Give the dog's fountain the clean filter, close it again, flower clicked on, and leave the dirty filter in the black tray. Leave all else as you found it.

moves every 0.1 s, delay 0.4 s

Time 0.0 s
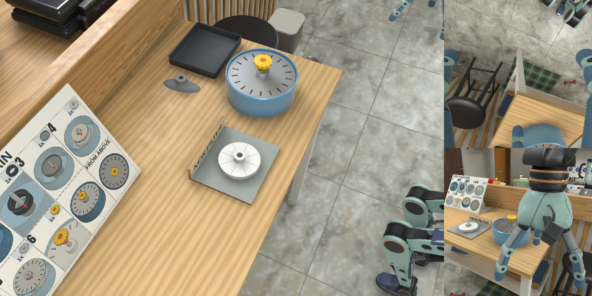C554 R640691502500600500445500417142t500418647i571541647m429541647e682600431

hold
B502501500
B508505502
B516511504
B525516506
B533521507
B539525508
B545529510
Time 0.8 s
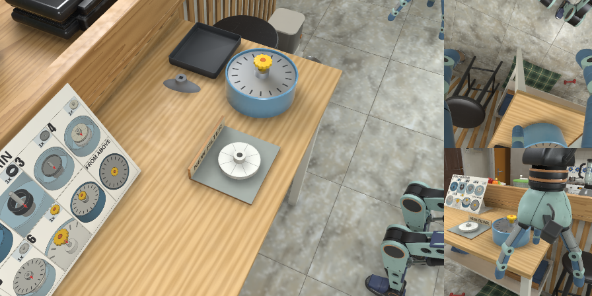C554 R638691502500600500445500416142t500418647i571541647m429541647e680600431

B549532511
B552534511
B555536512
B556537513
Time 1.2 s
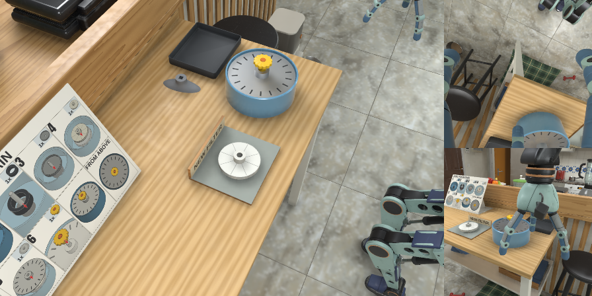C554 R618691501500600500447500415142t500418647i571541647m429541647e664600430

B557537513
B556536512
B553534511
B551533511
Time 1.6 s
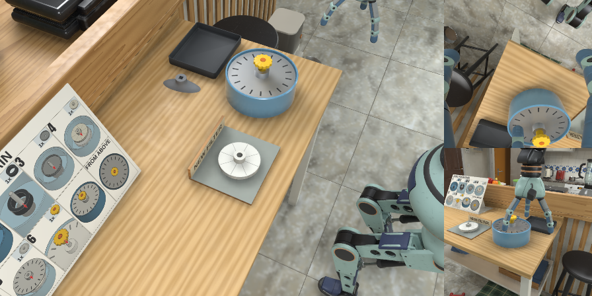C554 R587691498500600500450500413142t500418647i571541647m429541647e637600429

B545530510
B539526509
B533522508
B528518506
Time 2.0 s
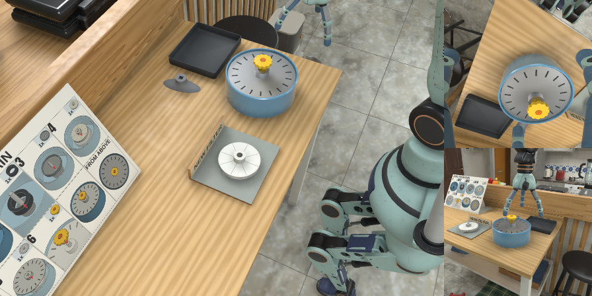C554 R555691494500600500453500412142t500418647i571541647m429541647e607600427

B519512504
B512507503
hold
hold
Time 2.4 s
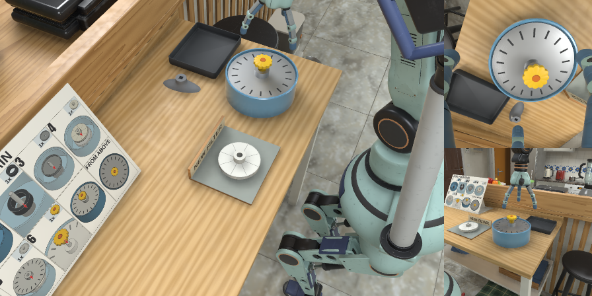C554 R533691490500600500456500410142t500418647i571541647m429541647e585600425

hold
hold
hold
R500505497500497500500t500505500i496498500m504498500
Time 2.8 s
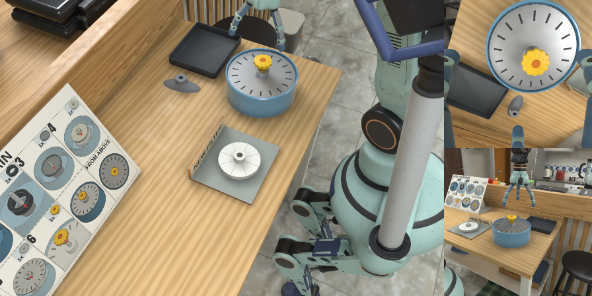C554 R528691489500600500456500410142t500418647i571541647m429541647e578600424

R502510493500493500500t500511500i491495500m509495500
R502514490500490500500t500511500i490494500m510494500
R501516489500489500500t500509500i491495500m509495500
R502517488500488500500t500507500i491495500m509495500
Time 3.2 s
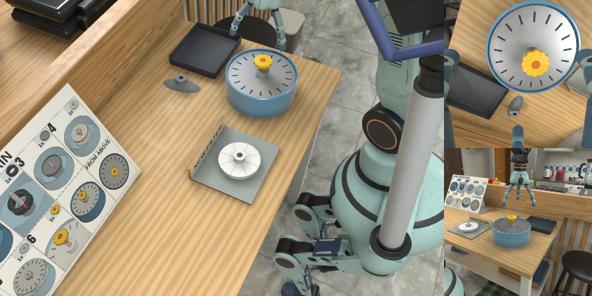C554 R528691489500600500457500410142t500418647i571541647m429541647e579600424

R502516488500488500500t500505500i491495500m509495500
R502514490500490500500t500505500i491495500m509495500
R501512492500492500500t500506500i491495500m509495500
R501507495500495500500t500507500i491495500m509495500
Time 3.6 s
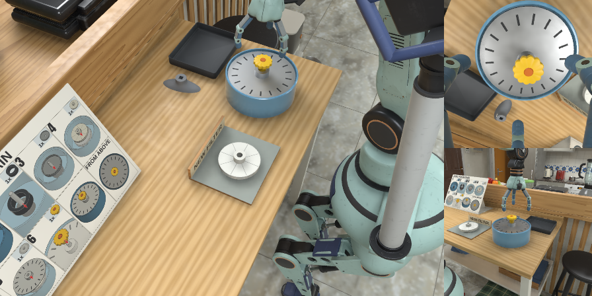C554 R529697485500600500471500404120t500432647i559534647m441534647e579600423

Rt500508500i497498500m503498500
Rt500508500i496498500m504498500
Rt500508500
Rt500504499i488493498m512493498
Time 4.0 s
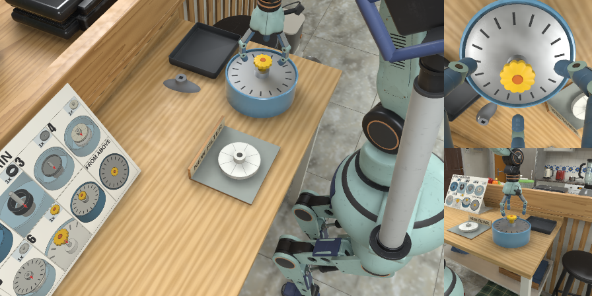C554 R529703481500600500485500401098t500439647i548528647m452528647e579600422

Ri499499500m501499500
Rt500510499i490494498m510494498
R499502500t500503500i503501500m497501500
R499506501
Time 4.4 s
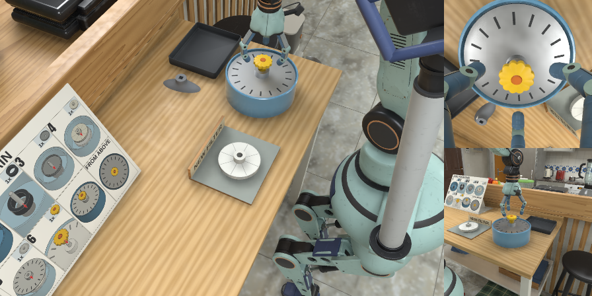C554 R529703481500600500485500401084t500449647i543525647m457525647e580600422

R499510501t500501501i502501501m498501501
R499513501t500502500
R499513501t500503500i495498500m505498500
R500511501t500514497i482490495m518490495
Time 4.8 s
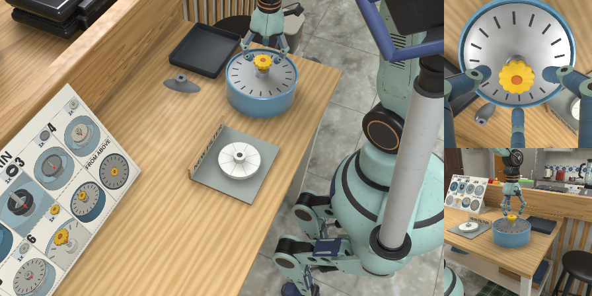C554 R529704481500600500485500401071t500455646i537521646m463521646e579600422

R500507500t500507499i492496499m508496499
R501503500t500498501i504502501m496502501
Ri509505503
Ri507504501
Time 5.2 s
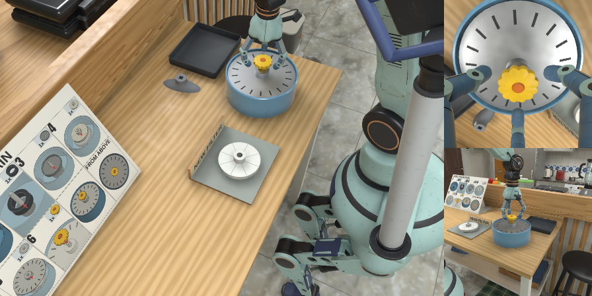C554 R529709481500600500485500401068t500457646i536521646m464521646e577601425

Ri502501500
Rt500506500i495497500m504498500
Rt500506500i496497500
Rt500506500i496497500
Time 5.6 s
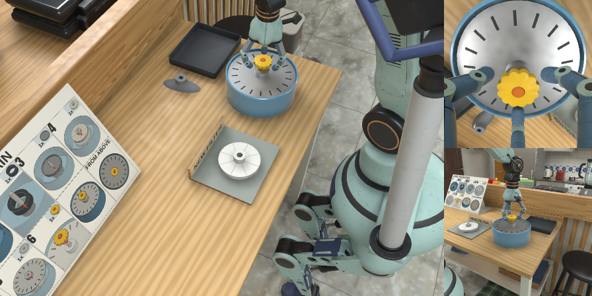C554 R529711481500600500485500401066t500459647i536520647m465520646e577601425

Rt500506500i495497500m504497500
Rt500506500m504497500
Rt500506500i495498500m504498500
Rt500501500i495498500m504498500
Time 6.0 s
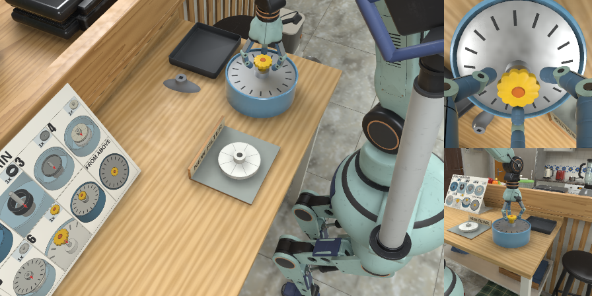C554 R529711481500600500485500401059t500463647i533519647m467519647e577601425

Rt500502499i498499500m501500500
Rt500514495i484491494m516491494
Rt500527489i470483484m530483485
Rt500534483i461478474m538478475
hold
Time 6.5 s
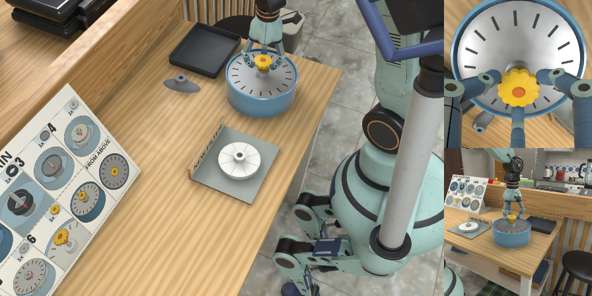C554 R529711481500600500485500401048t500469647i528516647m472516647e577601425

Ri463478475
hold
Rt500531484
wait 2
R499498499
R499497499
R499495499
R499493499
R500492499
R500493500
R500493500
R500492499
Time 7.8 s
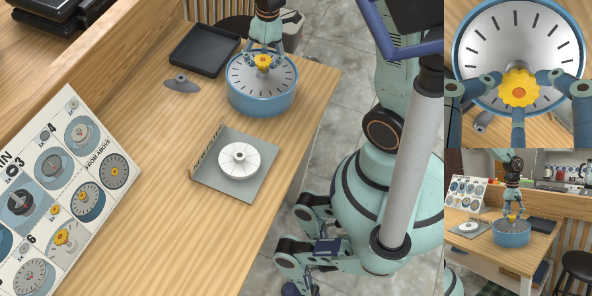C554 R529710481500600500485500401045t500471646i527515646m473516646e577601425

R500490499
R500489499
R500489499
R500490499
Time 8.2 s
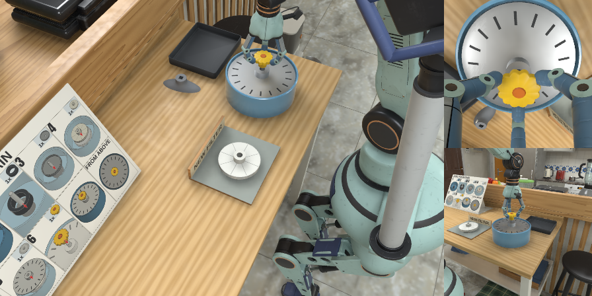C554 R529706481500600500485500401045t500471646i527515646m473516646e578600424

R500494500
hold
Rm536477475
hold
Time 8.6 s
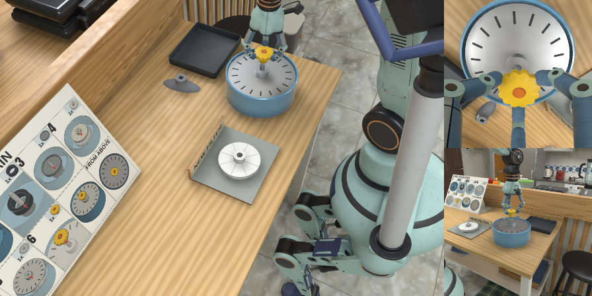C554 R529702481500600500485500401045t500471646i527515646m473516646e580600422

R498500499
R491501496
R483502492
R475502487
R470501483
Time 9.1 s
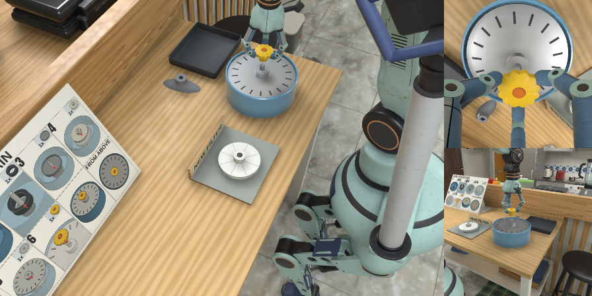C554 R529701481500600500485500401045t500471646i527516646m473516646e580600422

R465499482
R463500482
R460501481499501501500
R458503479
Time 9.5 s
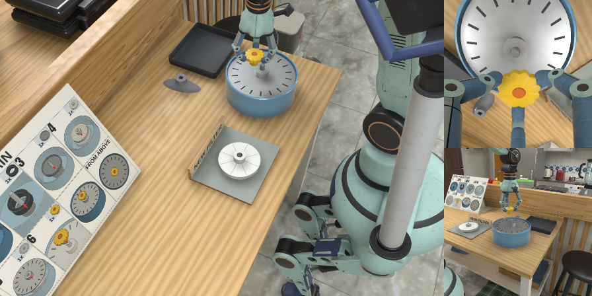C554 R521701476500600500485500401045t500471646i527516646m473516646e578600423

R457506478
R457510479
R461518482
R466527484
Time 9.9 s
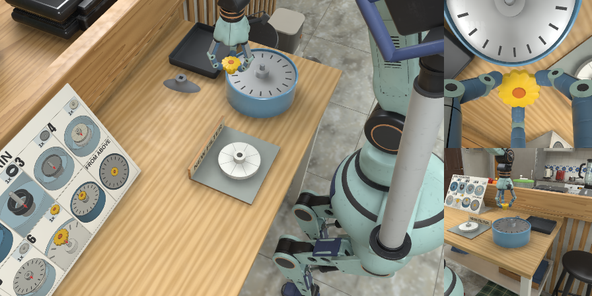C554 R504702468500600500485500401045t500471646i527515646m473516646e572603425

R476533489
R486536493
R494536497
R498535499
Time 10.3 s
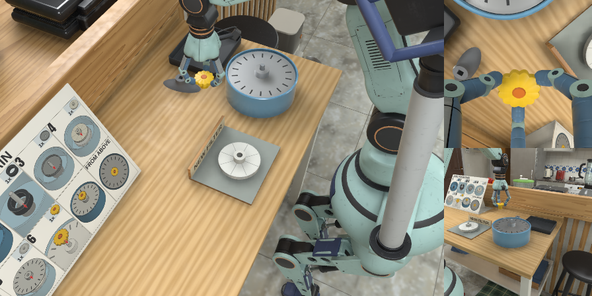C554 R486708459501600500484500401045t500471646i527515646m473516646e560608428

R500531500
R501525501
R501517501
R500511500
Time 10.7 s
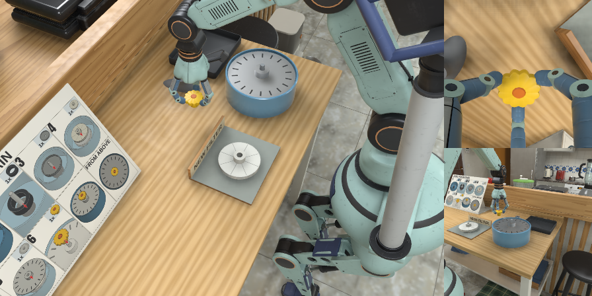C554 R481723457500600500484500401045t500471646i527515646m473516646e550614430

R499506500
R499505500i462479475m536476475
R500503500
R500502499
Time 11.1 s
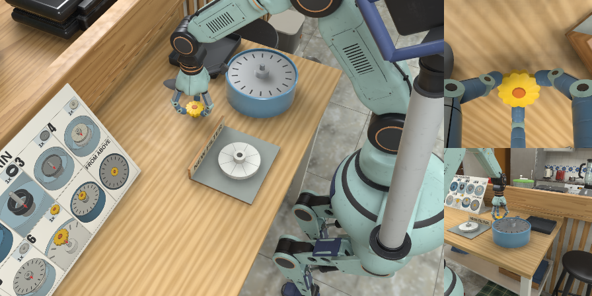C554 R481733457500600499484499401045t500471646i527515646m473516646e546618432

hold
hold
hold
Rt500516494i479488491m521487491
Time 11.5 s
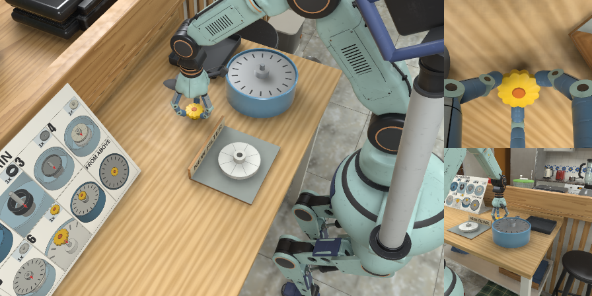C554 R481735457500600500484500401045t500471646i526516646m472515646e544618432

Rt500501500i499500500m501500500
Rt500498500i502501500m498501500
Rt500498500i502501500m498501500
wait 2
Rt500491500i507504500m494504500
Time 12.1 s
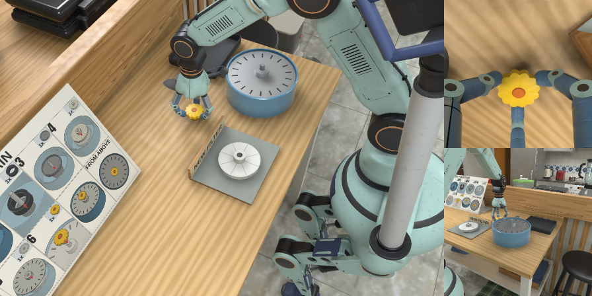C554 R480735456500600500484500401047t500470646i527516646m471516646e544619432

hold
Ri506503500
Rt500497500
hold
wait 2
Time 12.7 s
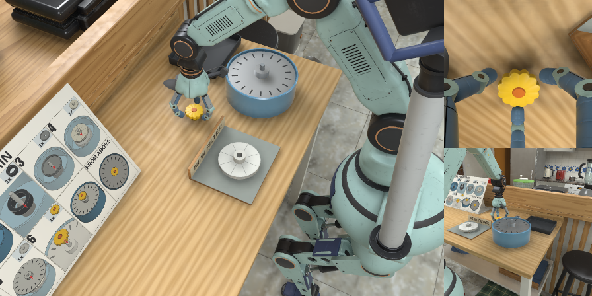C554 R480735456500600500484500401062t500461647i533520647m466520647e544619432

hold
R499492500
R499483500
R499475500
R499471499
R501468500
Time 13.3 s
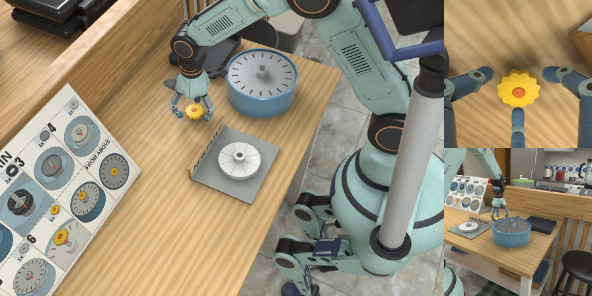C554 R480735456500600500484500401068t500458646i536521647m464521646e544619432

R503465502
R509463505
R516465508
R527472513
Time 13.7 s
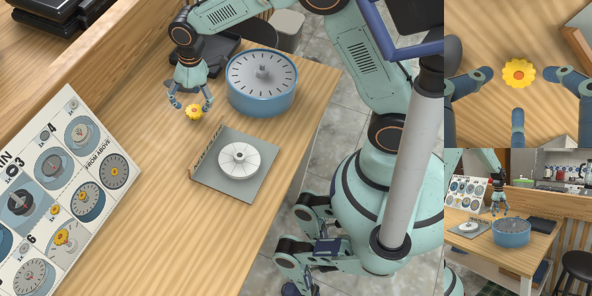C554 R480723456500600500484500401068t500458646i536521647m464521646e548615430

R537481517t500501500i499499500m501500500
R542490521t500505499i494496499m506497499
R544496523t500501500i499499500m501500500
R544499522t500507499i491495498m509494498
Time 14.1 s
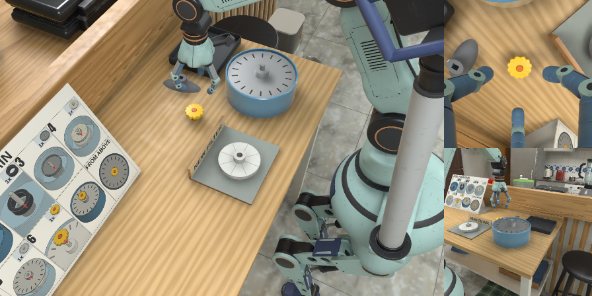C554 R485708459499600500485500401068t500458646i536521647m464521646e557609428

R542499520t500500501i499500500m500499500
R540499519i501501501m499500501
R539501518t500499500i503502501m497502501
R536506517
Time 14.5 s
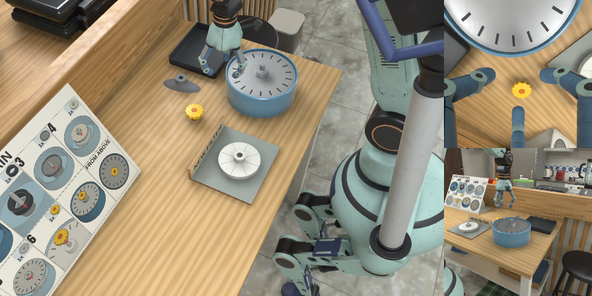C554 R504704468499600499484499401061t500461646i533519646m467520646e569604426

R531512515
R521519511
R511524507
R504524503
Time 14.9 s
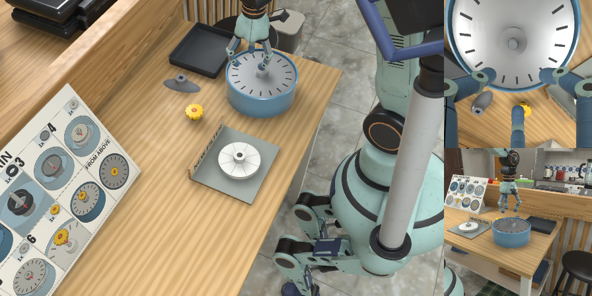C554 R521704476499600499484499401059t500462646i532519647m467519646e576601424

R501521501
R500515500
R500510499
R500506500
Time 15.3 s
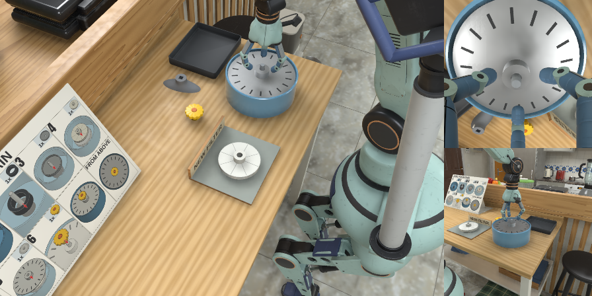C554 R529713481500600499485499401060t500463646i533519647m467519646e576601426

R500504500
hold
R500501500
hold
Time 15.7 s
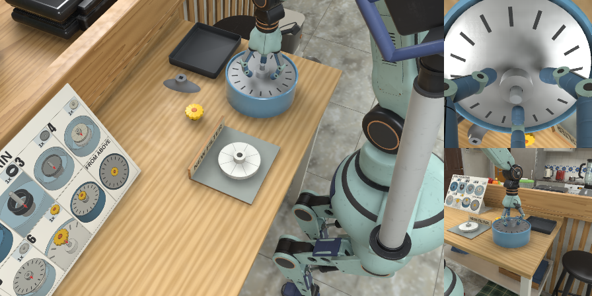C554 R529719480500600499485499401060t500463646i533519647m467519646e574603429

hold
R500499502501499500500t500503500i497498500m503498500
R500499503t500505499i493496498m507496498
R500499502t500503500i496498500m504498500
Rt500503501i497498501m503498501
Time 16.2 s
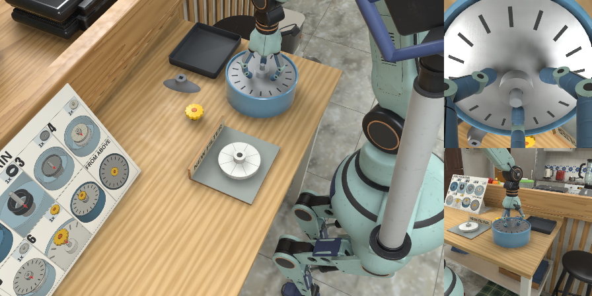C554 R529720481500600500484500401060t500463646i533519647m467519646e573603429

Rt500503501i498498501m502499501
Rt500504500i496498500m504498500
Rt500505500i495497500m505497500
Rt500505500i495497500
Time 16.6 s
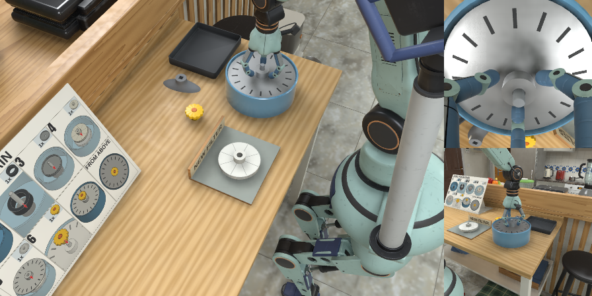C554 R529720481500600500485500401050t500467646i528516646m472516646e573603429

Rt500504500i496497500m501499500
Rt500505500i500500499m499500500
Rt500505500i500500499
Rt500504499i493496498m507496498
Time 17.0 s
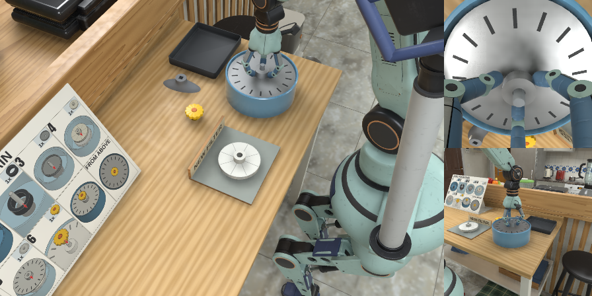C554 R529719481500600500485500401041t500472646i524514647m475515647e573603429

Rt500513494i480488491m520489491
Rt500521489i470482482m530483483
Rt500517491i475485486m524487487
Rm524488488
Rt500516492
Rm524489488
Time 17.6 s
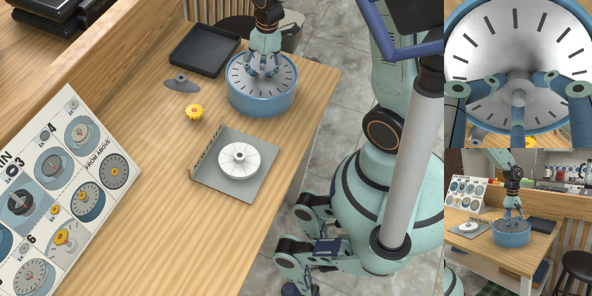C554 R529720481500600500485500401035t500477646i522513646m476513646e573603429

hold
R501499500
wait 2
R500497500
R500495500
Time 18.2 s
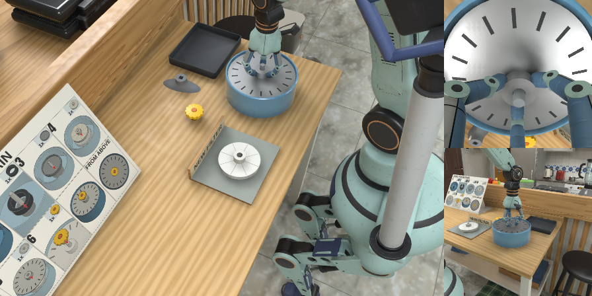C554 R529720481500600500485500401034t500477646i522513646m477512646e573603429

R500492500
R501490500
R501487500t500519491i472484484m527487486
R501485500t500522489i470482481m530486483
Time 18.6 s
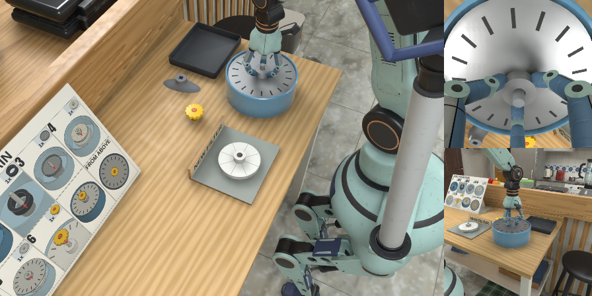C554 R529719481500600500485500401034t500477646i522512646m477513646e573603429

R501484500t500524487i467481478m532484480
R502484500
R501484500
R500485500t500523488
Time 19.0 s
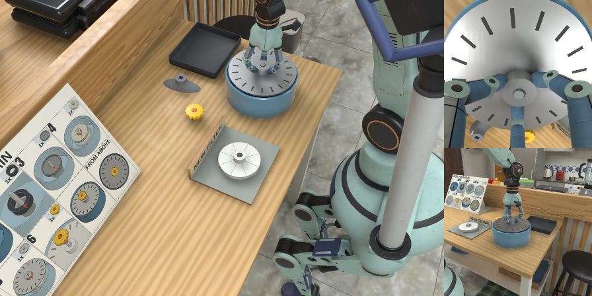C554 R529715481500600500485500401034t500477646i522512646m477513646e575602427

R500489500
R499492500
hold
R500498500
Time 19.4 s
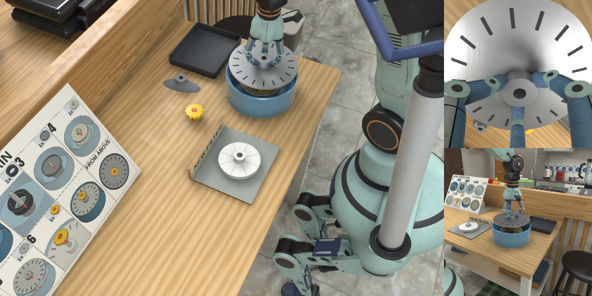C554 R530708481500600501485501401033t500478645i522513646m477513646e578601424

hold
Rm532485480
R498499500
R492499496
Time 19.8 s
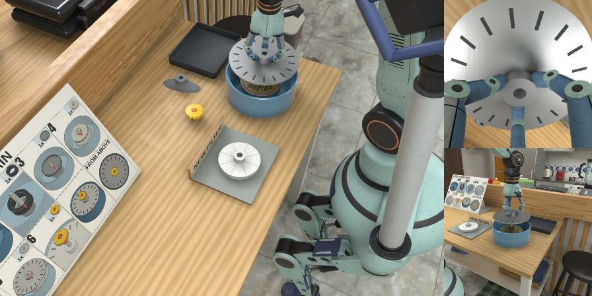C554 R529705481500600500485500401033t500478645i523512646m478513646e579600423

R484500493
R478500491
R475499490
R472499488
R468499487
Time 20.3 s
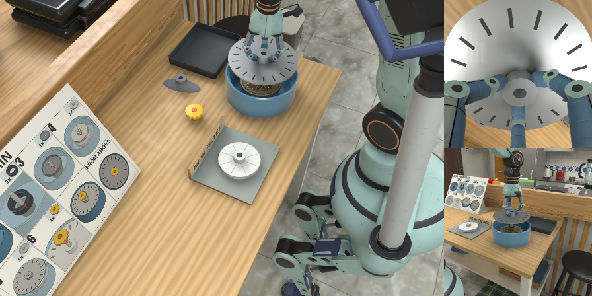C554 R528705481500600500485500401033t500478645i523512646m478513646e578600423

R464498485
R461496484
R460497483
R459498483
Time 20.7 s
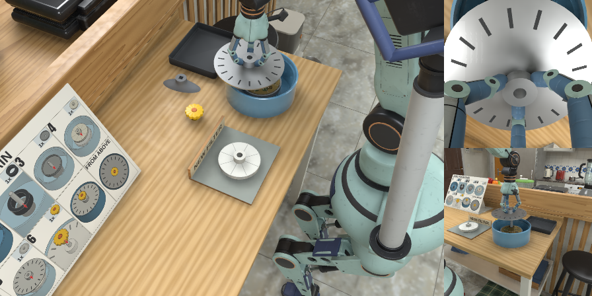C554 R517705476500600501485501401033t500478645i523512646m478513646e575602425

R457497483
R456497482
R454497482
R452498481
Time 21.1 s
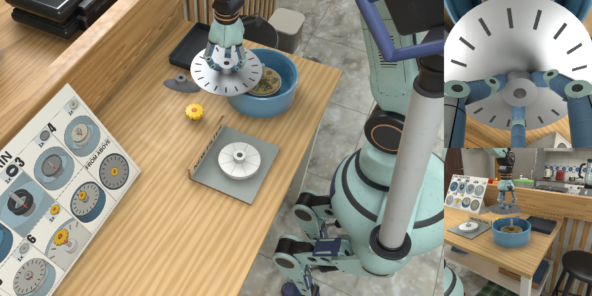C554 R501704470500600501485501401033t500478645i523512646m478513646e567604427

R452499481t501523488i466482478m531485481
R453500482
R455501482
R456502480
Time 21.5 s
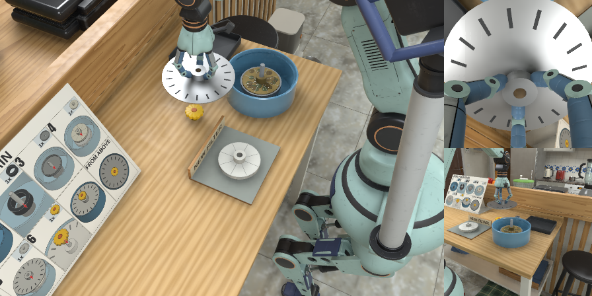C554 R482703462500600501485501401033t500478645i523512646m478513646e556610429

R458508481
R463515484
R470526488
R478534492
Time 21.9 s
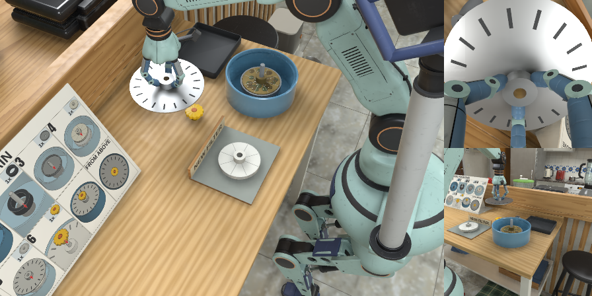C554 R461703454500600501485501401033t500478645i523512646m478513646e542620429

R487537496
R494535498
R498533499t501522488i466483478m530485482
R500531500
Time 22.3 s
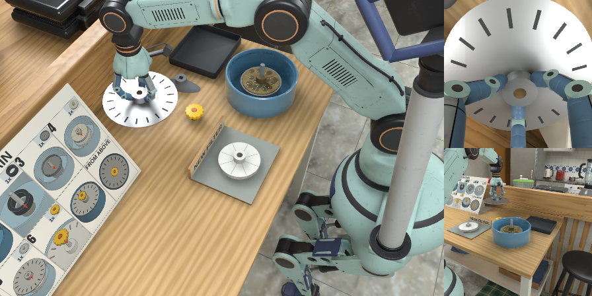C554 R445710447501600500485501401033t500478645i523512646m478513646e528633428

R501525501t501522488
R501520501t501522489
R501514501
R500509501
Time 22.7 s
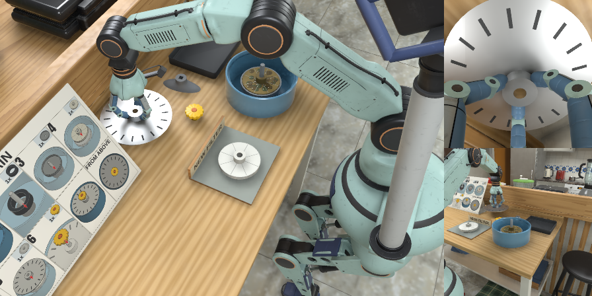C554 R441726445500600500485500401033t500478645i523512646m478513646e523640428

R500506500
R500506500
R501504500t501522489
R501502500t501522489
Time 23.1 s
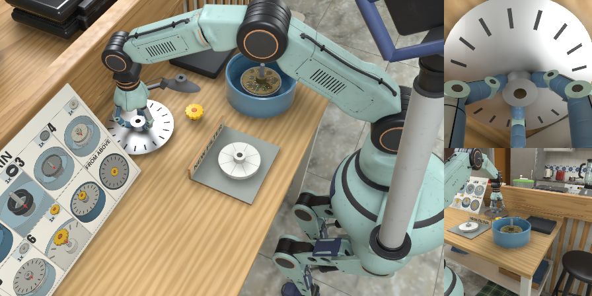C554 R441735446500600500485500401033t500478645i523513646m478513646e521643429

Rt501522489m530486483
Rt501522489
Rt501522489
Rt501522489
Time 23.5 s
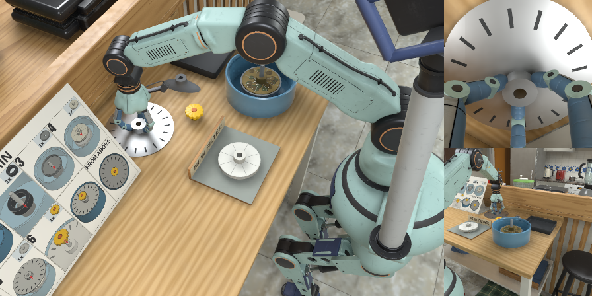C554 R441738446500600500485500401033t500478645i523513646m478513646e521644429

Rt501522489i466482478
Rt501522489
R500501500t501511495i481490491m516493493
Rt500501500i499500500m501500500
Rt500498500i502501500m498501500
Rt500497500i502502500m498502500
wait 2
Rt500491500i507504500m493504500
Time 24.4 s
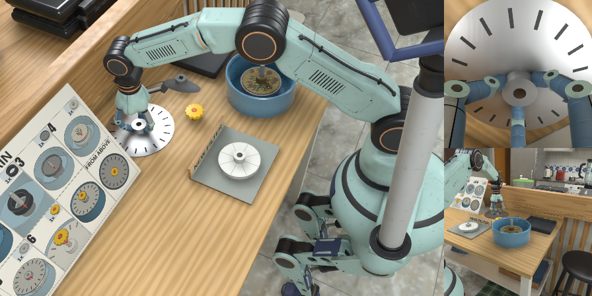C554 R441738446500600500485500401035t500477646i523513646m477513646e521644429

Rt500490501m492504500
Rt500491501m494503500
hold
hold
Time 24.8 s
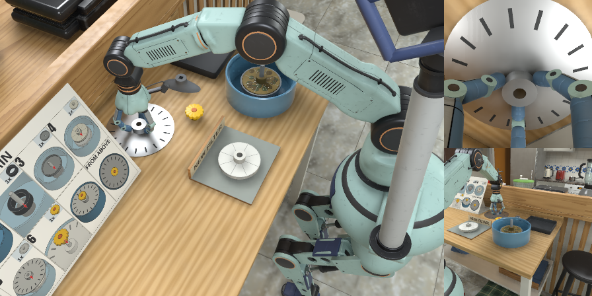C554 R441738446500600500485500401041t500474646i525515647m475515646e521644429

Rt500499500
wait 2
R500491500
R500481499
R501475499
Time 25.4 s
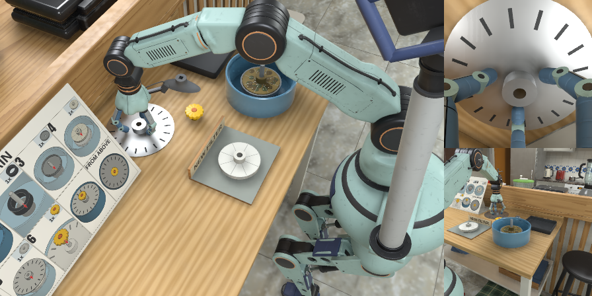C554 R441738446500600500485500401058t500463647i532519647m468519646e521644429

R502473499
R501470499
R500465499
R503462500
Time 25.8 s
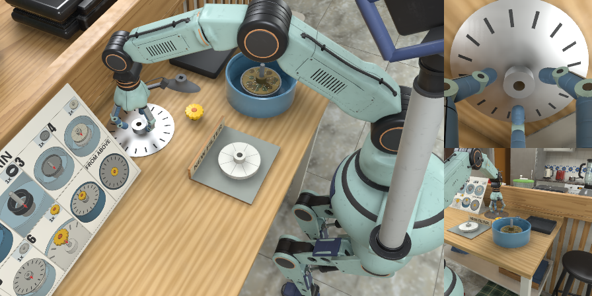C554 R441733445500600500485500401058t500463647i532519647m468519646e522642429

R507460502
R515462506
R523466511
R533475515
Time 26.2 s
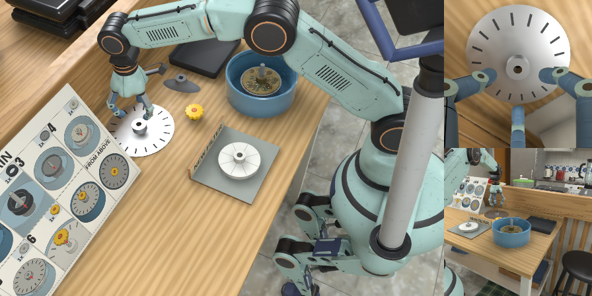C554 R442719445500600501485500401058t500463647i532519647m468519646e525637428

R540485517
R545493520
R547498522t500501500i499499500
R547500521t500504499i494497499m505497499
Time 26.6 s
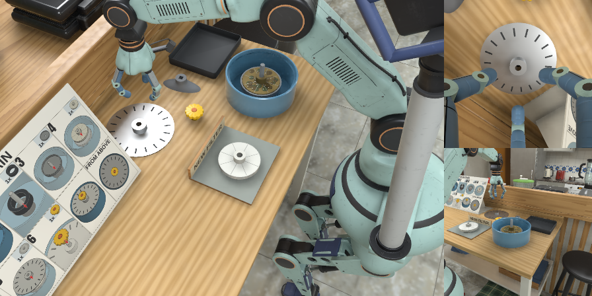C554 R450703449499600501485500401058t500463647i532519647m468519646e532628428

R547499519t500501500i499500500m500500501
R548500518t500506499i493496498m507496499
R549501519t500500501i500499500m500500501
R546501518i502501500
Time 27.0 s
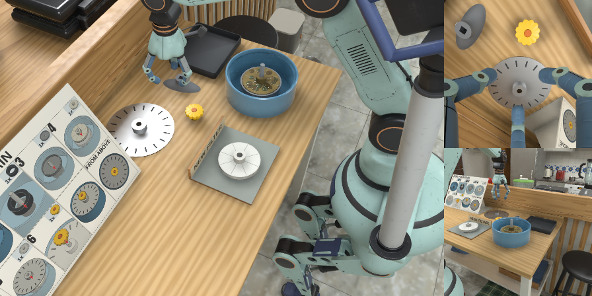C554 R470701457499600500485500401058t500463647i532518647m468519646e547616429

R545500518t500499500i503502501
R544499518
R543498518t500501500i500500501m501500500
R539498517
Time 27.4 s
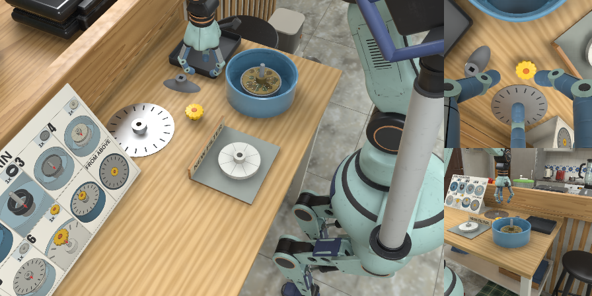C554 R490701465499600500485500401049t500467646i527516646m472516646e561607428

R538499516
R535500516
R532502515
R527508512
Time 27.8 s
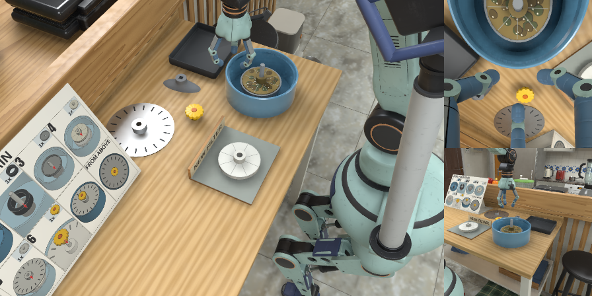C554 R509701473499600500485500401052t500466646i530517647m471517647e572602425

R522515508
R512519505
R505519503
R501512501
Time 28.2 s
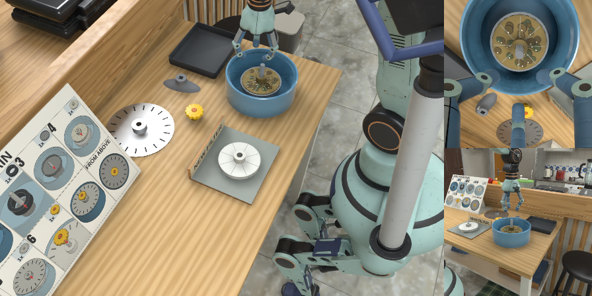C554 R524701480499600500485500401051t500467647i529517647m471517647e578600423

hold
hold
hold
R500506499i499499500m500499500
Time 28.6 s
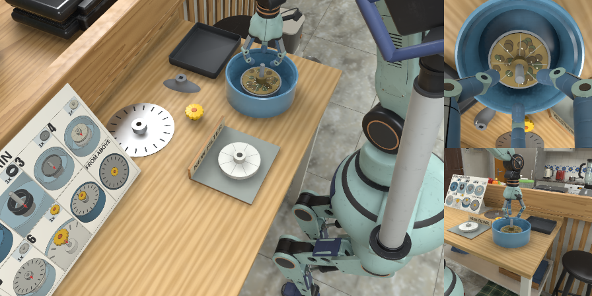C554 R529709482500600500485500401051t500467647i529517647m471517647e577601425

R501513498t500501499i498499499m502499499
R501519498t500501500i499499500m501499500
R501521499t500501500i498499500m501499500
R500524500t500504499i494497498m505497498
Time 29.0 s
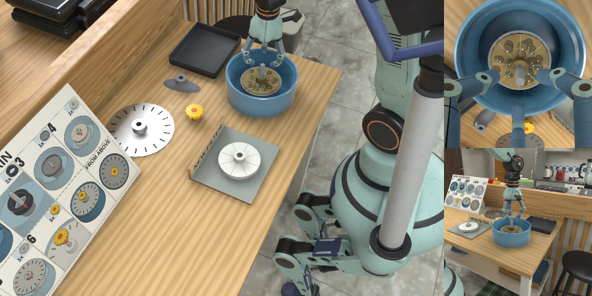C554 R529709482500600500485500401051t500467647i529517647m471517647e577601425

R500524501t500501500i499500500m500499500
R500521501t500499500i501501500m499501500
R500516500t500498501
R500509499
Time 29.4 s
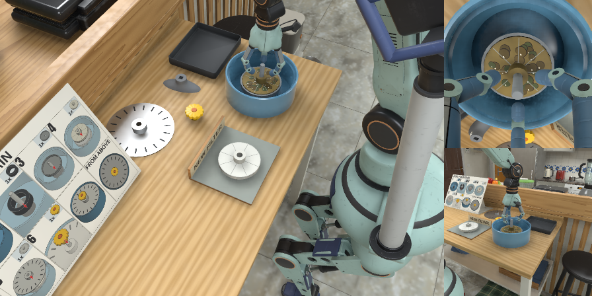C554 R529718481500600500485500401048t500468646i527516647m473516647e575602428

hold
hold
hold
R500500501t500503499i498498499m502499499
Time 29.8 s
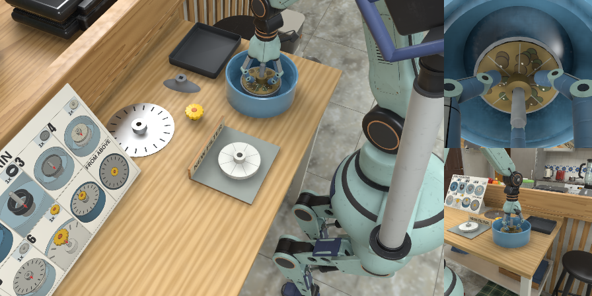C554 R529726481500600500485500401047t500468647i527516646m473516646e571604432

Rt500509497i490494497m509494497
Rt500505500i497498501m503498501
Rt500503501i498499501m501499501
Rt500502502i499499502m501499502
Rt500504500i496498500m503498500
Rt500505500i496498500m504498500
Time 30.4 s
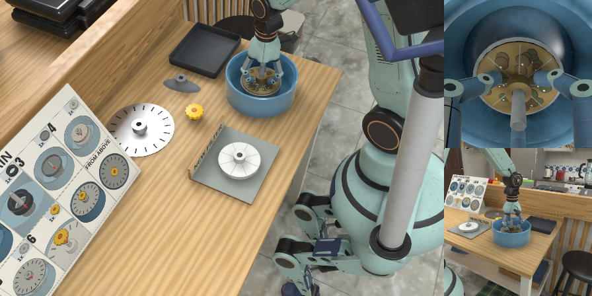C554 R529726481500600500485500401041t500471646i524514645m475515645e570605432

Rt500505500i495497500m504498500
Rt500505500m504498500
Rt500501499i498499499m502499499
Rt500509495i488493493m512493494
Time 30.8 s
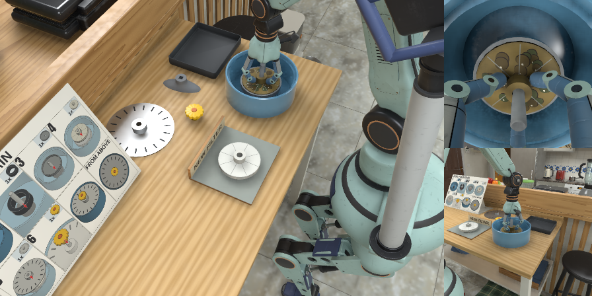C554 R529726481500600500485500401033t500476647i521512647m478513647e570605432

R500500500t500517492i478488487m521488488
Rt500521489i474485483m526485484
hold
hold
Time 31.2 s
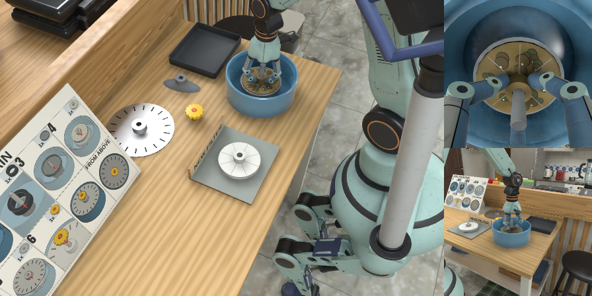C554 R529726481500600500485500401028t500479647i519511647m480511647e570604432

R500498500
R500495500t500519490
R500492499
R500489499
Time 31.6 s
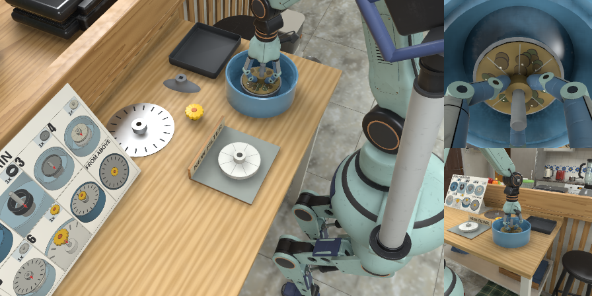C554 R529726481500600500485500401024t500481646i517510646m481511646e570605432

R500485499
R500481499
R500479499
R500478500
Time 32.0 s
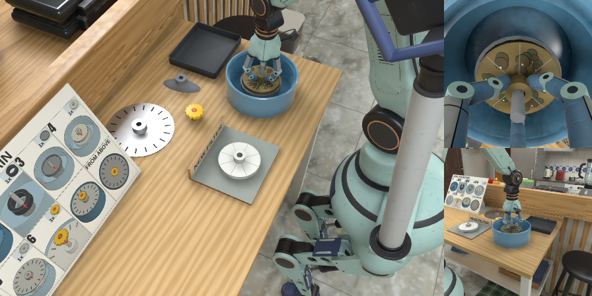C554 R529724481500600500485500401024t500481646i517510646m481510646e571604431

R501478500
R501480500
R501482500
R501484500
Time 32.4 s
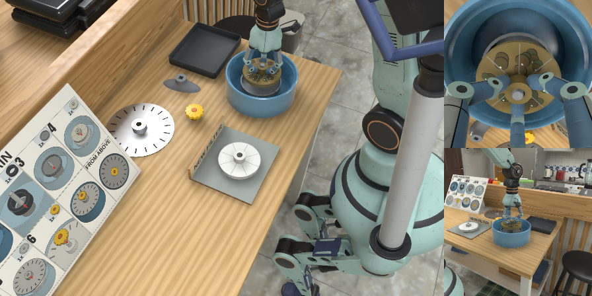C554 R529716481500600501485500401024t500481646i517510646m481510646e575602428

R501488499
R500492500
hold
hold
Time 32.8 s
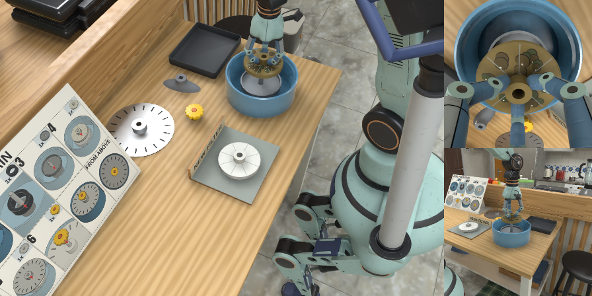C554 R530707481500600501485500401024t500481646i517510646m481510646e578600424

R500500500i475484484m526487485
hold
R499499501
R493499507
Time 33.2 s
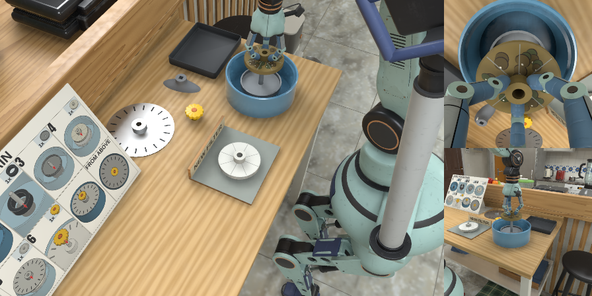C554 R530704481500600500485500401024t500481646i517510646m481510646e579600422

R486500514
R480500520
R478499522
R475498526500500500500
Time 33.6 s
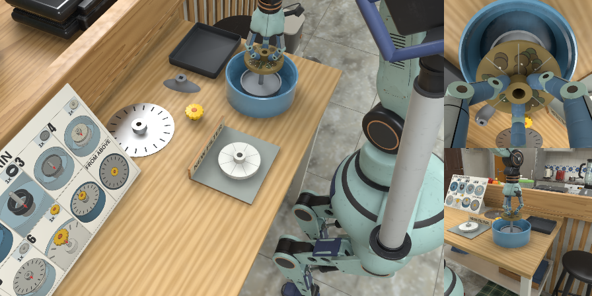C554 R529704481500600500485500401024t500481646i518510646m482511646e579600423

R473498530
R470500533
R468501535i474486483m524486485
R467500535
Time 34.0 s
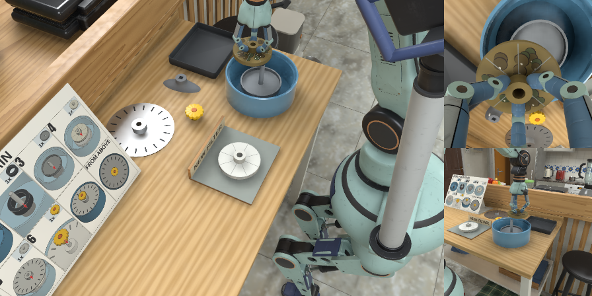C554 R520704490500600500485500401024t500481646i518510646m482511646e573603430

R466498534
R465500533
R466505532
R473516529
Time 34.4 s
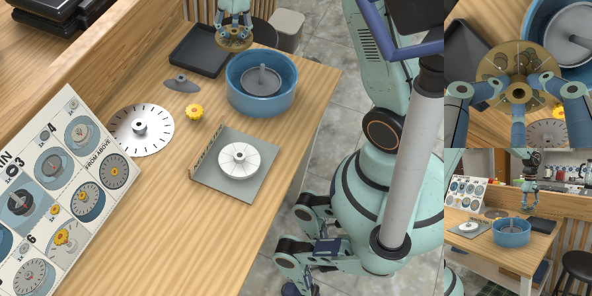C554 R507704505501600500485500401024t500481646i518510646m482511646e562611442

R480527525
R488535515
R494538506
R498538501
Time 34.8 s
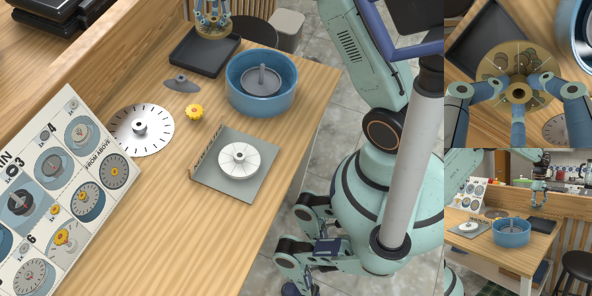C554 R493705519501600500485500401024t500481646i518510646m482511646e551624455

R500535500
R500530500
R500524501
R500516501
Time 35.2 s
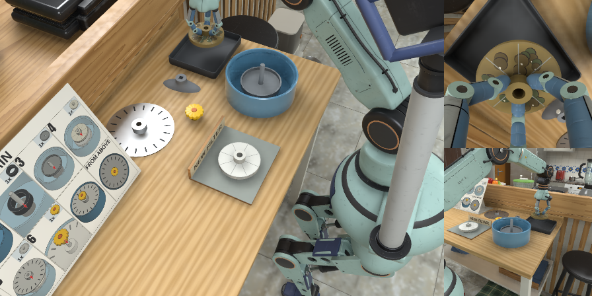C554 R488720524501600500485500401024t500481646i518510646m482511646e545636462

R500509501
R500507500
R500505500
R499503500
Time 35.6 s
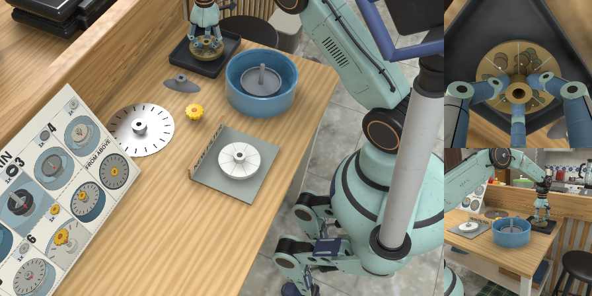C554 R488732525500600500485500401024t500481646i518510646m482511646e543640464

R500502500i474486483m523485485
hold
hold
hold
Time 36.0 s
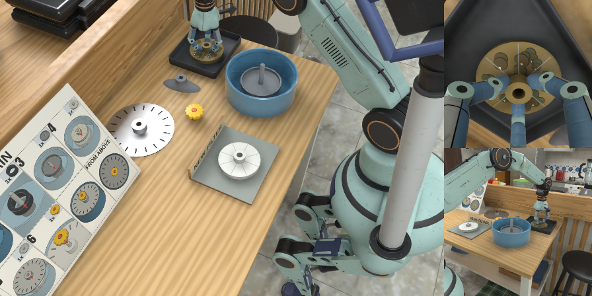C554 R488735525500600500485500401024t500481646i518510646m482511646e542641465

Rt500510496i486492493m513493494
Rt500501500i499500500m501500500
Rt500498500i502501500m498501500
Rt500497500i503502500m497501500
Rt500498499
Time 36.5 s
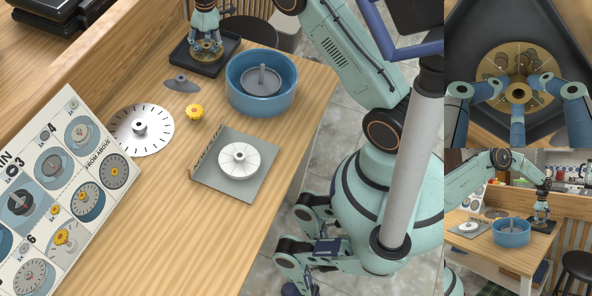C554 R488735525500600500485500401024t500481646i518510646m482510646e542642465

hold
Rt500498500
Rt500498501i501500500m500501500
Rt500490501i507504500m493505500
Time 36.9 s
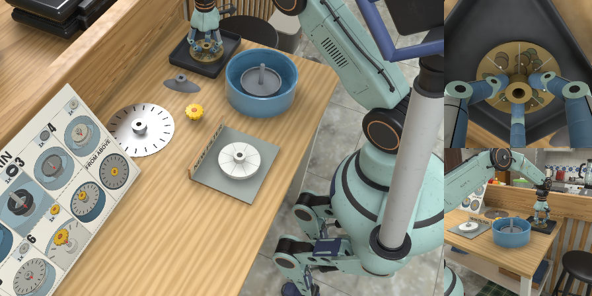C554 R488735525500600500485500401030t500478646i520512646m479512646e542642465

hold
Ri506503500
hold
hold
hold
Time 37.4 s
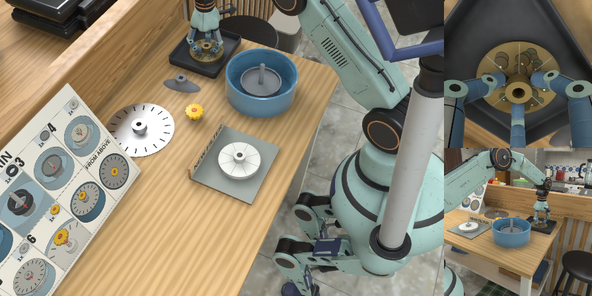C554 R488735525500600500485500401041t500471647i524514646m475514646e542642465

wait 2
R500491500
R500481500
R501475500
R502473499
R501469497
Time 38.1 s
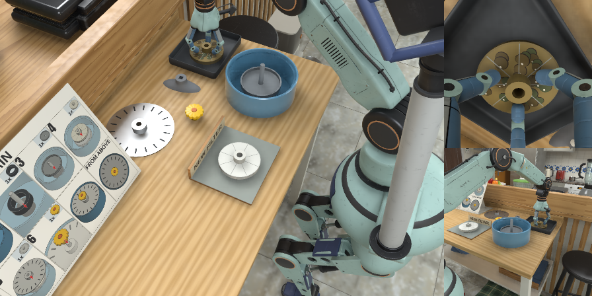C554 R488735525500600500485500401050t500467647i529516646m471517646e542642465

R502467493
R504467485
R506470477
R507478468
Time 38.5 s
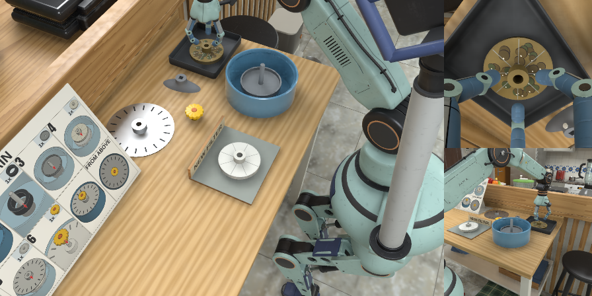C554 R488725525500600500485500401050t500467647i529516646m471517646e544638463

R508486460t500499500
R509494454i501501500
R509498451
R509499450
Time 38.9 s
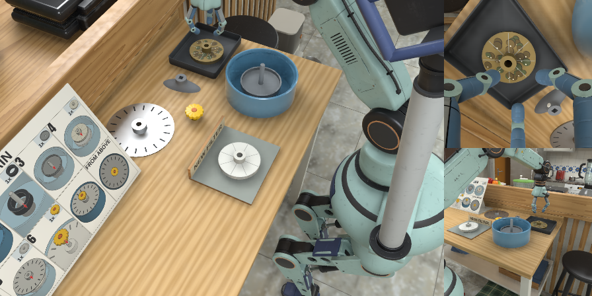C554 R490712519500600501485501401050t500467647i529516646m471517646e548629457

R510499448
R511499448
R512499447m499500500
R513499448
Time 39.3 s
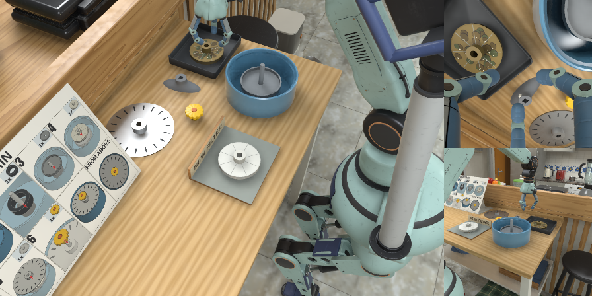C554 R493708500500600501485501401051t500466647i529517646m471517646e554616444

R514500448
R512500450
R511500451
R510499450
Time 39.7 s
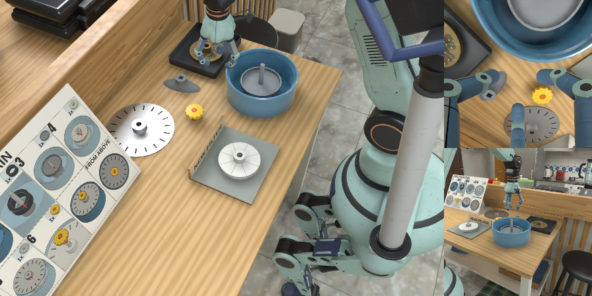C554 R498708477500600501485501401052t500466647i530517647m471517646e563607431

R511498449
R509498451
R507500453t500499500m500501500
R506503457
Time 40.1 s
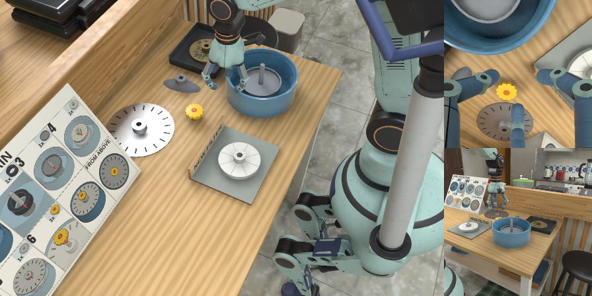C554 R504708454500600501485501401052t500466647i530517647m470517646e572602422

R507508462
R507514467
R506520473
R504525482
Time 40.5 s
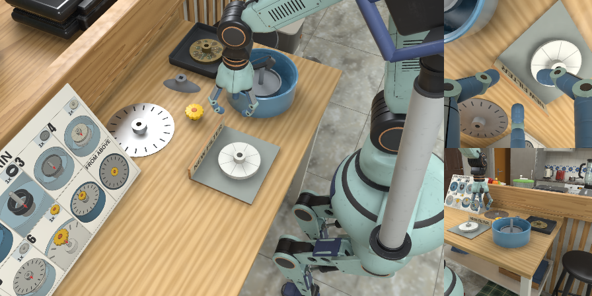C554 R508707433500600501485501401052t500466647i530517647m470517646e581599417

R502527490
R500526495
R499522498
R499512500
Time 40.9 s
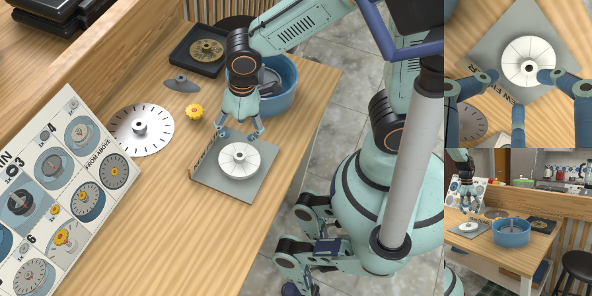C554 R511713418500600501485501401053t500465647i530517647m470517646e581599416

R500504500
hold
hold
R500504500t500501500i499500500m500499500
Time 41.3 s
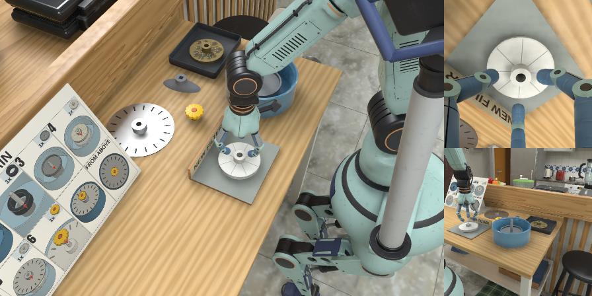C554 R511724415500600500485500401053t500465647i530517647m470517646e574601417

R501508499t500505499i494497499m505496499
R501511499t500503500i498499500m502498500
R500513499t500507498i492495498m508496498
R500513499t500500501i500499500m500501500
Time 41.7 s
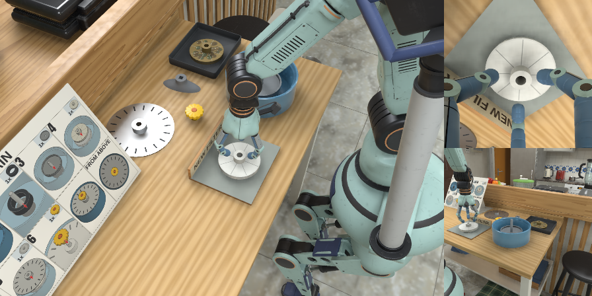C554 R511725415500600500485500401053t500465647i530517647m470517646e573601417

R501510499t500507498i491494497m509495497
R501506499t500499501i502501501m498501501
R501502500
Ri505503502
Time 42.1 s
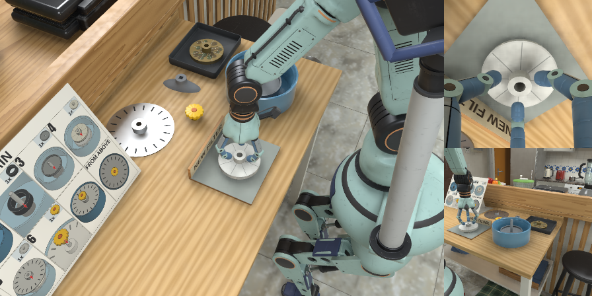C554 R512730415500600500485500401044t500470646i526515646m474515646e569602417

hold
Rt500505500i496498500m503498500
hold
Rt500505500
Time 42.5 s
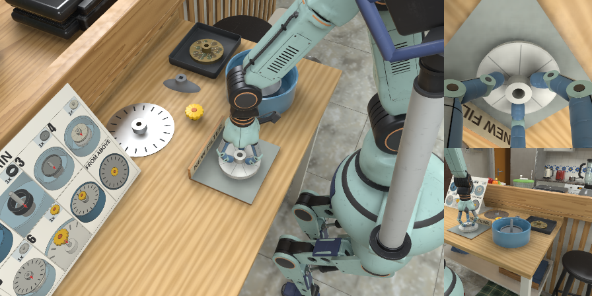C554 R512733415500600500485500401040t500472646i524513646m476514646e567603417

Rt500505500i496498500m503498500
Rt500505500i496498500m503498500
Rt500505500i496498500m503498500
Rt500505500i496498500m504498500
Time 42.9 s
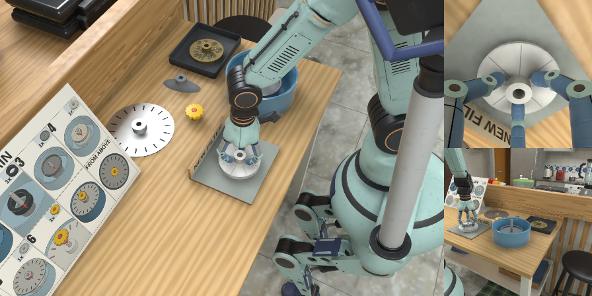C554 R512732415500600500485500401037t500474647i523513646m476514646e567603417

Rt500504498i495497498m505497498
Rt500512494i485491492m515492493
Rt500519489i476486484m524486485
Rt500520489i474485483m525486484
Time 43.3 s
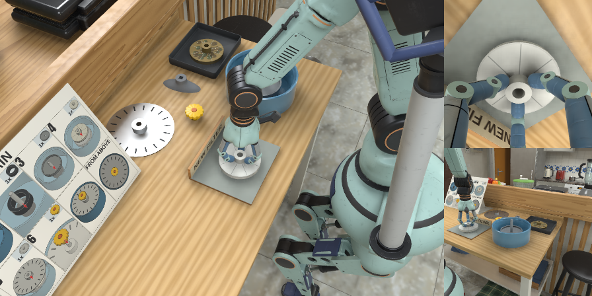C554 R512732415500600500485500401028t500480647i519511647m479512646e567603417

hold
Ri475485484
Rm524486486
hold
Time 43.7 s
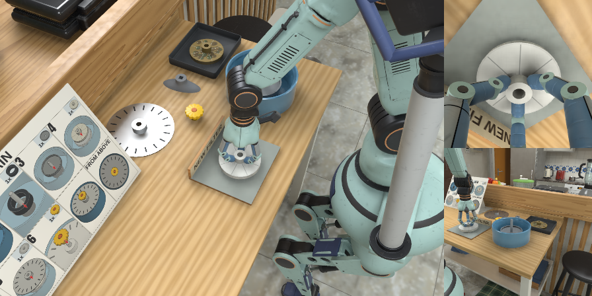C554 R512732415500600500485500401025t500482646i518511646m481511646e567603417

hold
R500497500
R500493500
R500487500
R500482500
R501476500
R501472501m524490486
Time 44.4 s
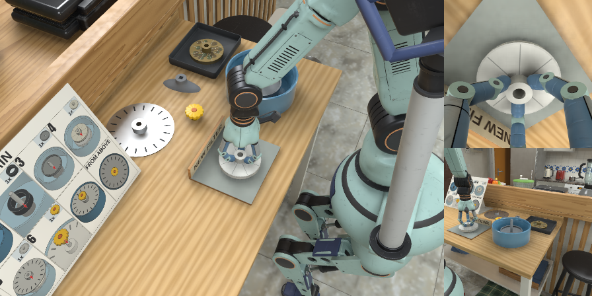C554 R512732415500600500485500401024t500482646i518510646m481511645e568603417

R501468502
R502467504
R502466509
R504467516
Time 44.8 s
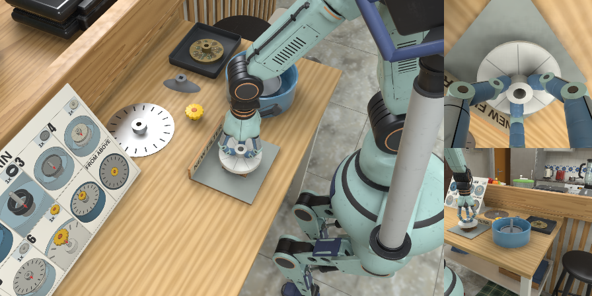C554 R512724415500600500485500401024t500482646i518511646m481509645e574601417

R507473526
R509481536
R510490541
R511497544i476484484m524491487
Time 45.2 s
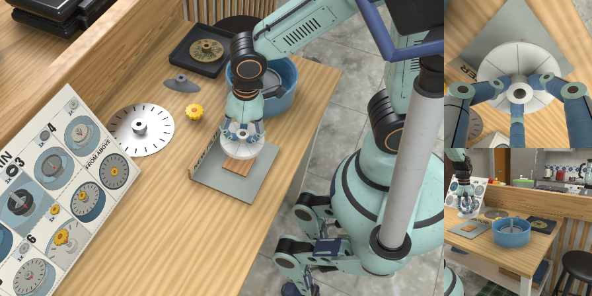C554 R513710417500600500485500401024t500482645i518511646m482509645e585598416

R513501544
R513502543
R512502543
R510501543
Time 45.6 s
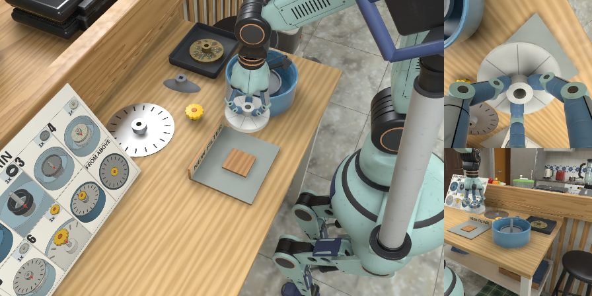C554 R516701431500600500485499401023t500482645i518511646m482509645e591597415

R510500542
R511501540
R510502539
R509503535
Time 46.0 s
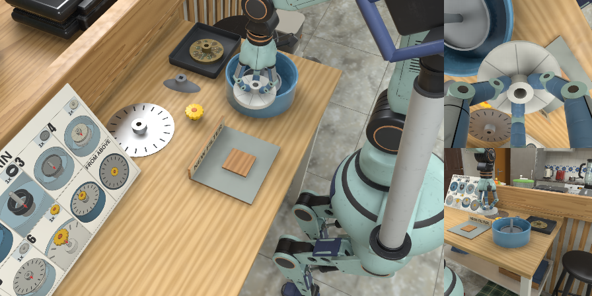C554 R522701450500600499485499401023t500483645i519510646m483510645e589597414

R508504532
R507505528t500518491i474485483
R505508521
R503510514
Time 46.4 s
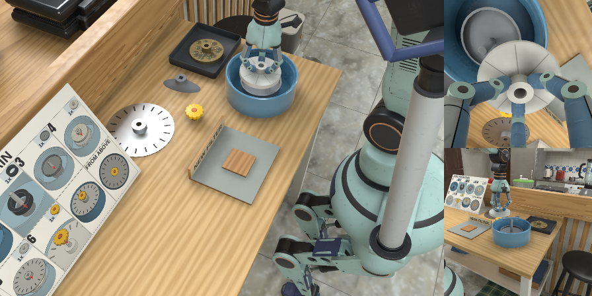C554 R526701467500600499485499401023t500483645i519510646m483510645e584598417

R501507507
R500502502500500500500
hold
hold
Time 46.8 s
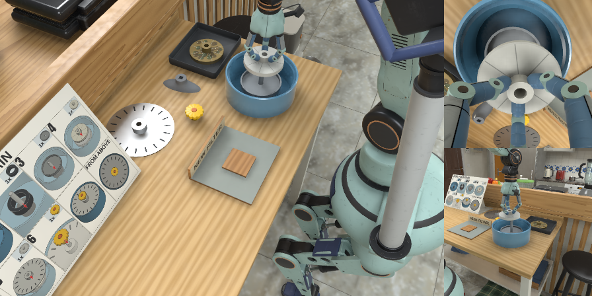C554 R529704480500600500485500401023t500483645i519510646m483510645e580600422

R500502501500500499500
R499504502
R498504501500500498500
R498504500
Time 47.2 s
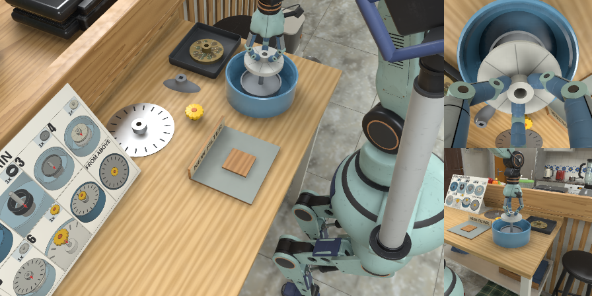C554 R530705481500600500485500401023t500483645i519510646m483510645e579600424

hold
hold
hold
R500501500
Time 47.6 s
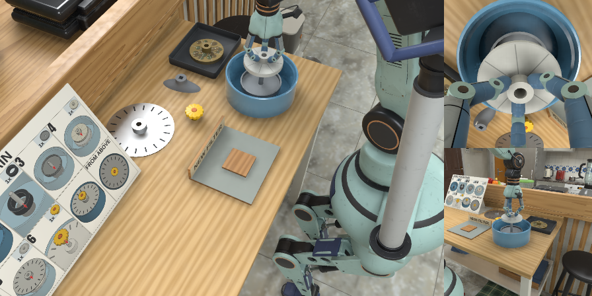C554 R529707482502600500485500401023t500483645i519510646m483510645e577601425

R500502501
R500503501
R500503500t501517491i473485482m522491488
R500504499
R500505500
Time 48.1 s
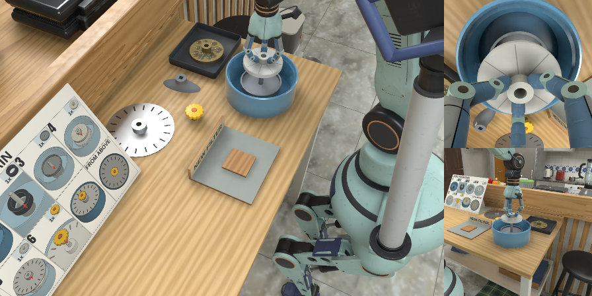C554 R529707482502600500485500401023t500483645i519510646m483510645e577601425

R500504500
R500504500
hold
hold
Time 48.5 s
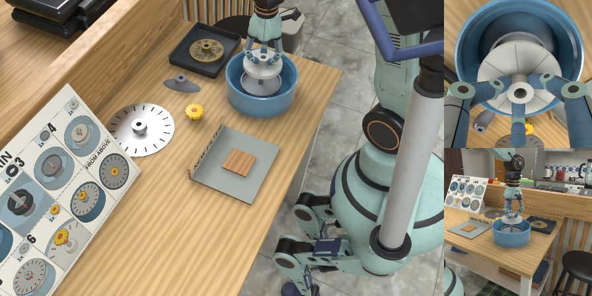C554 R529709482502600500485500401023t500483645i519510646m483511645e576601426

hold
R500504500
R500508500
R500511500t501517491
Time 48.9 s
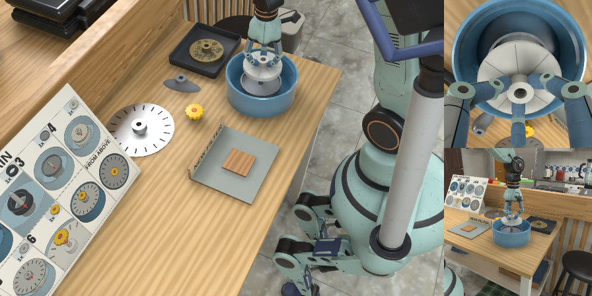C554 R529711482502600500485500401023t500483645i519510646m483511645e576602426

R500513500t501517491i472485482
R500515500t501517491
R500515500t501517491
R500514500t501517491
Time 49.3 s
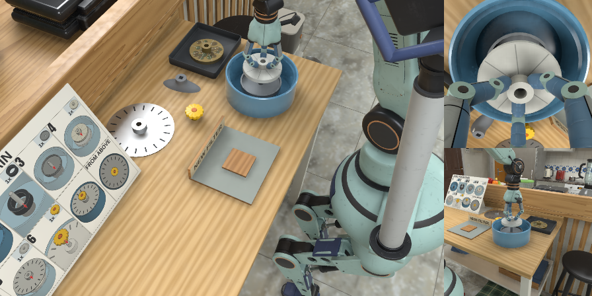C554 R529713482502600500485500401023t500483645i519510646m483511645e575602427

R500514500t501517492
R500513500t501517492
R500511500t501517492
R500508500t501517491
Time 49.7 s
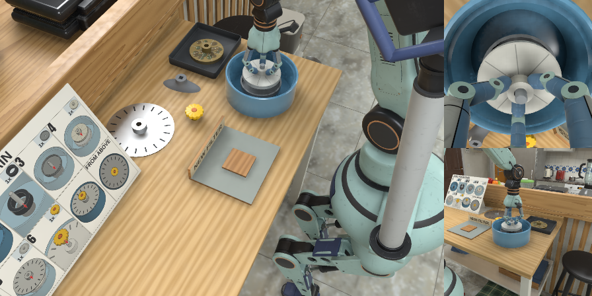C554 R529719482502600499485500401023t500483645i519511646m483511645e573603430

R500506500t502517491m521491488
R500504500t502517491
R500502500t502517491i472485481
Rt502516491m521491489
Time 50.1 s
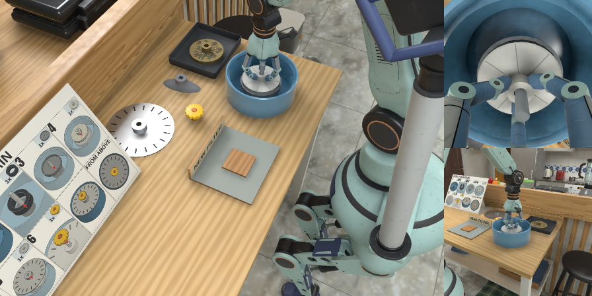C554 R529725482502600499485500401023t500483646i519511646m483511645e570605432

R500500500t502516491
Rt502516491
Rt502516492
Rt501512494i478488487m516493492
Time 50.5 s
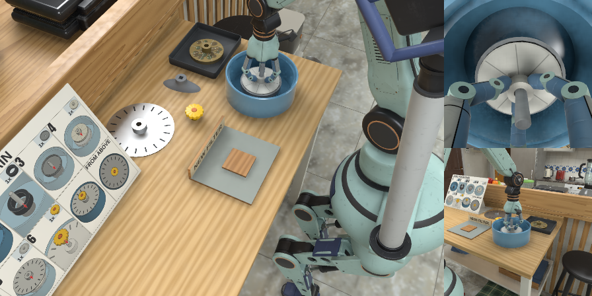C554 R529726482502600500485500401023t500483646i519511646m483511645e569605433

Rt500504498i492496497m506498498
Rt500499500i501500500m499501500
Rt500497500i502501500m498502500
Rt500497500i503502500m497502500
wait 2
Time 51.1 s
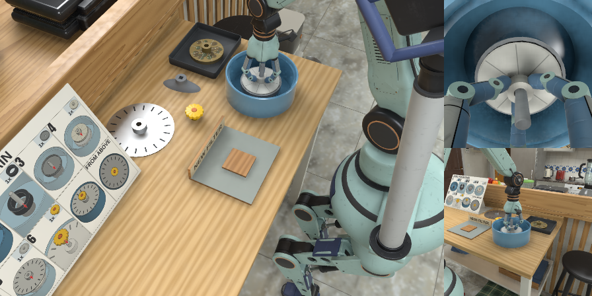C554 R529726482502600500485500401025t500482646i519511646m482511645e569605433

Rt500497500
Rt500491501i504502500m495502501
Rt500491501i505503500m494503501
hold
Rt500497500i502501500
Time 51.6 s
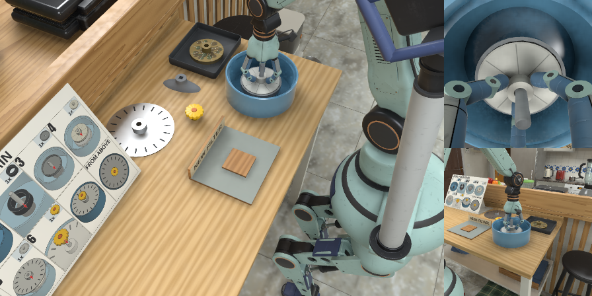C554 R529726482502600500485500401033t500478646i523513646m479513645e569605433

R500499500t500498500i502501500m498501500
R500494499t500498500
R500487499t500497500i503501500m497502500
R500481499500500501500i502501500
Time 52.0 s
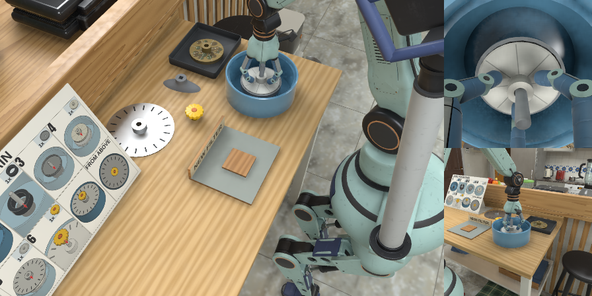C554 R529726482502600500485500401046t500469647i527516647m473515646e569605433

R501478499t500497500i503502500m497502500
R501477499
R501477500500501501500t500497500i502502500m498501500
R501480500m498501500
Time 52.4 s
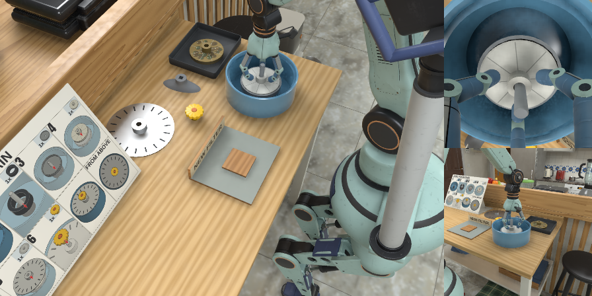C554 R529722482502600500485500401051t500466647i529517647m471517646e571604432

R500484500
R500492500
R500497500
hold
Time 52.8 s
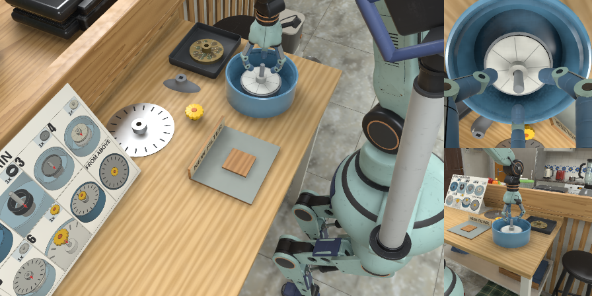C554 R529712481500600500485500401057t500463647i532519647m469518646e575602427

hold
hold
hold
hold
R499501500
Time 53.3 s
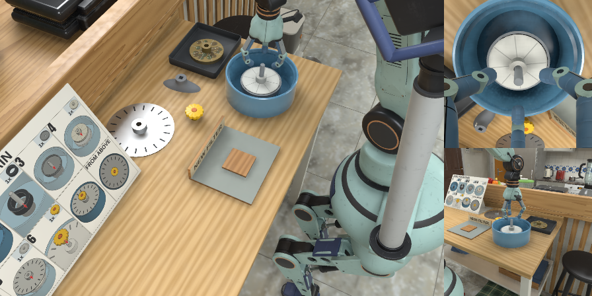C554 R529709481500600500485500401059t500462647i532519647m467519647e577601425

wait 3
R494494497
R487489494
R480491491
R473495489
R467499487
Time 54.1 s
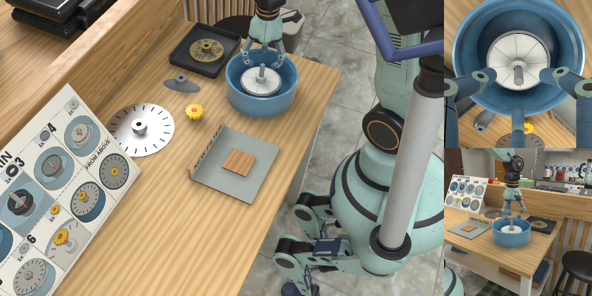C554 R529709481500600500485500401059t500462647i532519647m467519647e577601425

R464501484
R461501483
R458501483
R456501483
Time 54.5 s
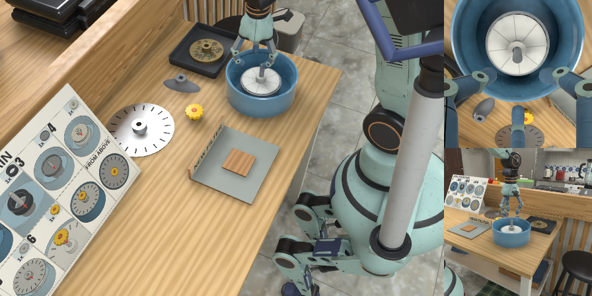C554 R521706478500600500485500401059t500462647i532519647m467519647e575601425

R455502483
R452501481500499501500
R452500479
R453500479
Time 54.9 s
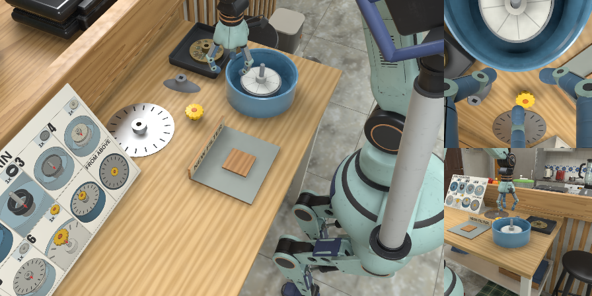C554 R504706471501600500484500401059t500462647i532519647m467519647e568604427

R451500479
R451501481
R450503483
R452506483
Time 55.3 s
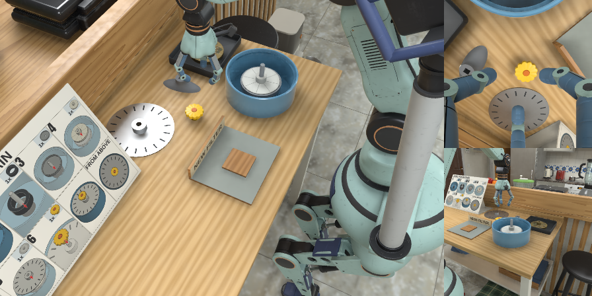C554 R483706462501600500485500401059t500462647i532519647m467519647e556610429

R456510482
R461519483
R468527487
R478534491
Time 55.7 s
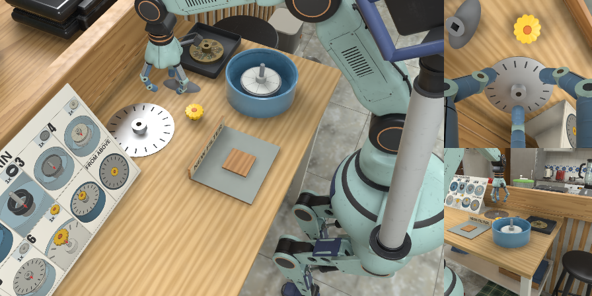C554 R462707454501600500485500401059t500462647i532519647m467519647e541620429

R488537494
R496535496
R500532498
R500527499
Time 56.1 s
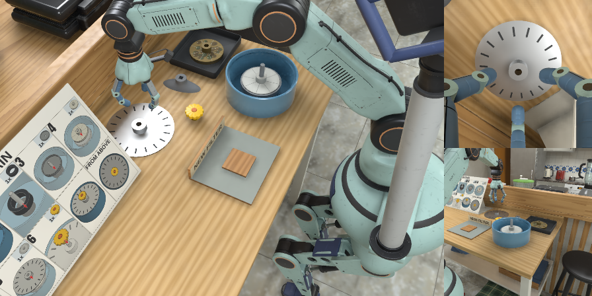C554 R445714447501600500485500401059t500462647i532519647m467519647e527634428

R500522500500500501500
R499515501
R500508501
R500505501
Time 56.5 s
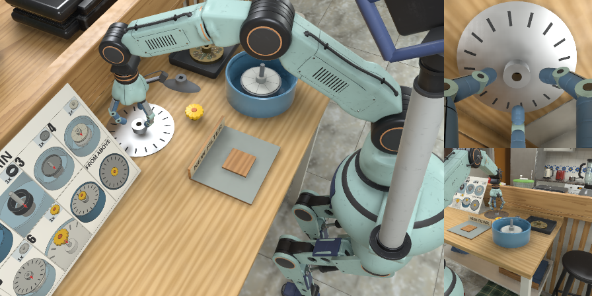C554 R442730445500600500485500401059t500462647i532519647m467519647e523641428

R501504501
hold
hold
hold
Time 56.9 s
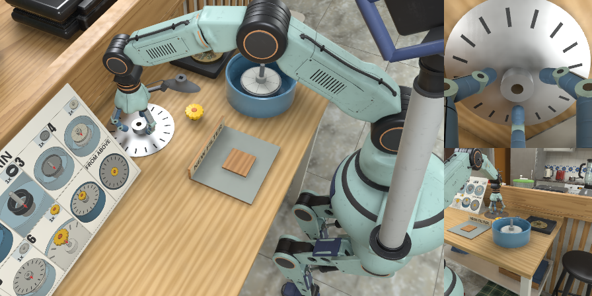C554 R441737445500600500485500401059t500462647i532519647m467519647e521643428

R499501501t500503499i496497499m504498499
R498502502t500511497i487492496m513492496
Rt500505500i496497500m504498500
Rt500503501i498499501m502499501
Rt500501502i504502502m501500502
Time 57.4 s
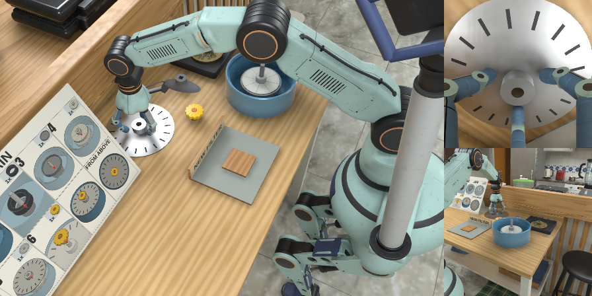C554 R442738445500600500485500401059t500462647i532519647m467519647e521643429

Rt500503501i502501501m503498501
Rt500505500
Rt500505500m504497500
Rt500505500m504497500
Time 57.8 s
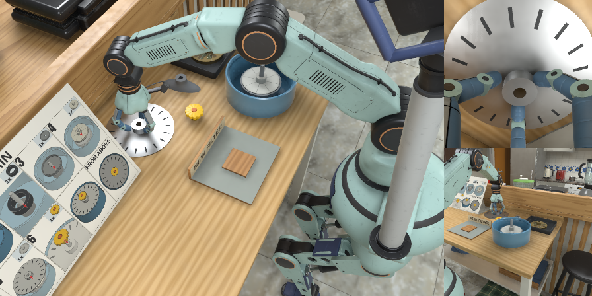C554 R441738446500600500485500401045t500469646i526515646m474515646e521644429

Rt500505500m500500499
Rt500503499i496498499m504498498
Rt500510496i486492495m514492494
Rt500511495i483490494m517491493
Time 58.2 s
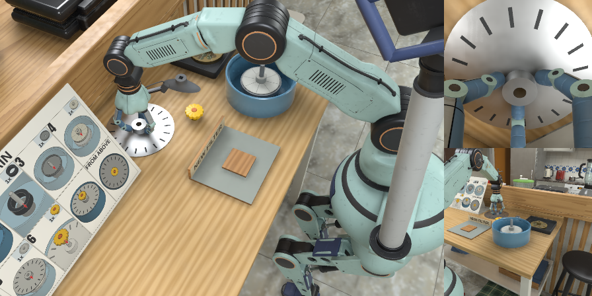C554 R441738446500600500485500401041t500474647i528516647m476514647e521644429

Rt500513494i482490492m519490491
Rt500516492i479488490m521489489
Rt500517492i478488489m523488488
hold
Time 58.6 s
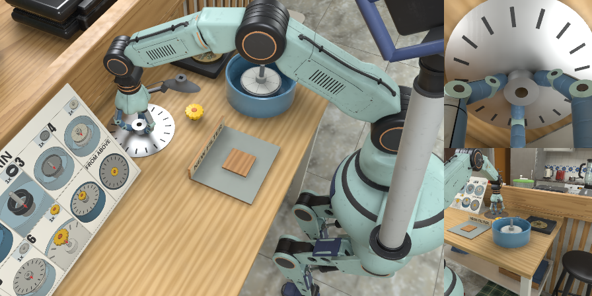C554 R441738446500600500485500401034t500478646i525515646m479512646e521644429

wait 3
R501498501
hold
R500499500
hold
hold
R500496500
R500493500
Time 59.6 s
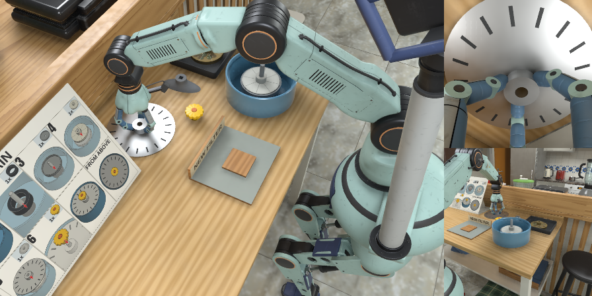C554 R441738446500600500485500401033t500479646i525514646m480511646e521644429

R500488500
R500483500
R499476500t500519491i474486486m525487486
R499471499t500521488i471485483m528486483
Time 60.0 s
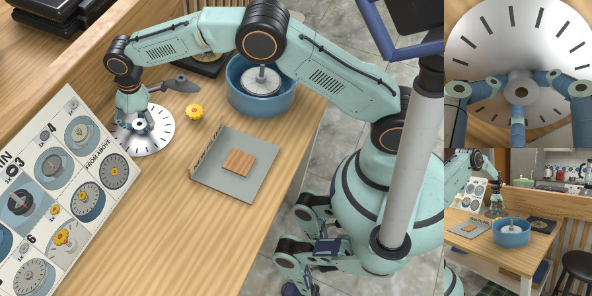C554 R441737446500600500485500401033t500479646i525514646m480511646e521644429

R498469499t500523487i468483481m530484481
R499467500
R502465502m530484480
R508465504t500522488
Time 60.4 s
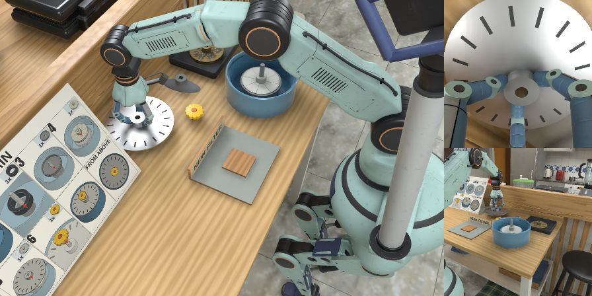C554 R441729446499600500485500401033t500479646i525514646m480511646e522641429

R518465507
R528468510
R536475514
R542485516
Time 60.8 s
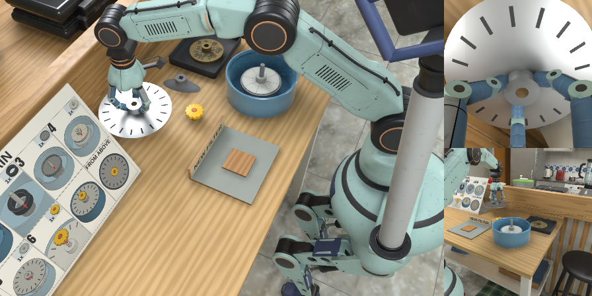C554 R442715446499600500485500401032t500480645i525515646m480511645e525637428

R545493517
R547497517
R545499517
R546499518
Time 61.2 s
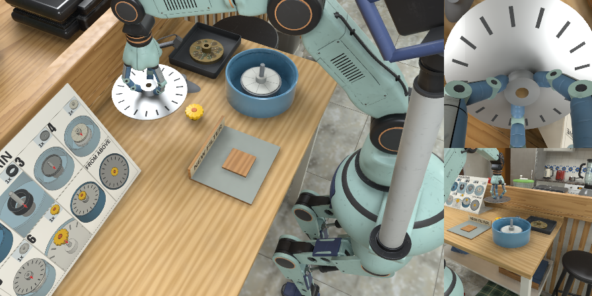C554 R454703451499600500485500401032t500480645i525515646m480511645e535625429

R544499519
R544500520
R543501520
R543501520500500499500
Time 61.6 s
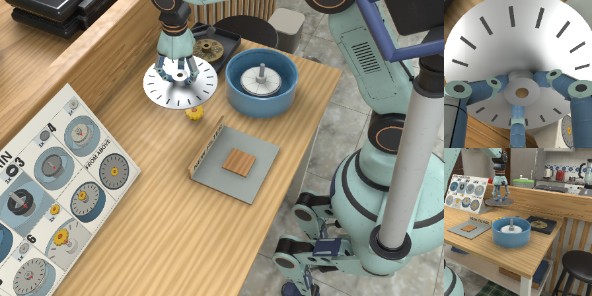C554 R474702459499600500485500401032t500480645i525515646m480511645e550613429

R542501518
R541501517
R539500516i468482480m531485481
R537500515
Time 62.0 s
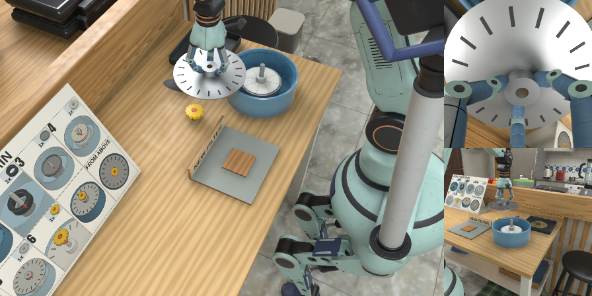C554 R494703467499600500485500401032t500480645i525515646m480511645e563607428

R533500514
R530500514
R528500512
R525501510
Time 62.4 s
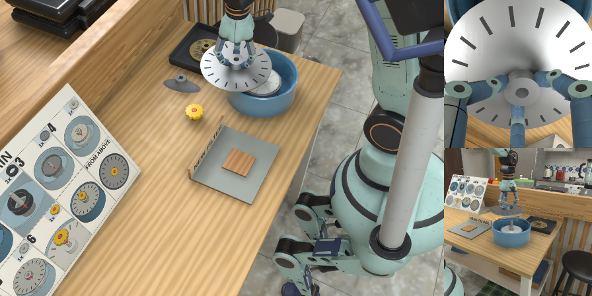C554 R511703475499600500485500401032t500480645i525515646m480511645e572603426

R518506507
R510512504
R504509502
hold
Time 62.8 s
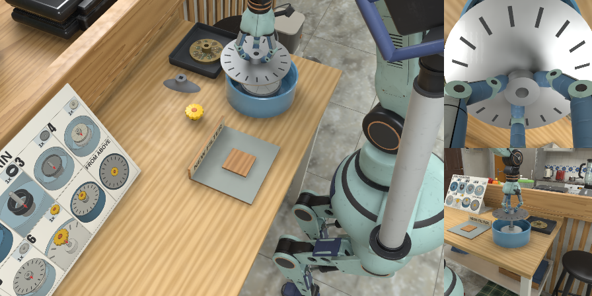C554 R524704480499600500485499401032t500480645i525514646m480511645e577601424

hold
hold
R500501500499500500500
R501503500
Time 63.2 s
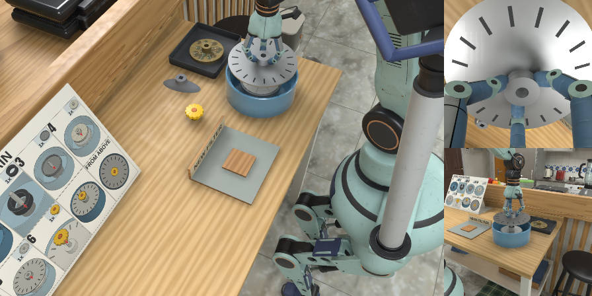C554 R528707482500600500485500401032t500480645i525514646m480511645e577601425

R501504500498500500500
R500503500
R500502500t500521489m531486481
hold
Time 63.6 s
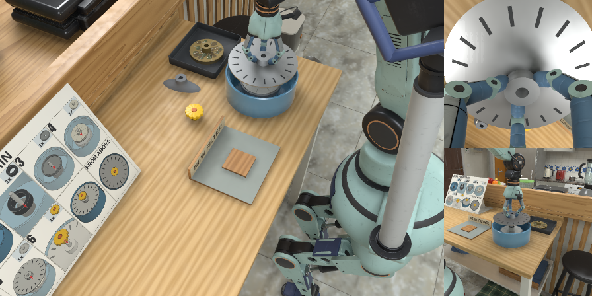C554 R528708482500600499485499401032t500480645i525514646m480511645e577601425

hold
hold
R499500501
hold
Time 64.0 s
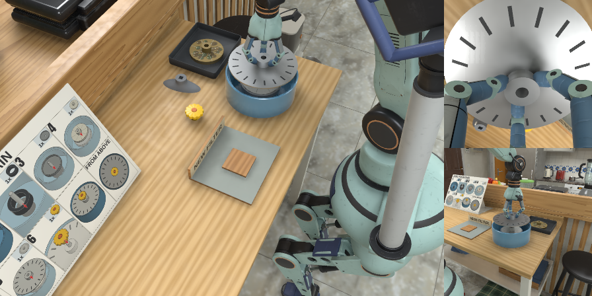C554 R529709482500600498485498401032t500480645i525514646m480511645e576601426

R499501500i467483479
R500502500
R500503500
R499504500
R499504500
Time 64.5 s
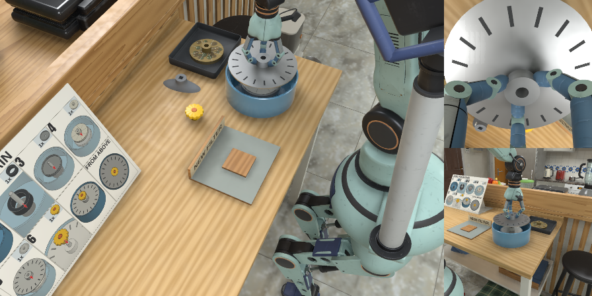C554 R528709482500600498485498401032t500480645i525514646m480511645e576601426

R500504500
hold
hold
hold
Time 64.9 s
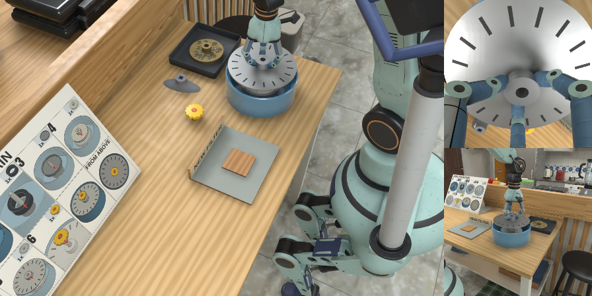C554 R528711482500600498485498401032t500480645i525515646m480511645e575602427

R500502500
R500505500
R500506500
R500507500
R500508500m531487481
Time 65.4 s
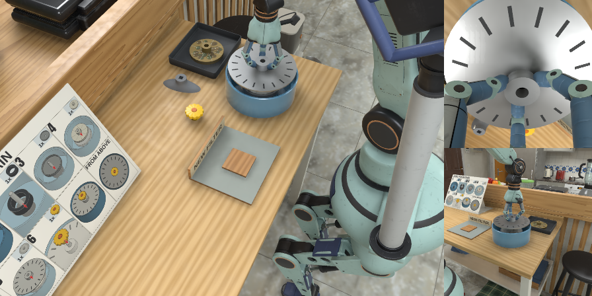C554 R528712482500600498485498401032t500480645i525515646m480511645e575602428

R500508500
R500507500
R500506500
R500505500
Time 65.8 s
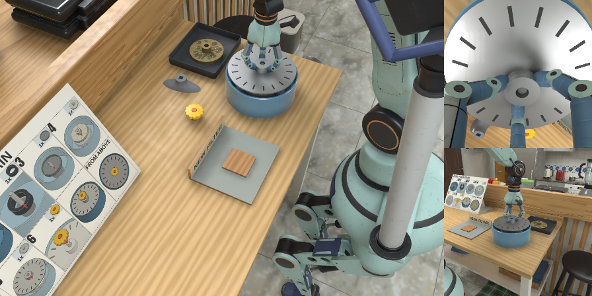C554 R528715482500600498485498401032t500480645i525515646m480511645e574603429

R500504500
R500503500
R500502500
hold
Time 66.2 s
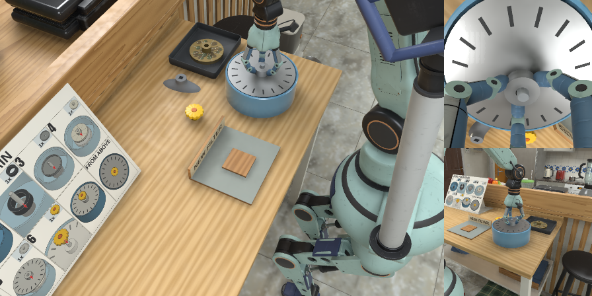C554 R528719482500600498485498401032t500480645i525515646m480511645e573603430

hold
R500501500t500511496i481491492m517493493
Rt500501500i499500500m501500500
Rt500498500i502501500m498501500
Rt500496500i503502500m497502500
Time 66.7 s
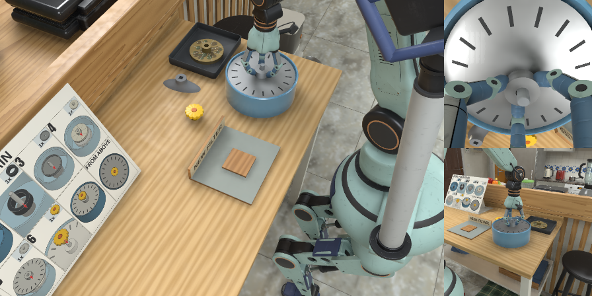C554 R528720482500600498485498401033t500479645i525515646m480511646e572604431

Rt500492500i504502500m495503500
Rt500491500i504502500m494504500
Rt500494501i501500501m496502501
Ri497498501
Rt500492500i503502500m493504500
Rt500491500
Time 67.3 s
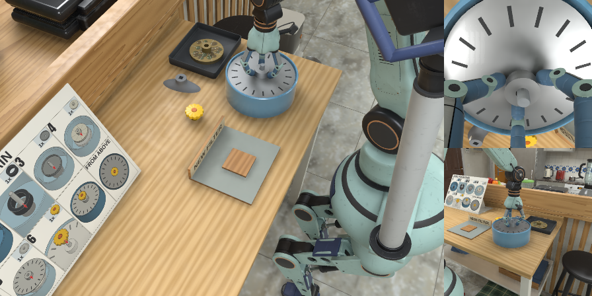C554 R528720482500600498485498401044t500473646i529517646m476514646e572604431

Rt500493500
Rt500498500
R500496500t500499500i502501500m498501500
R501488499
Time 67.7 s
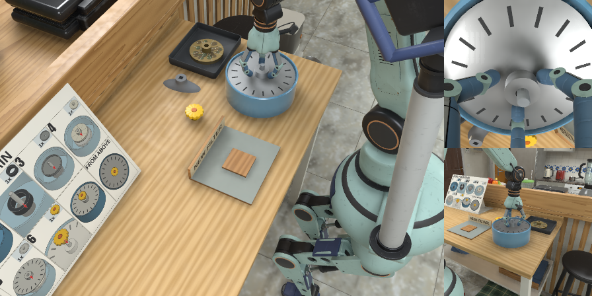C554 R528720482500600498485498401054t500465646i531518647m470517647e572604431

R502481499501500500500t500498500i502501500m498501500
R502476498
R501476497501500500500t500498500i502501500m498501500
R501479497
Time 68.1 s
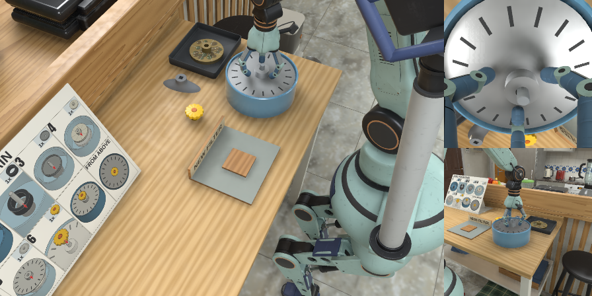C554 R528719482500600498485498401063t500460646i534520646m466519646e572604431

R500486498
R500493499
hold
hold
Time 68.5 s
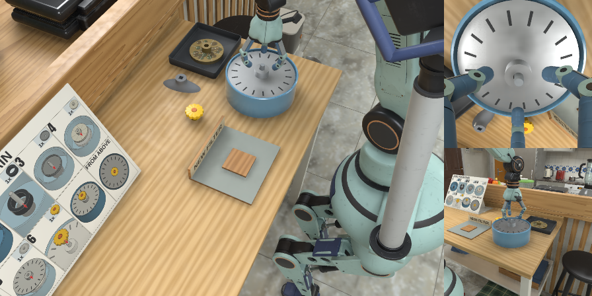C554 R529709481499600499485499401067t500458646i536521646m464520646e577601426

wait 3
R499501501
hold
R500501500
hold
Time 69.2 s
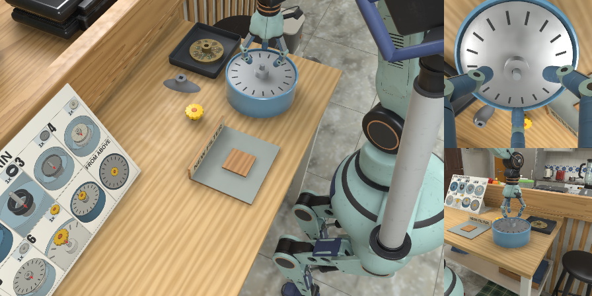C554 R529706481500600499485499401068t500458646i536521646m464521646e578600424

hold
R491499496
R481499491
R473499487
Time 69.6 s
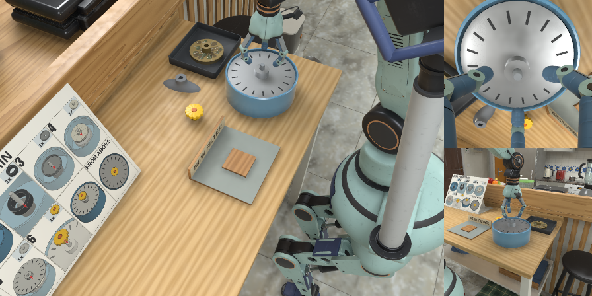C554 R529707481500600499485499401068t500458646i536521646m464521646e578601424

R468499485501500500500
R463499482
R458500479
R454501478
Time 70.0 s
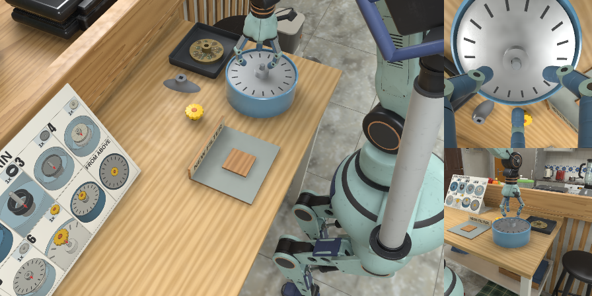C554 R524706478500600499485499401068t500458646i536521646m464521646e577601424

R451503477t500499500i501501500m499501500
R452508478
R453515477
R463525482
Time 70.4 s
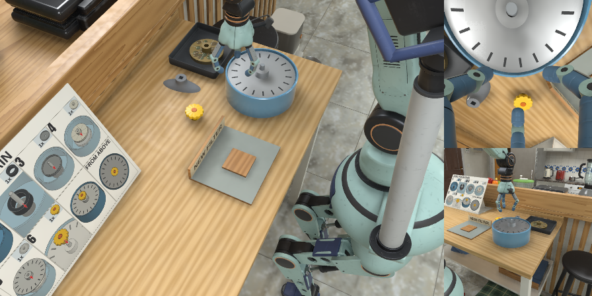C554 R507706470500600500485500401068t500458646i536521646m464521646e571603426

R474534487500501501500
R485537493
R493537496
R498533498
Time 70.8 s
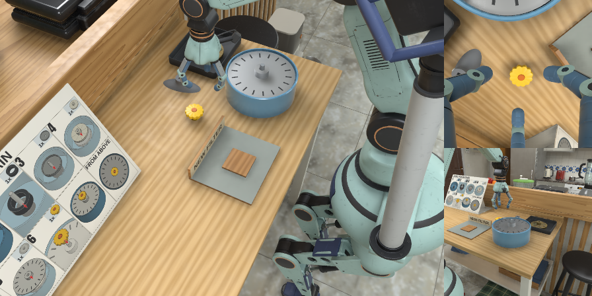C554 R486711460501600500485500401069t500457646i537522646m463521646e559608428

R499527499
R499518500
R500511500
R501507500
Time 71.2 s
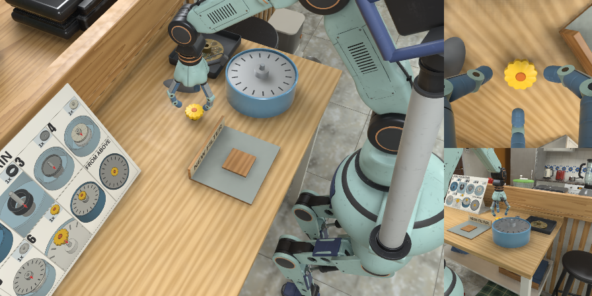C554 R480727457500600500484500401070t500457646i537522646m463521646e549615431

R501505499
hold
hold
hold
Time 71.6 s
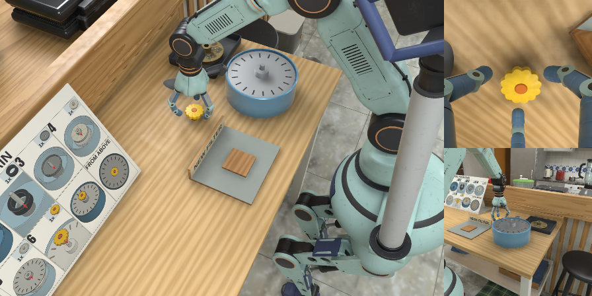C554 R480734457500600500484500401070t500457646i537522646m463521646e545618432

R500500500t500503500i496497500m504498500
R501501500t500512498i485491497m515491497
Rt500504500i496497500m504498500
Rt500504501i497498501m503498501
Rt500502501i503502501m497502501
Rm498501501
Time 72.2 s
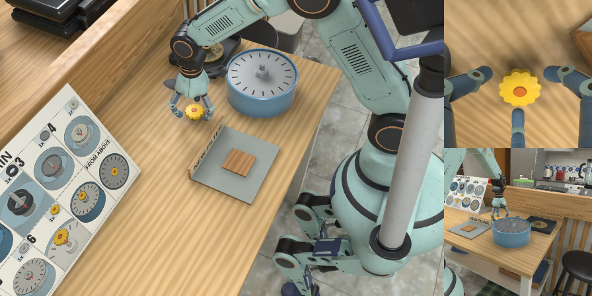C554 R480735457500600500484500401068t500458646i536521646m464521646e544618432

Rt500505500i501501500
hold
Rt500504500
Rt500504500
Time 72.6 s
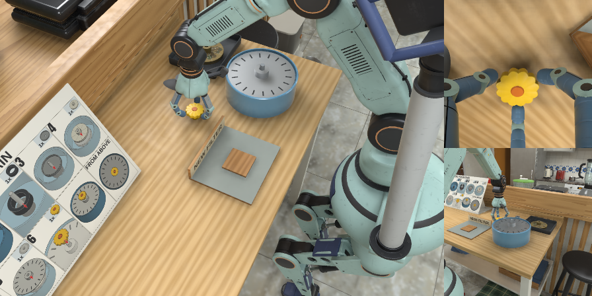C554 R480735457500600500484500401054t500465646i530517647m470518646e544618432

Rt500504500
Rt500504500
Rt500501499i498498499m503498499
Rt500513495i482489494m519489494
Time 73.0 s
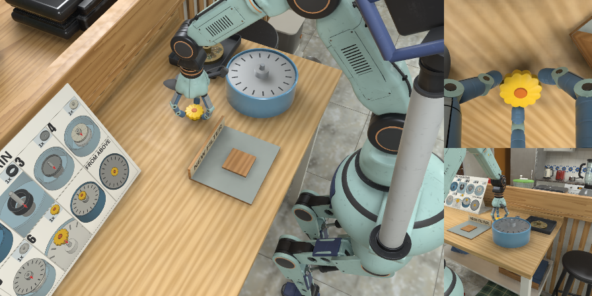C554 R480735457500600500484500401052t500470646i531518646m468518647e544618432

Rt500524488i468481484m533481484
Rt500530484i462479477m538478477
hold
Ri462480477
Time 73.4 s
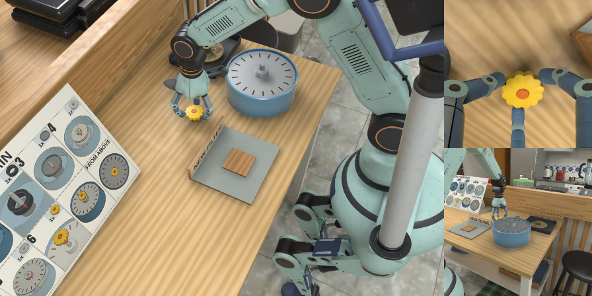C554 R480735457500600500484500401050t500473646i531518646m468518647e544618432

hold
hold
R500497500
R500494499
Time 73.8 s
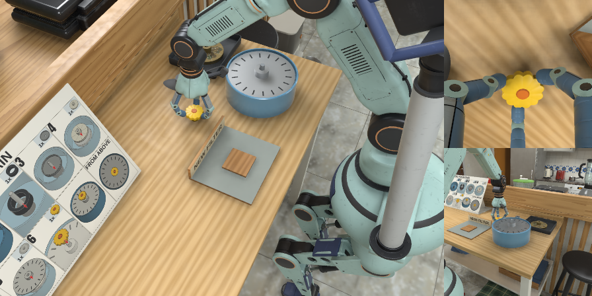C554 R480735457500600500484500401045t500476645i529516646m471517646e544618432

R500487499
R500480500
R500473500
R499469500
R500463501
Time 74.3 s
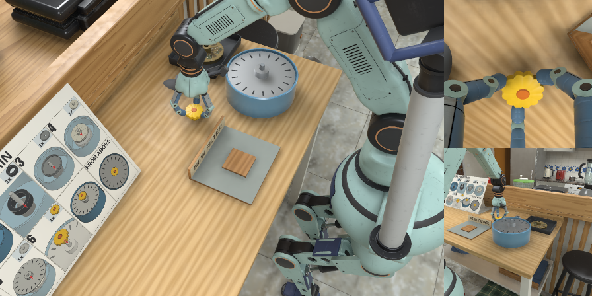C554 R481733456500600500484500401045t500476645i529516646m471517646e545618432

R503460504
R510461508
R517463511
R527470515
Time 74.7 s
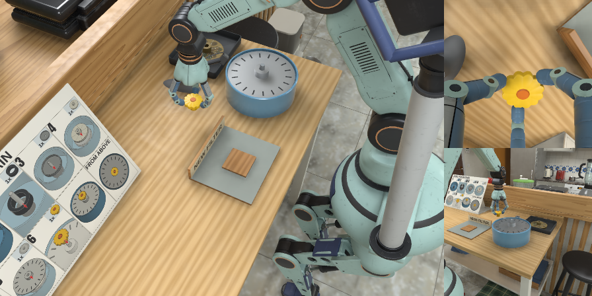C554 R480721457500600500484500401045t500476645i529516646m471517646e550614430

R537478519
R543489521500499499500
R545496523
R543501522
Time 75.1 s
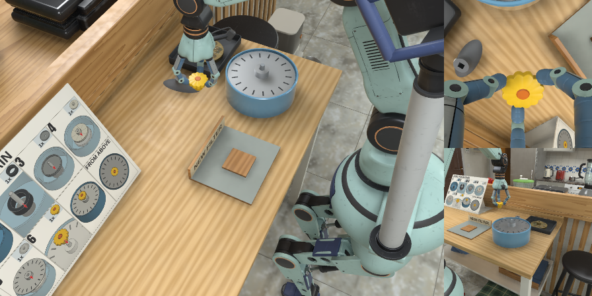C554 R486704460499600500484500401045t500476645i529516646m471517646e558609428

R541503521
R539503521
R536502520
R532502518t500527486i462480477m538480477
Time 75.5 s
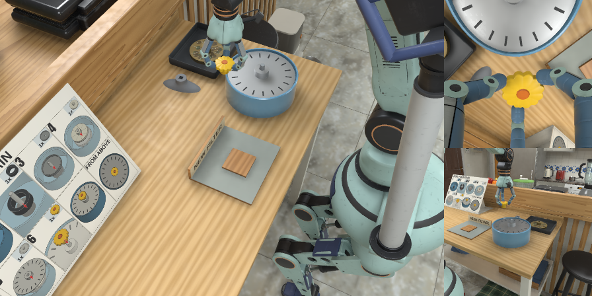C554 R504700470499600500485500401045t500476645i529516646m471517646e570603426

R528503516
R522508512
R514513507
R506510503
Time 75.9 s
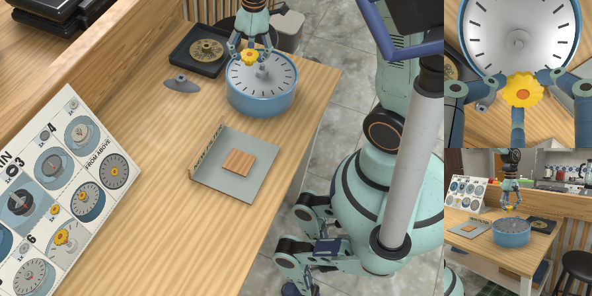C554 R521701479499600500485500401045t500476645i529516646m471517646e577601424

hold
hold
hold
R500501499499500500500t500526486i461481477
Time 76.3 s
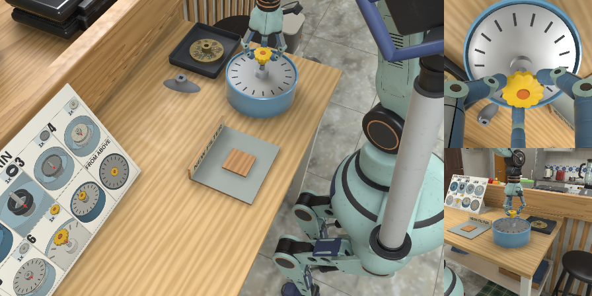C554 R529705483500600500485500401044t500477645i529516646m471517646e578600424

R500502499498500500500
R501501500498500500500
hold
R500500500499500500500
hold
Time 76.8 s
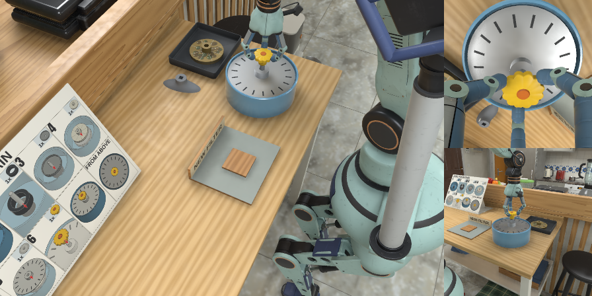C554 R529705483500600500485500401044t500477645i529516646m471517646e578601424

hold
hold
R501501500
R502502500
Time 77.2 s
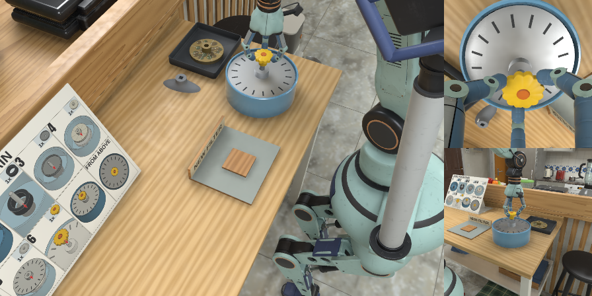C554 R529705483500600498485498401045t500477645i529517646m471517646e577601425

R501502500
R500502500
R500503500
R500504500
R500504500
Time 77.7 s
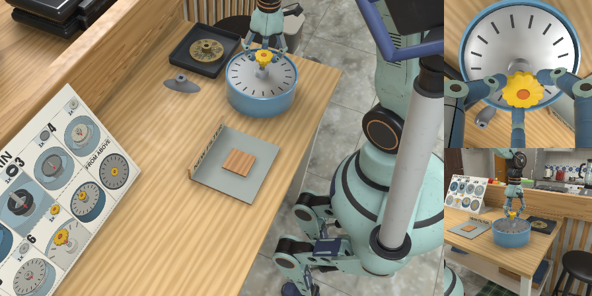C554 R530706483500600497485497401045t500477645i529517646m471517646e577601425

R501504500
R501503500
hold
hold
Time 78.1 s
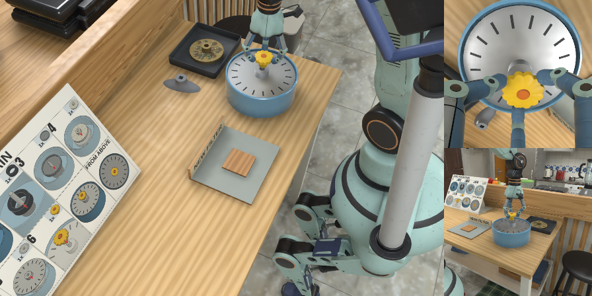C554 R530707483500600498485498401045t500477645i529517646m471517646e577601426

hold
R500501500m539480476
R500503500
R500504500
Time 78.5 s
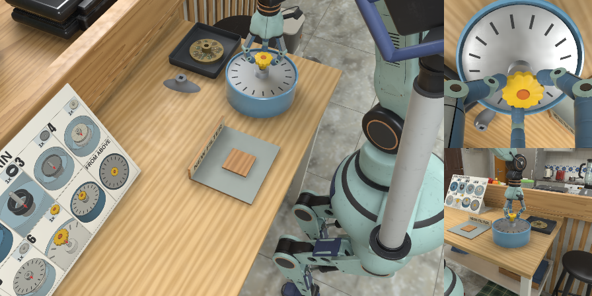C554 R530708483500600498485497401044t500477645i529517646m471517646e577601426

R500504499
R501505499
R501505500
R501505500
R501504500
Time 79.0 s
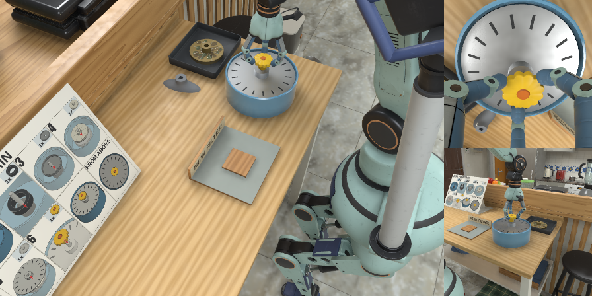C554 R529709483500600497485498401044t500477645i529517646m471517646e576601426

R501504500
hold
hold
R501502499
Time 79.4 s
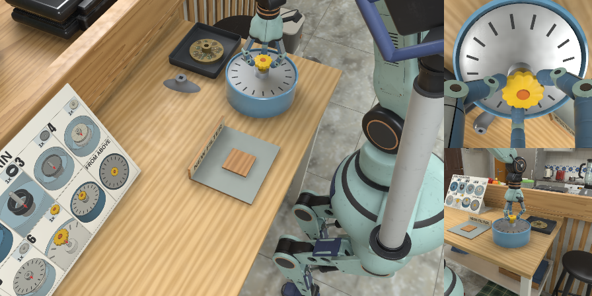C554 R529711483500600498485498401044t500477645i529517646m471517646e576602427

R501501499t500525487i461481476m539481476
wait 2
Rt501520491i467485483m534485482
Rt501514495i474489489m527489489
Rt501507498i481494494m519493493
R501501500t500504499i486496496m515495495
R501500500t500502500i489497497m512497497
R500500499t500501500i491498498m510498498
R500499499t500501500i493499498m508498498
R501499500t500500499i494499499m507498499
R501499500i495499499m506499499
Ri496499499m505499499
R500499500t500501500i497499499
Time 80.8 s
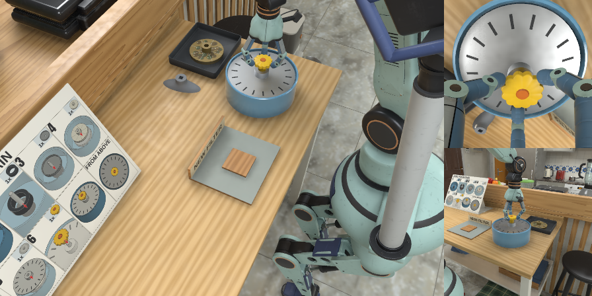C554 R529710483500600498485498401047t500474646i529517646m469517646e576602427

hold
Ri498499499m505499499
hold
R500499500t500501500m504499499
R500498500t500501500
Rt500501500
Ri498499500
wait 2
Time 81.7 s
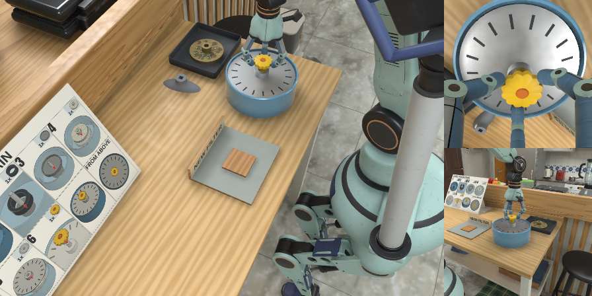C554 R530710483500600498485498401049t500473646i530518646m469518647e576602427

Rt500500499i499499500m502500500
Rt500499500i500500499m500499500
Rt500498500i502501500m498501500
Rt500496501i504502500m496502500
Rt500486500i508505500m492505499
Ri505503500m495503500
Ri502501500m499501500
Rm502499500
Rt500488500i510505500m492505500
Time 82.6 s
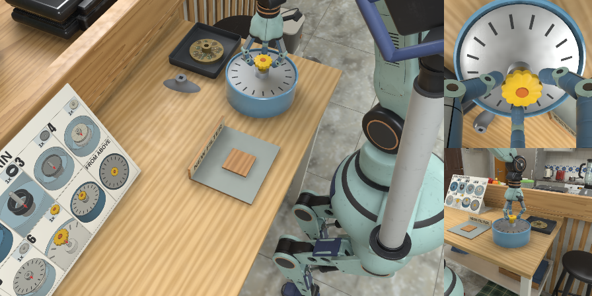C554 R530710483500600498485498401055t500470647i532519646m466519647e576601427

Rt500487500i511506500m490506500
Rt500490500i509505500
hold
hold
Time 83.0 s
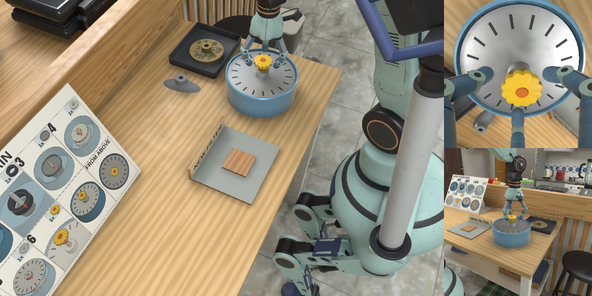C554 R530710483500600498485498401068t500458646i536521646m463521647e576601427

hold
R500494499t500496500i504502500m496502500
R500485499
R500474499t500490500i509505500m492505500
R500465499501500500500i507504500
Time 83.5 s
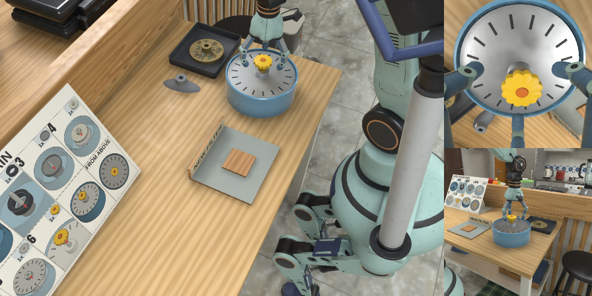C554 R530710483500600497485498401091t500446646i546527646m453527647e576601427

R505460499t500491500i508505500m492505500
R511460500t500491500i508505500m492505500
R519464502500500500500i507504500m493504500
R527471503501500500500t500491500i509505500m491505500
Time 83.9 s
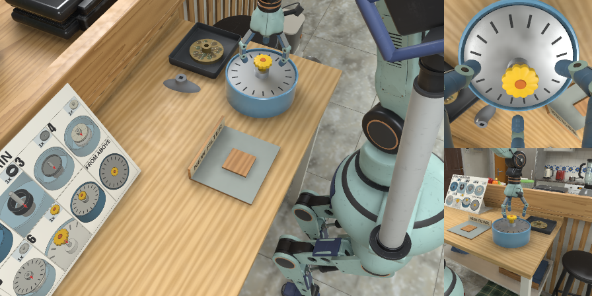C554 R530703482500600498485498401102t500441647i551529646m449529647e578600424

R528478502i506503500m494503500
R524483502t500492500i508504500m492504500
R516490502t500494500i505503500
R507496501
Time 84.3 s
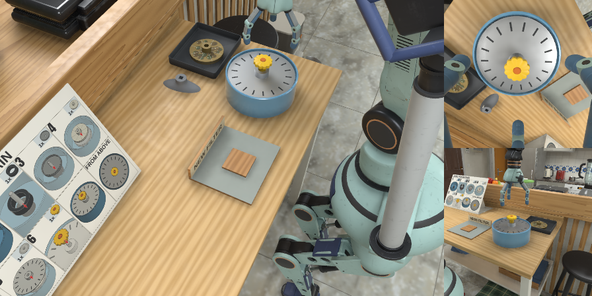C554 R534686482500600499485499401125t500429647i561535647m439535647e585598417

hold
hold
hold
hold
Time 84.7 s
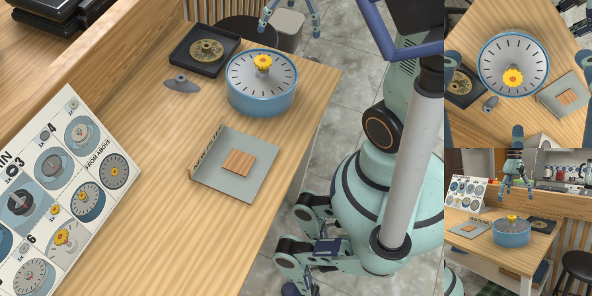C554 R544679483499600500485500401142t500419647i571540646m429541647e588597411

hold
hold
hold
hold
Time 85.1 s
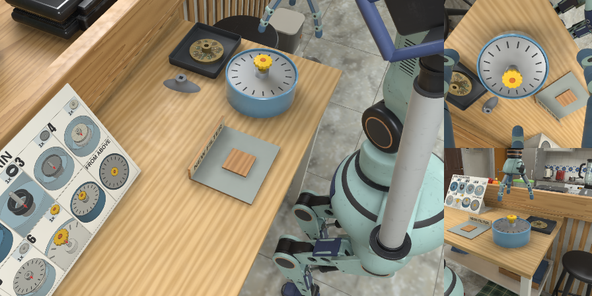C554 R545679483500600500485500401142t500418647i571541647m429541647e588597410

hold
hold
hold
hold
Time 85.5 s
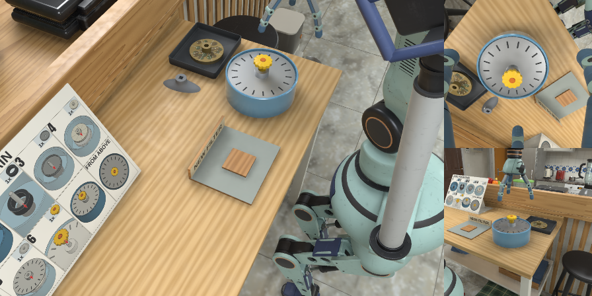C554 R545679483500600500485500401142t500418647i571541647m429541647e588597411

hold
hold
hold
hold
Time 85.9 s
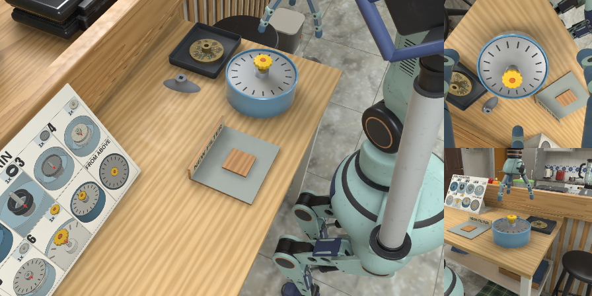C554 R545679483500600500485500401142t500418647i571541647m429541647e588597411

done
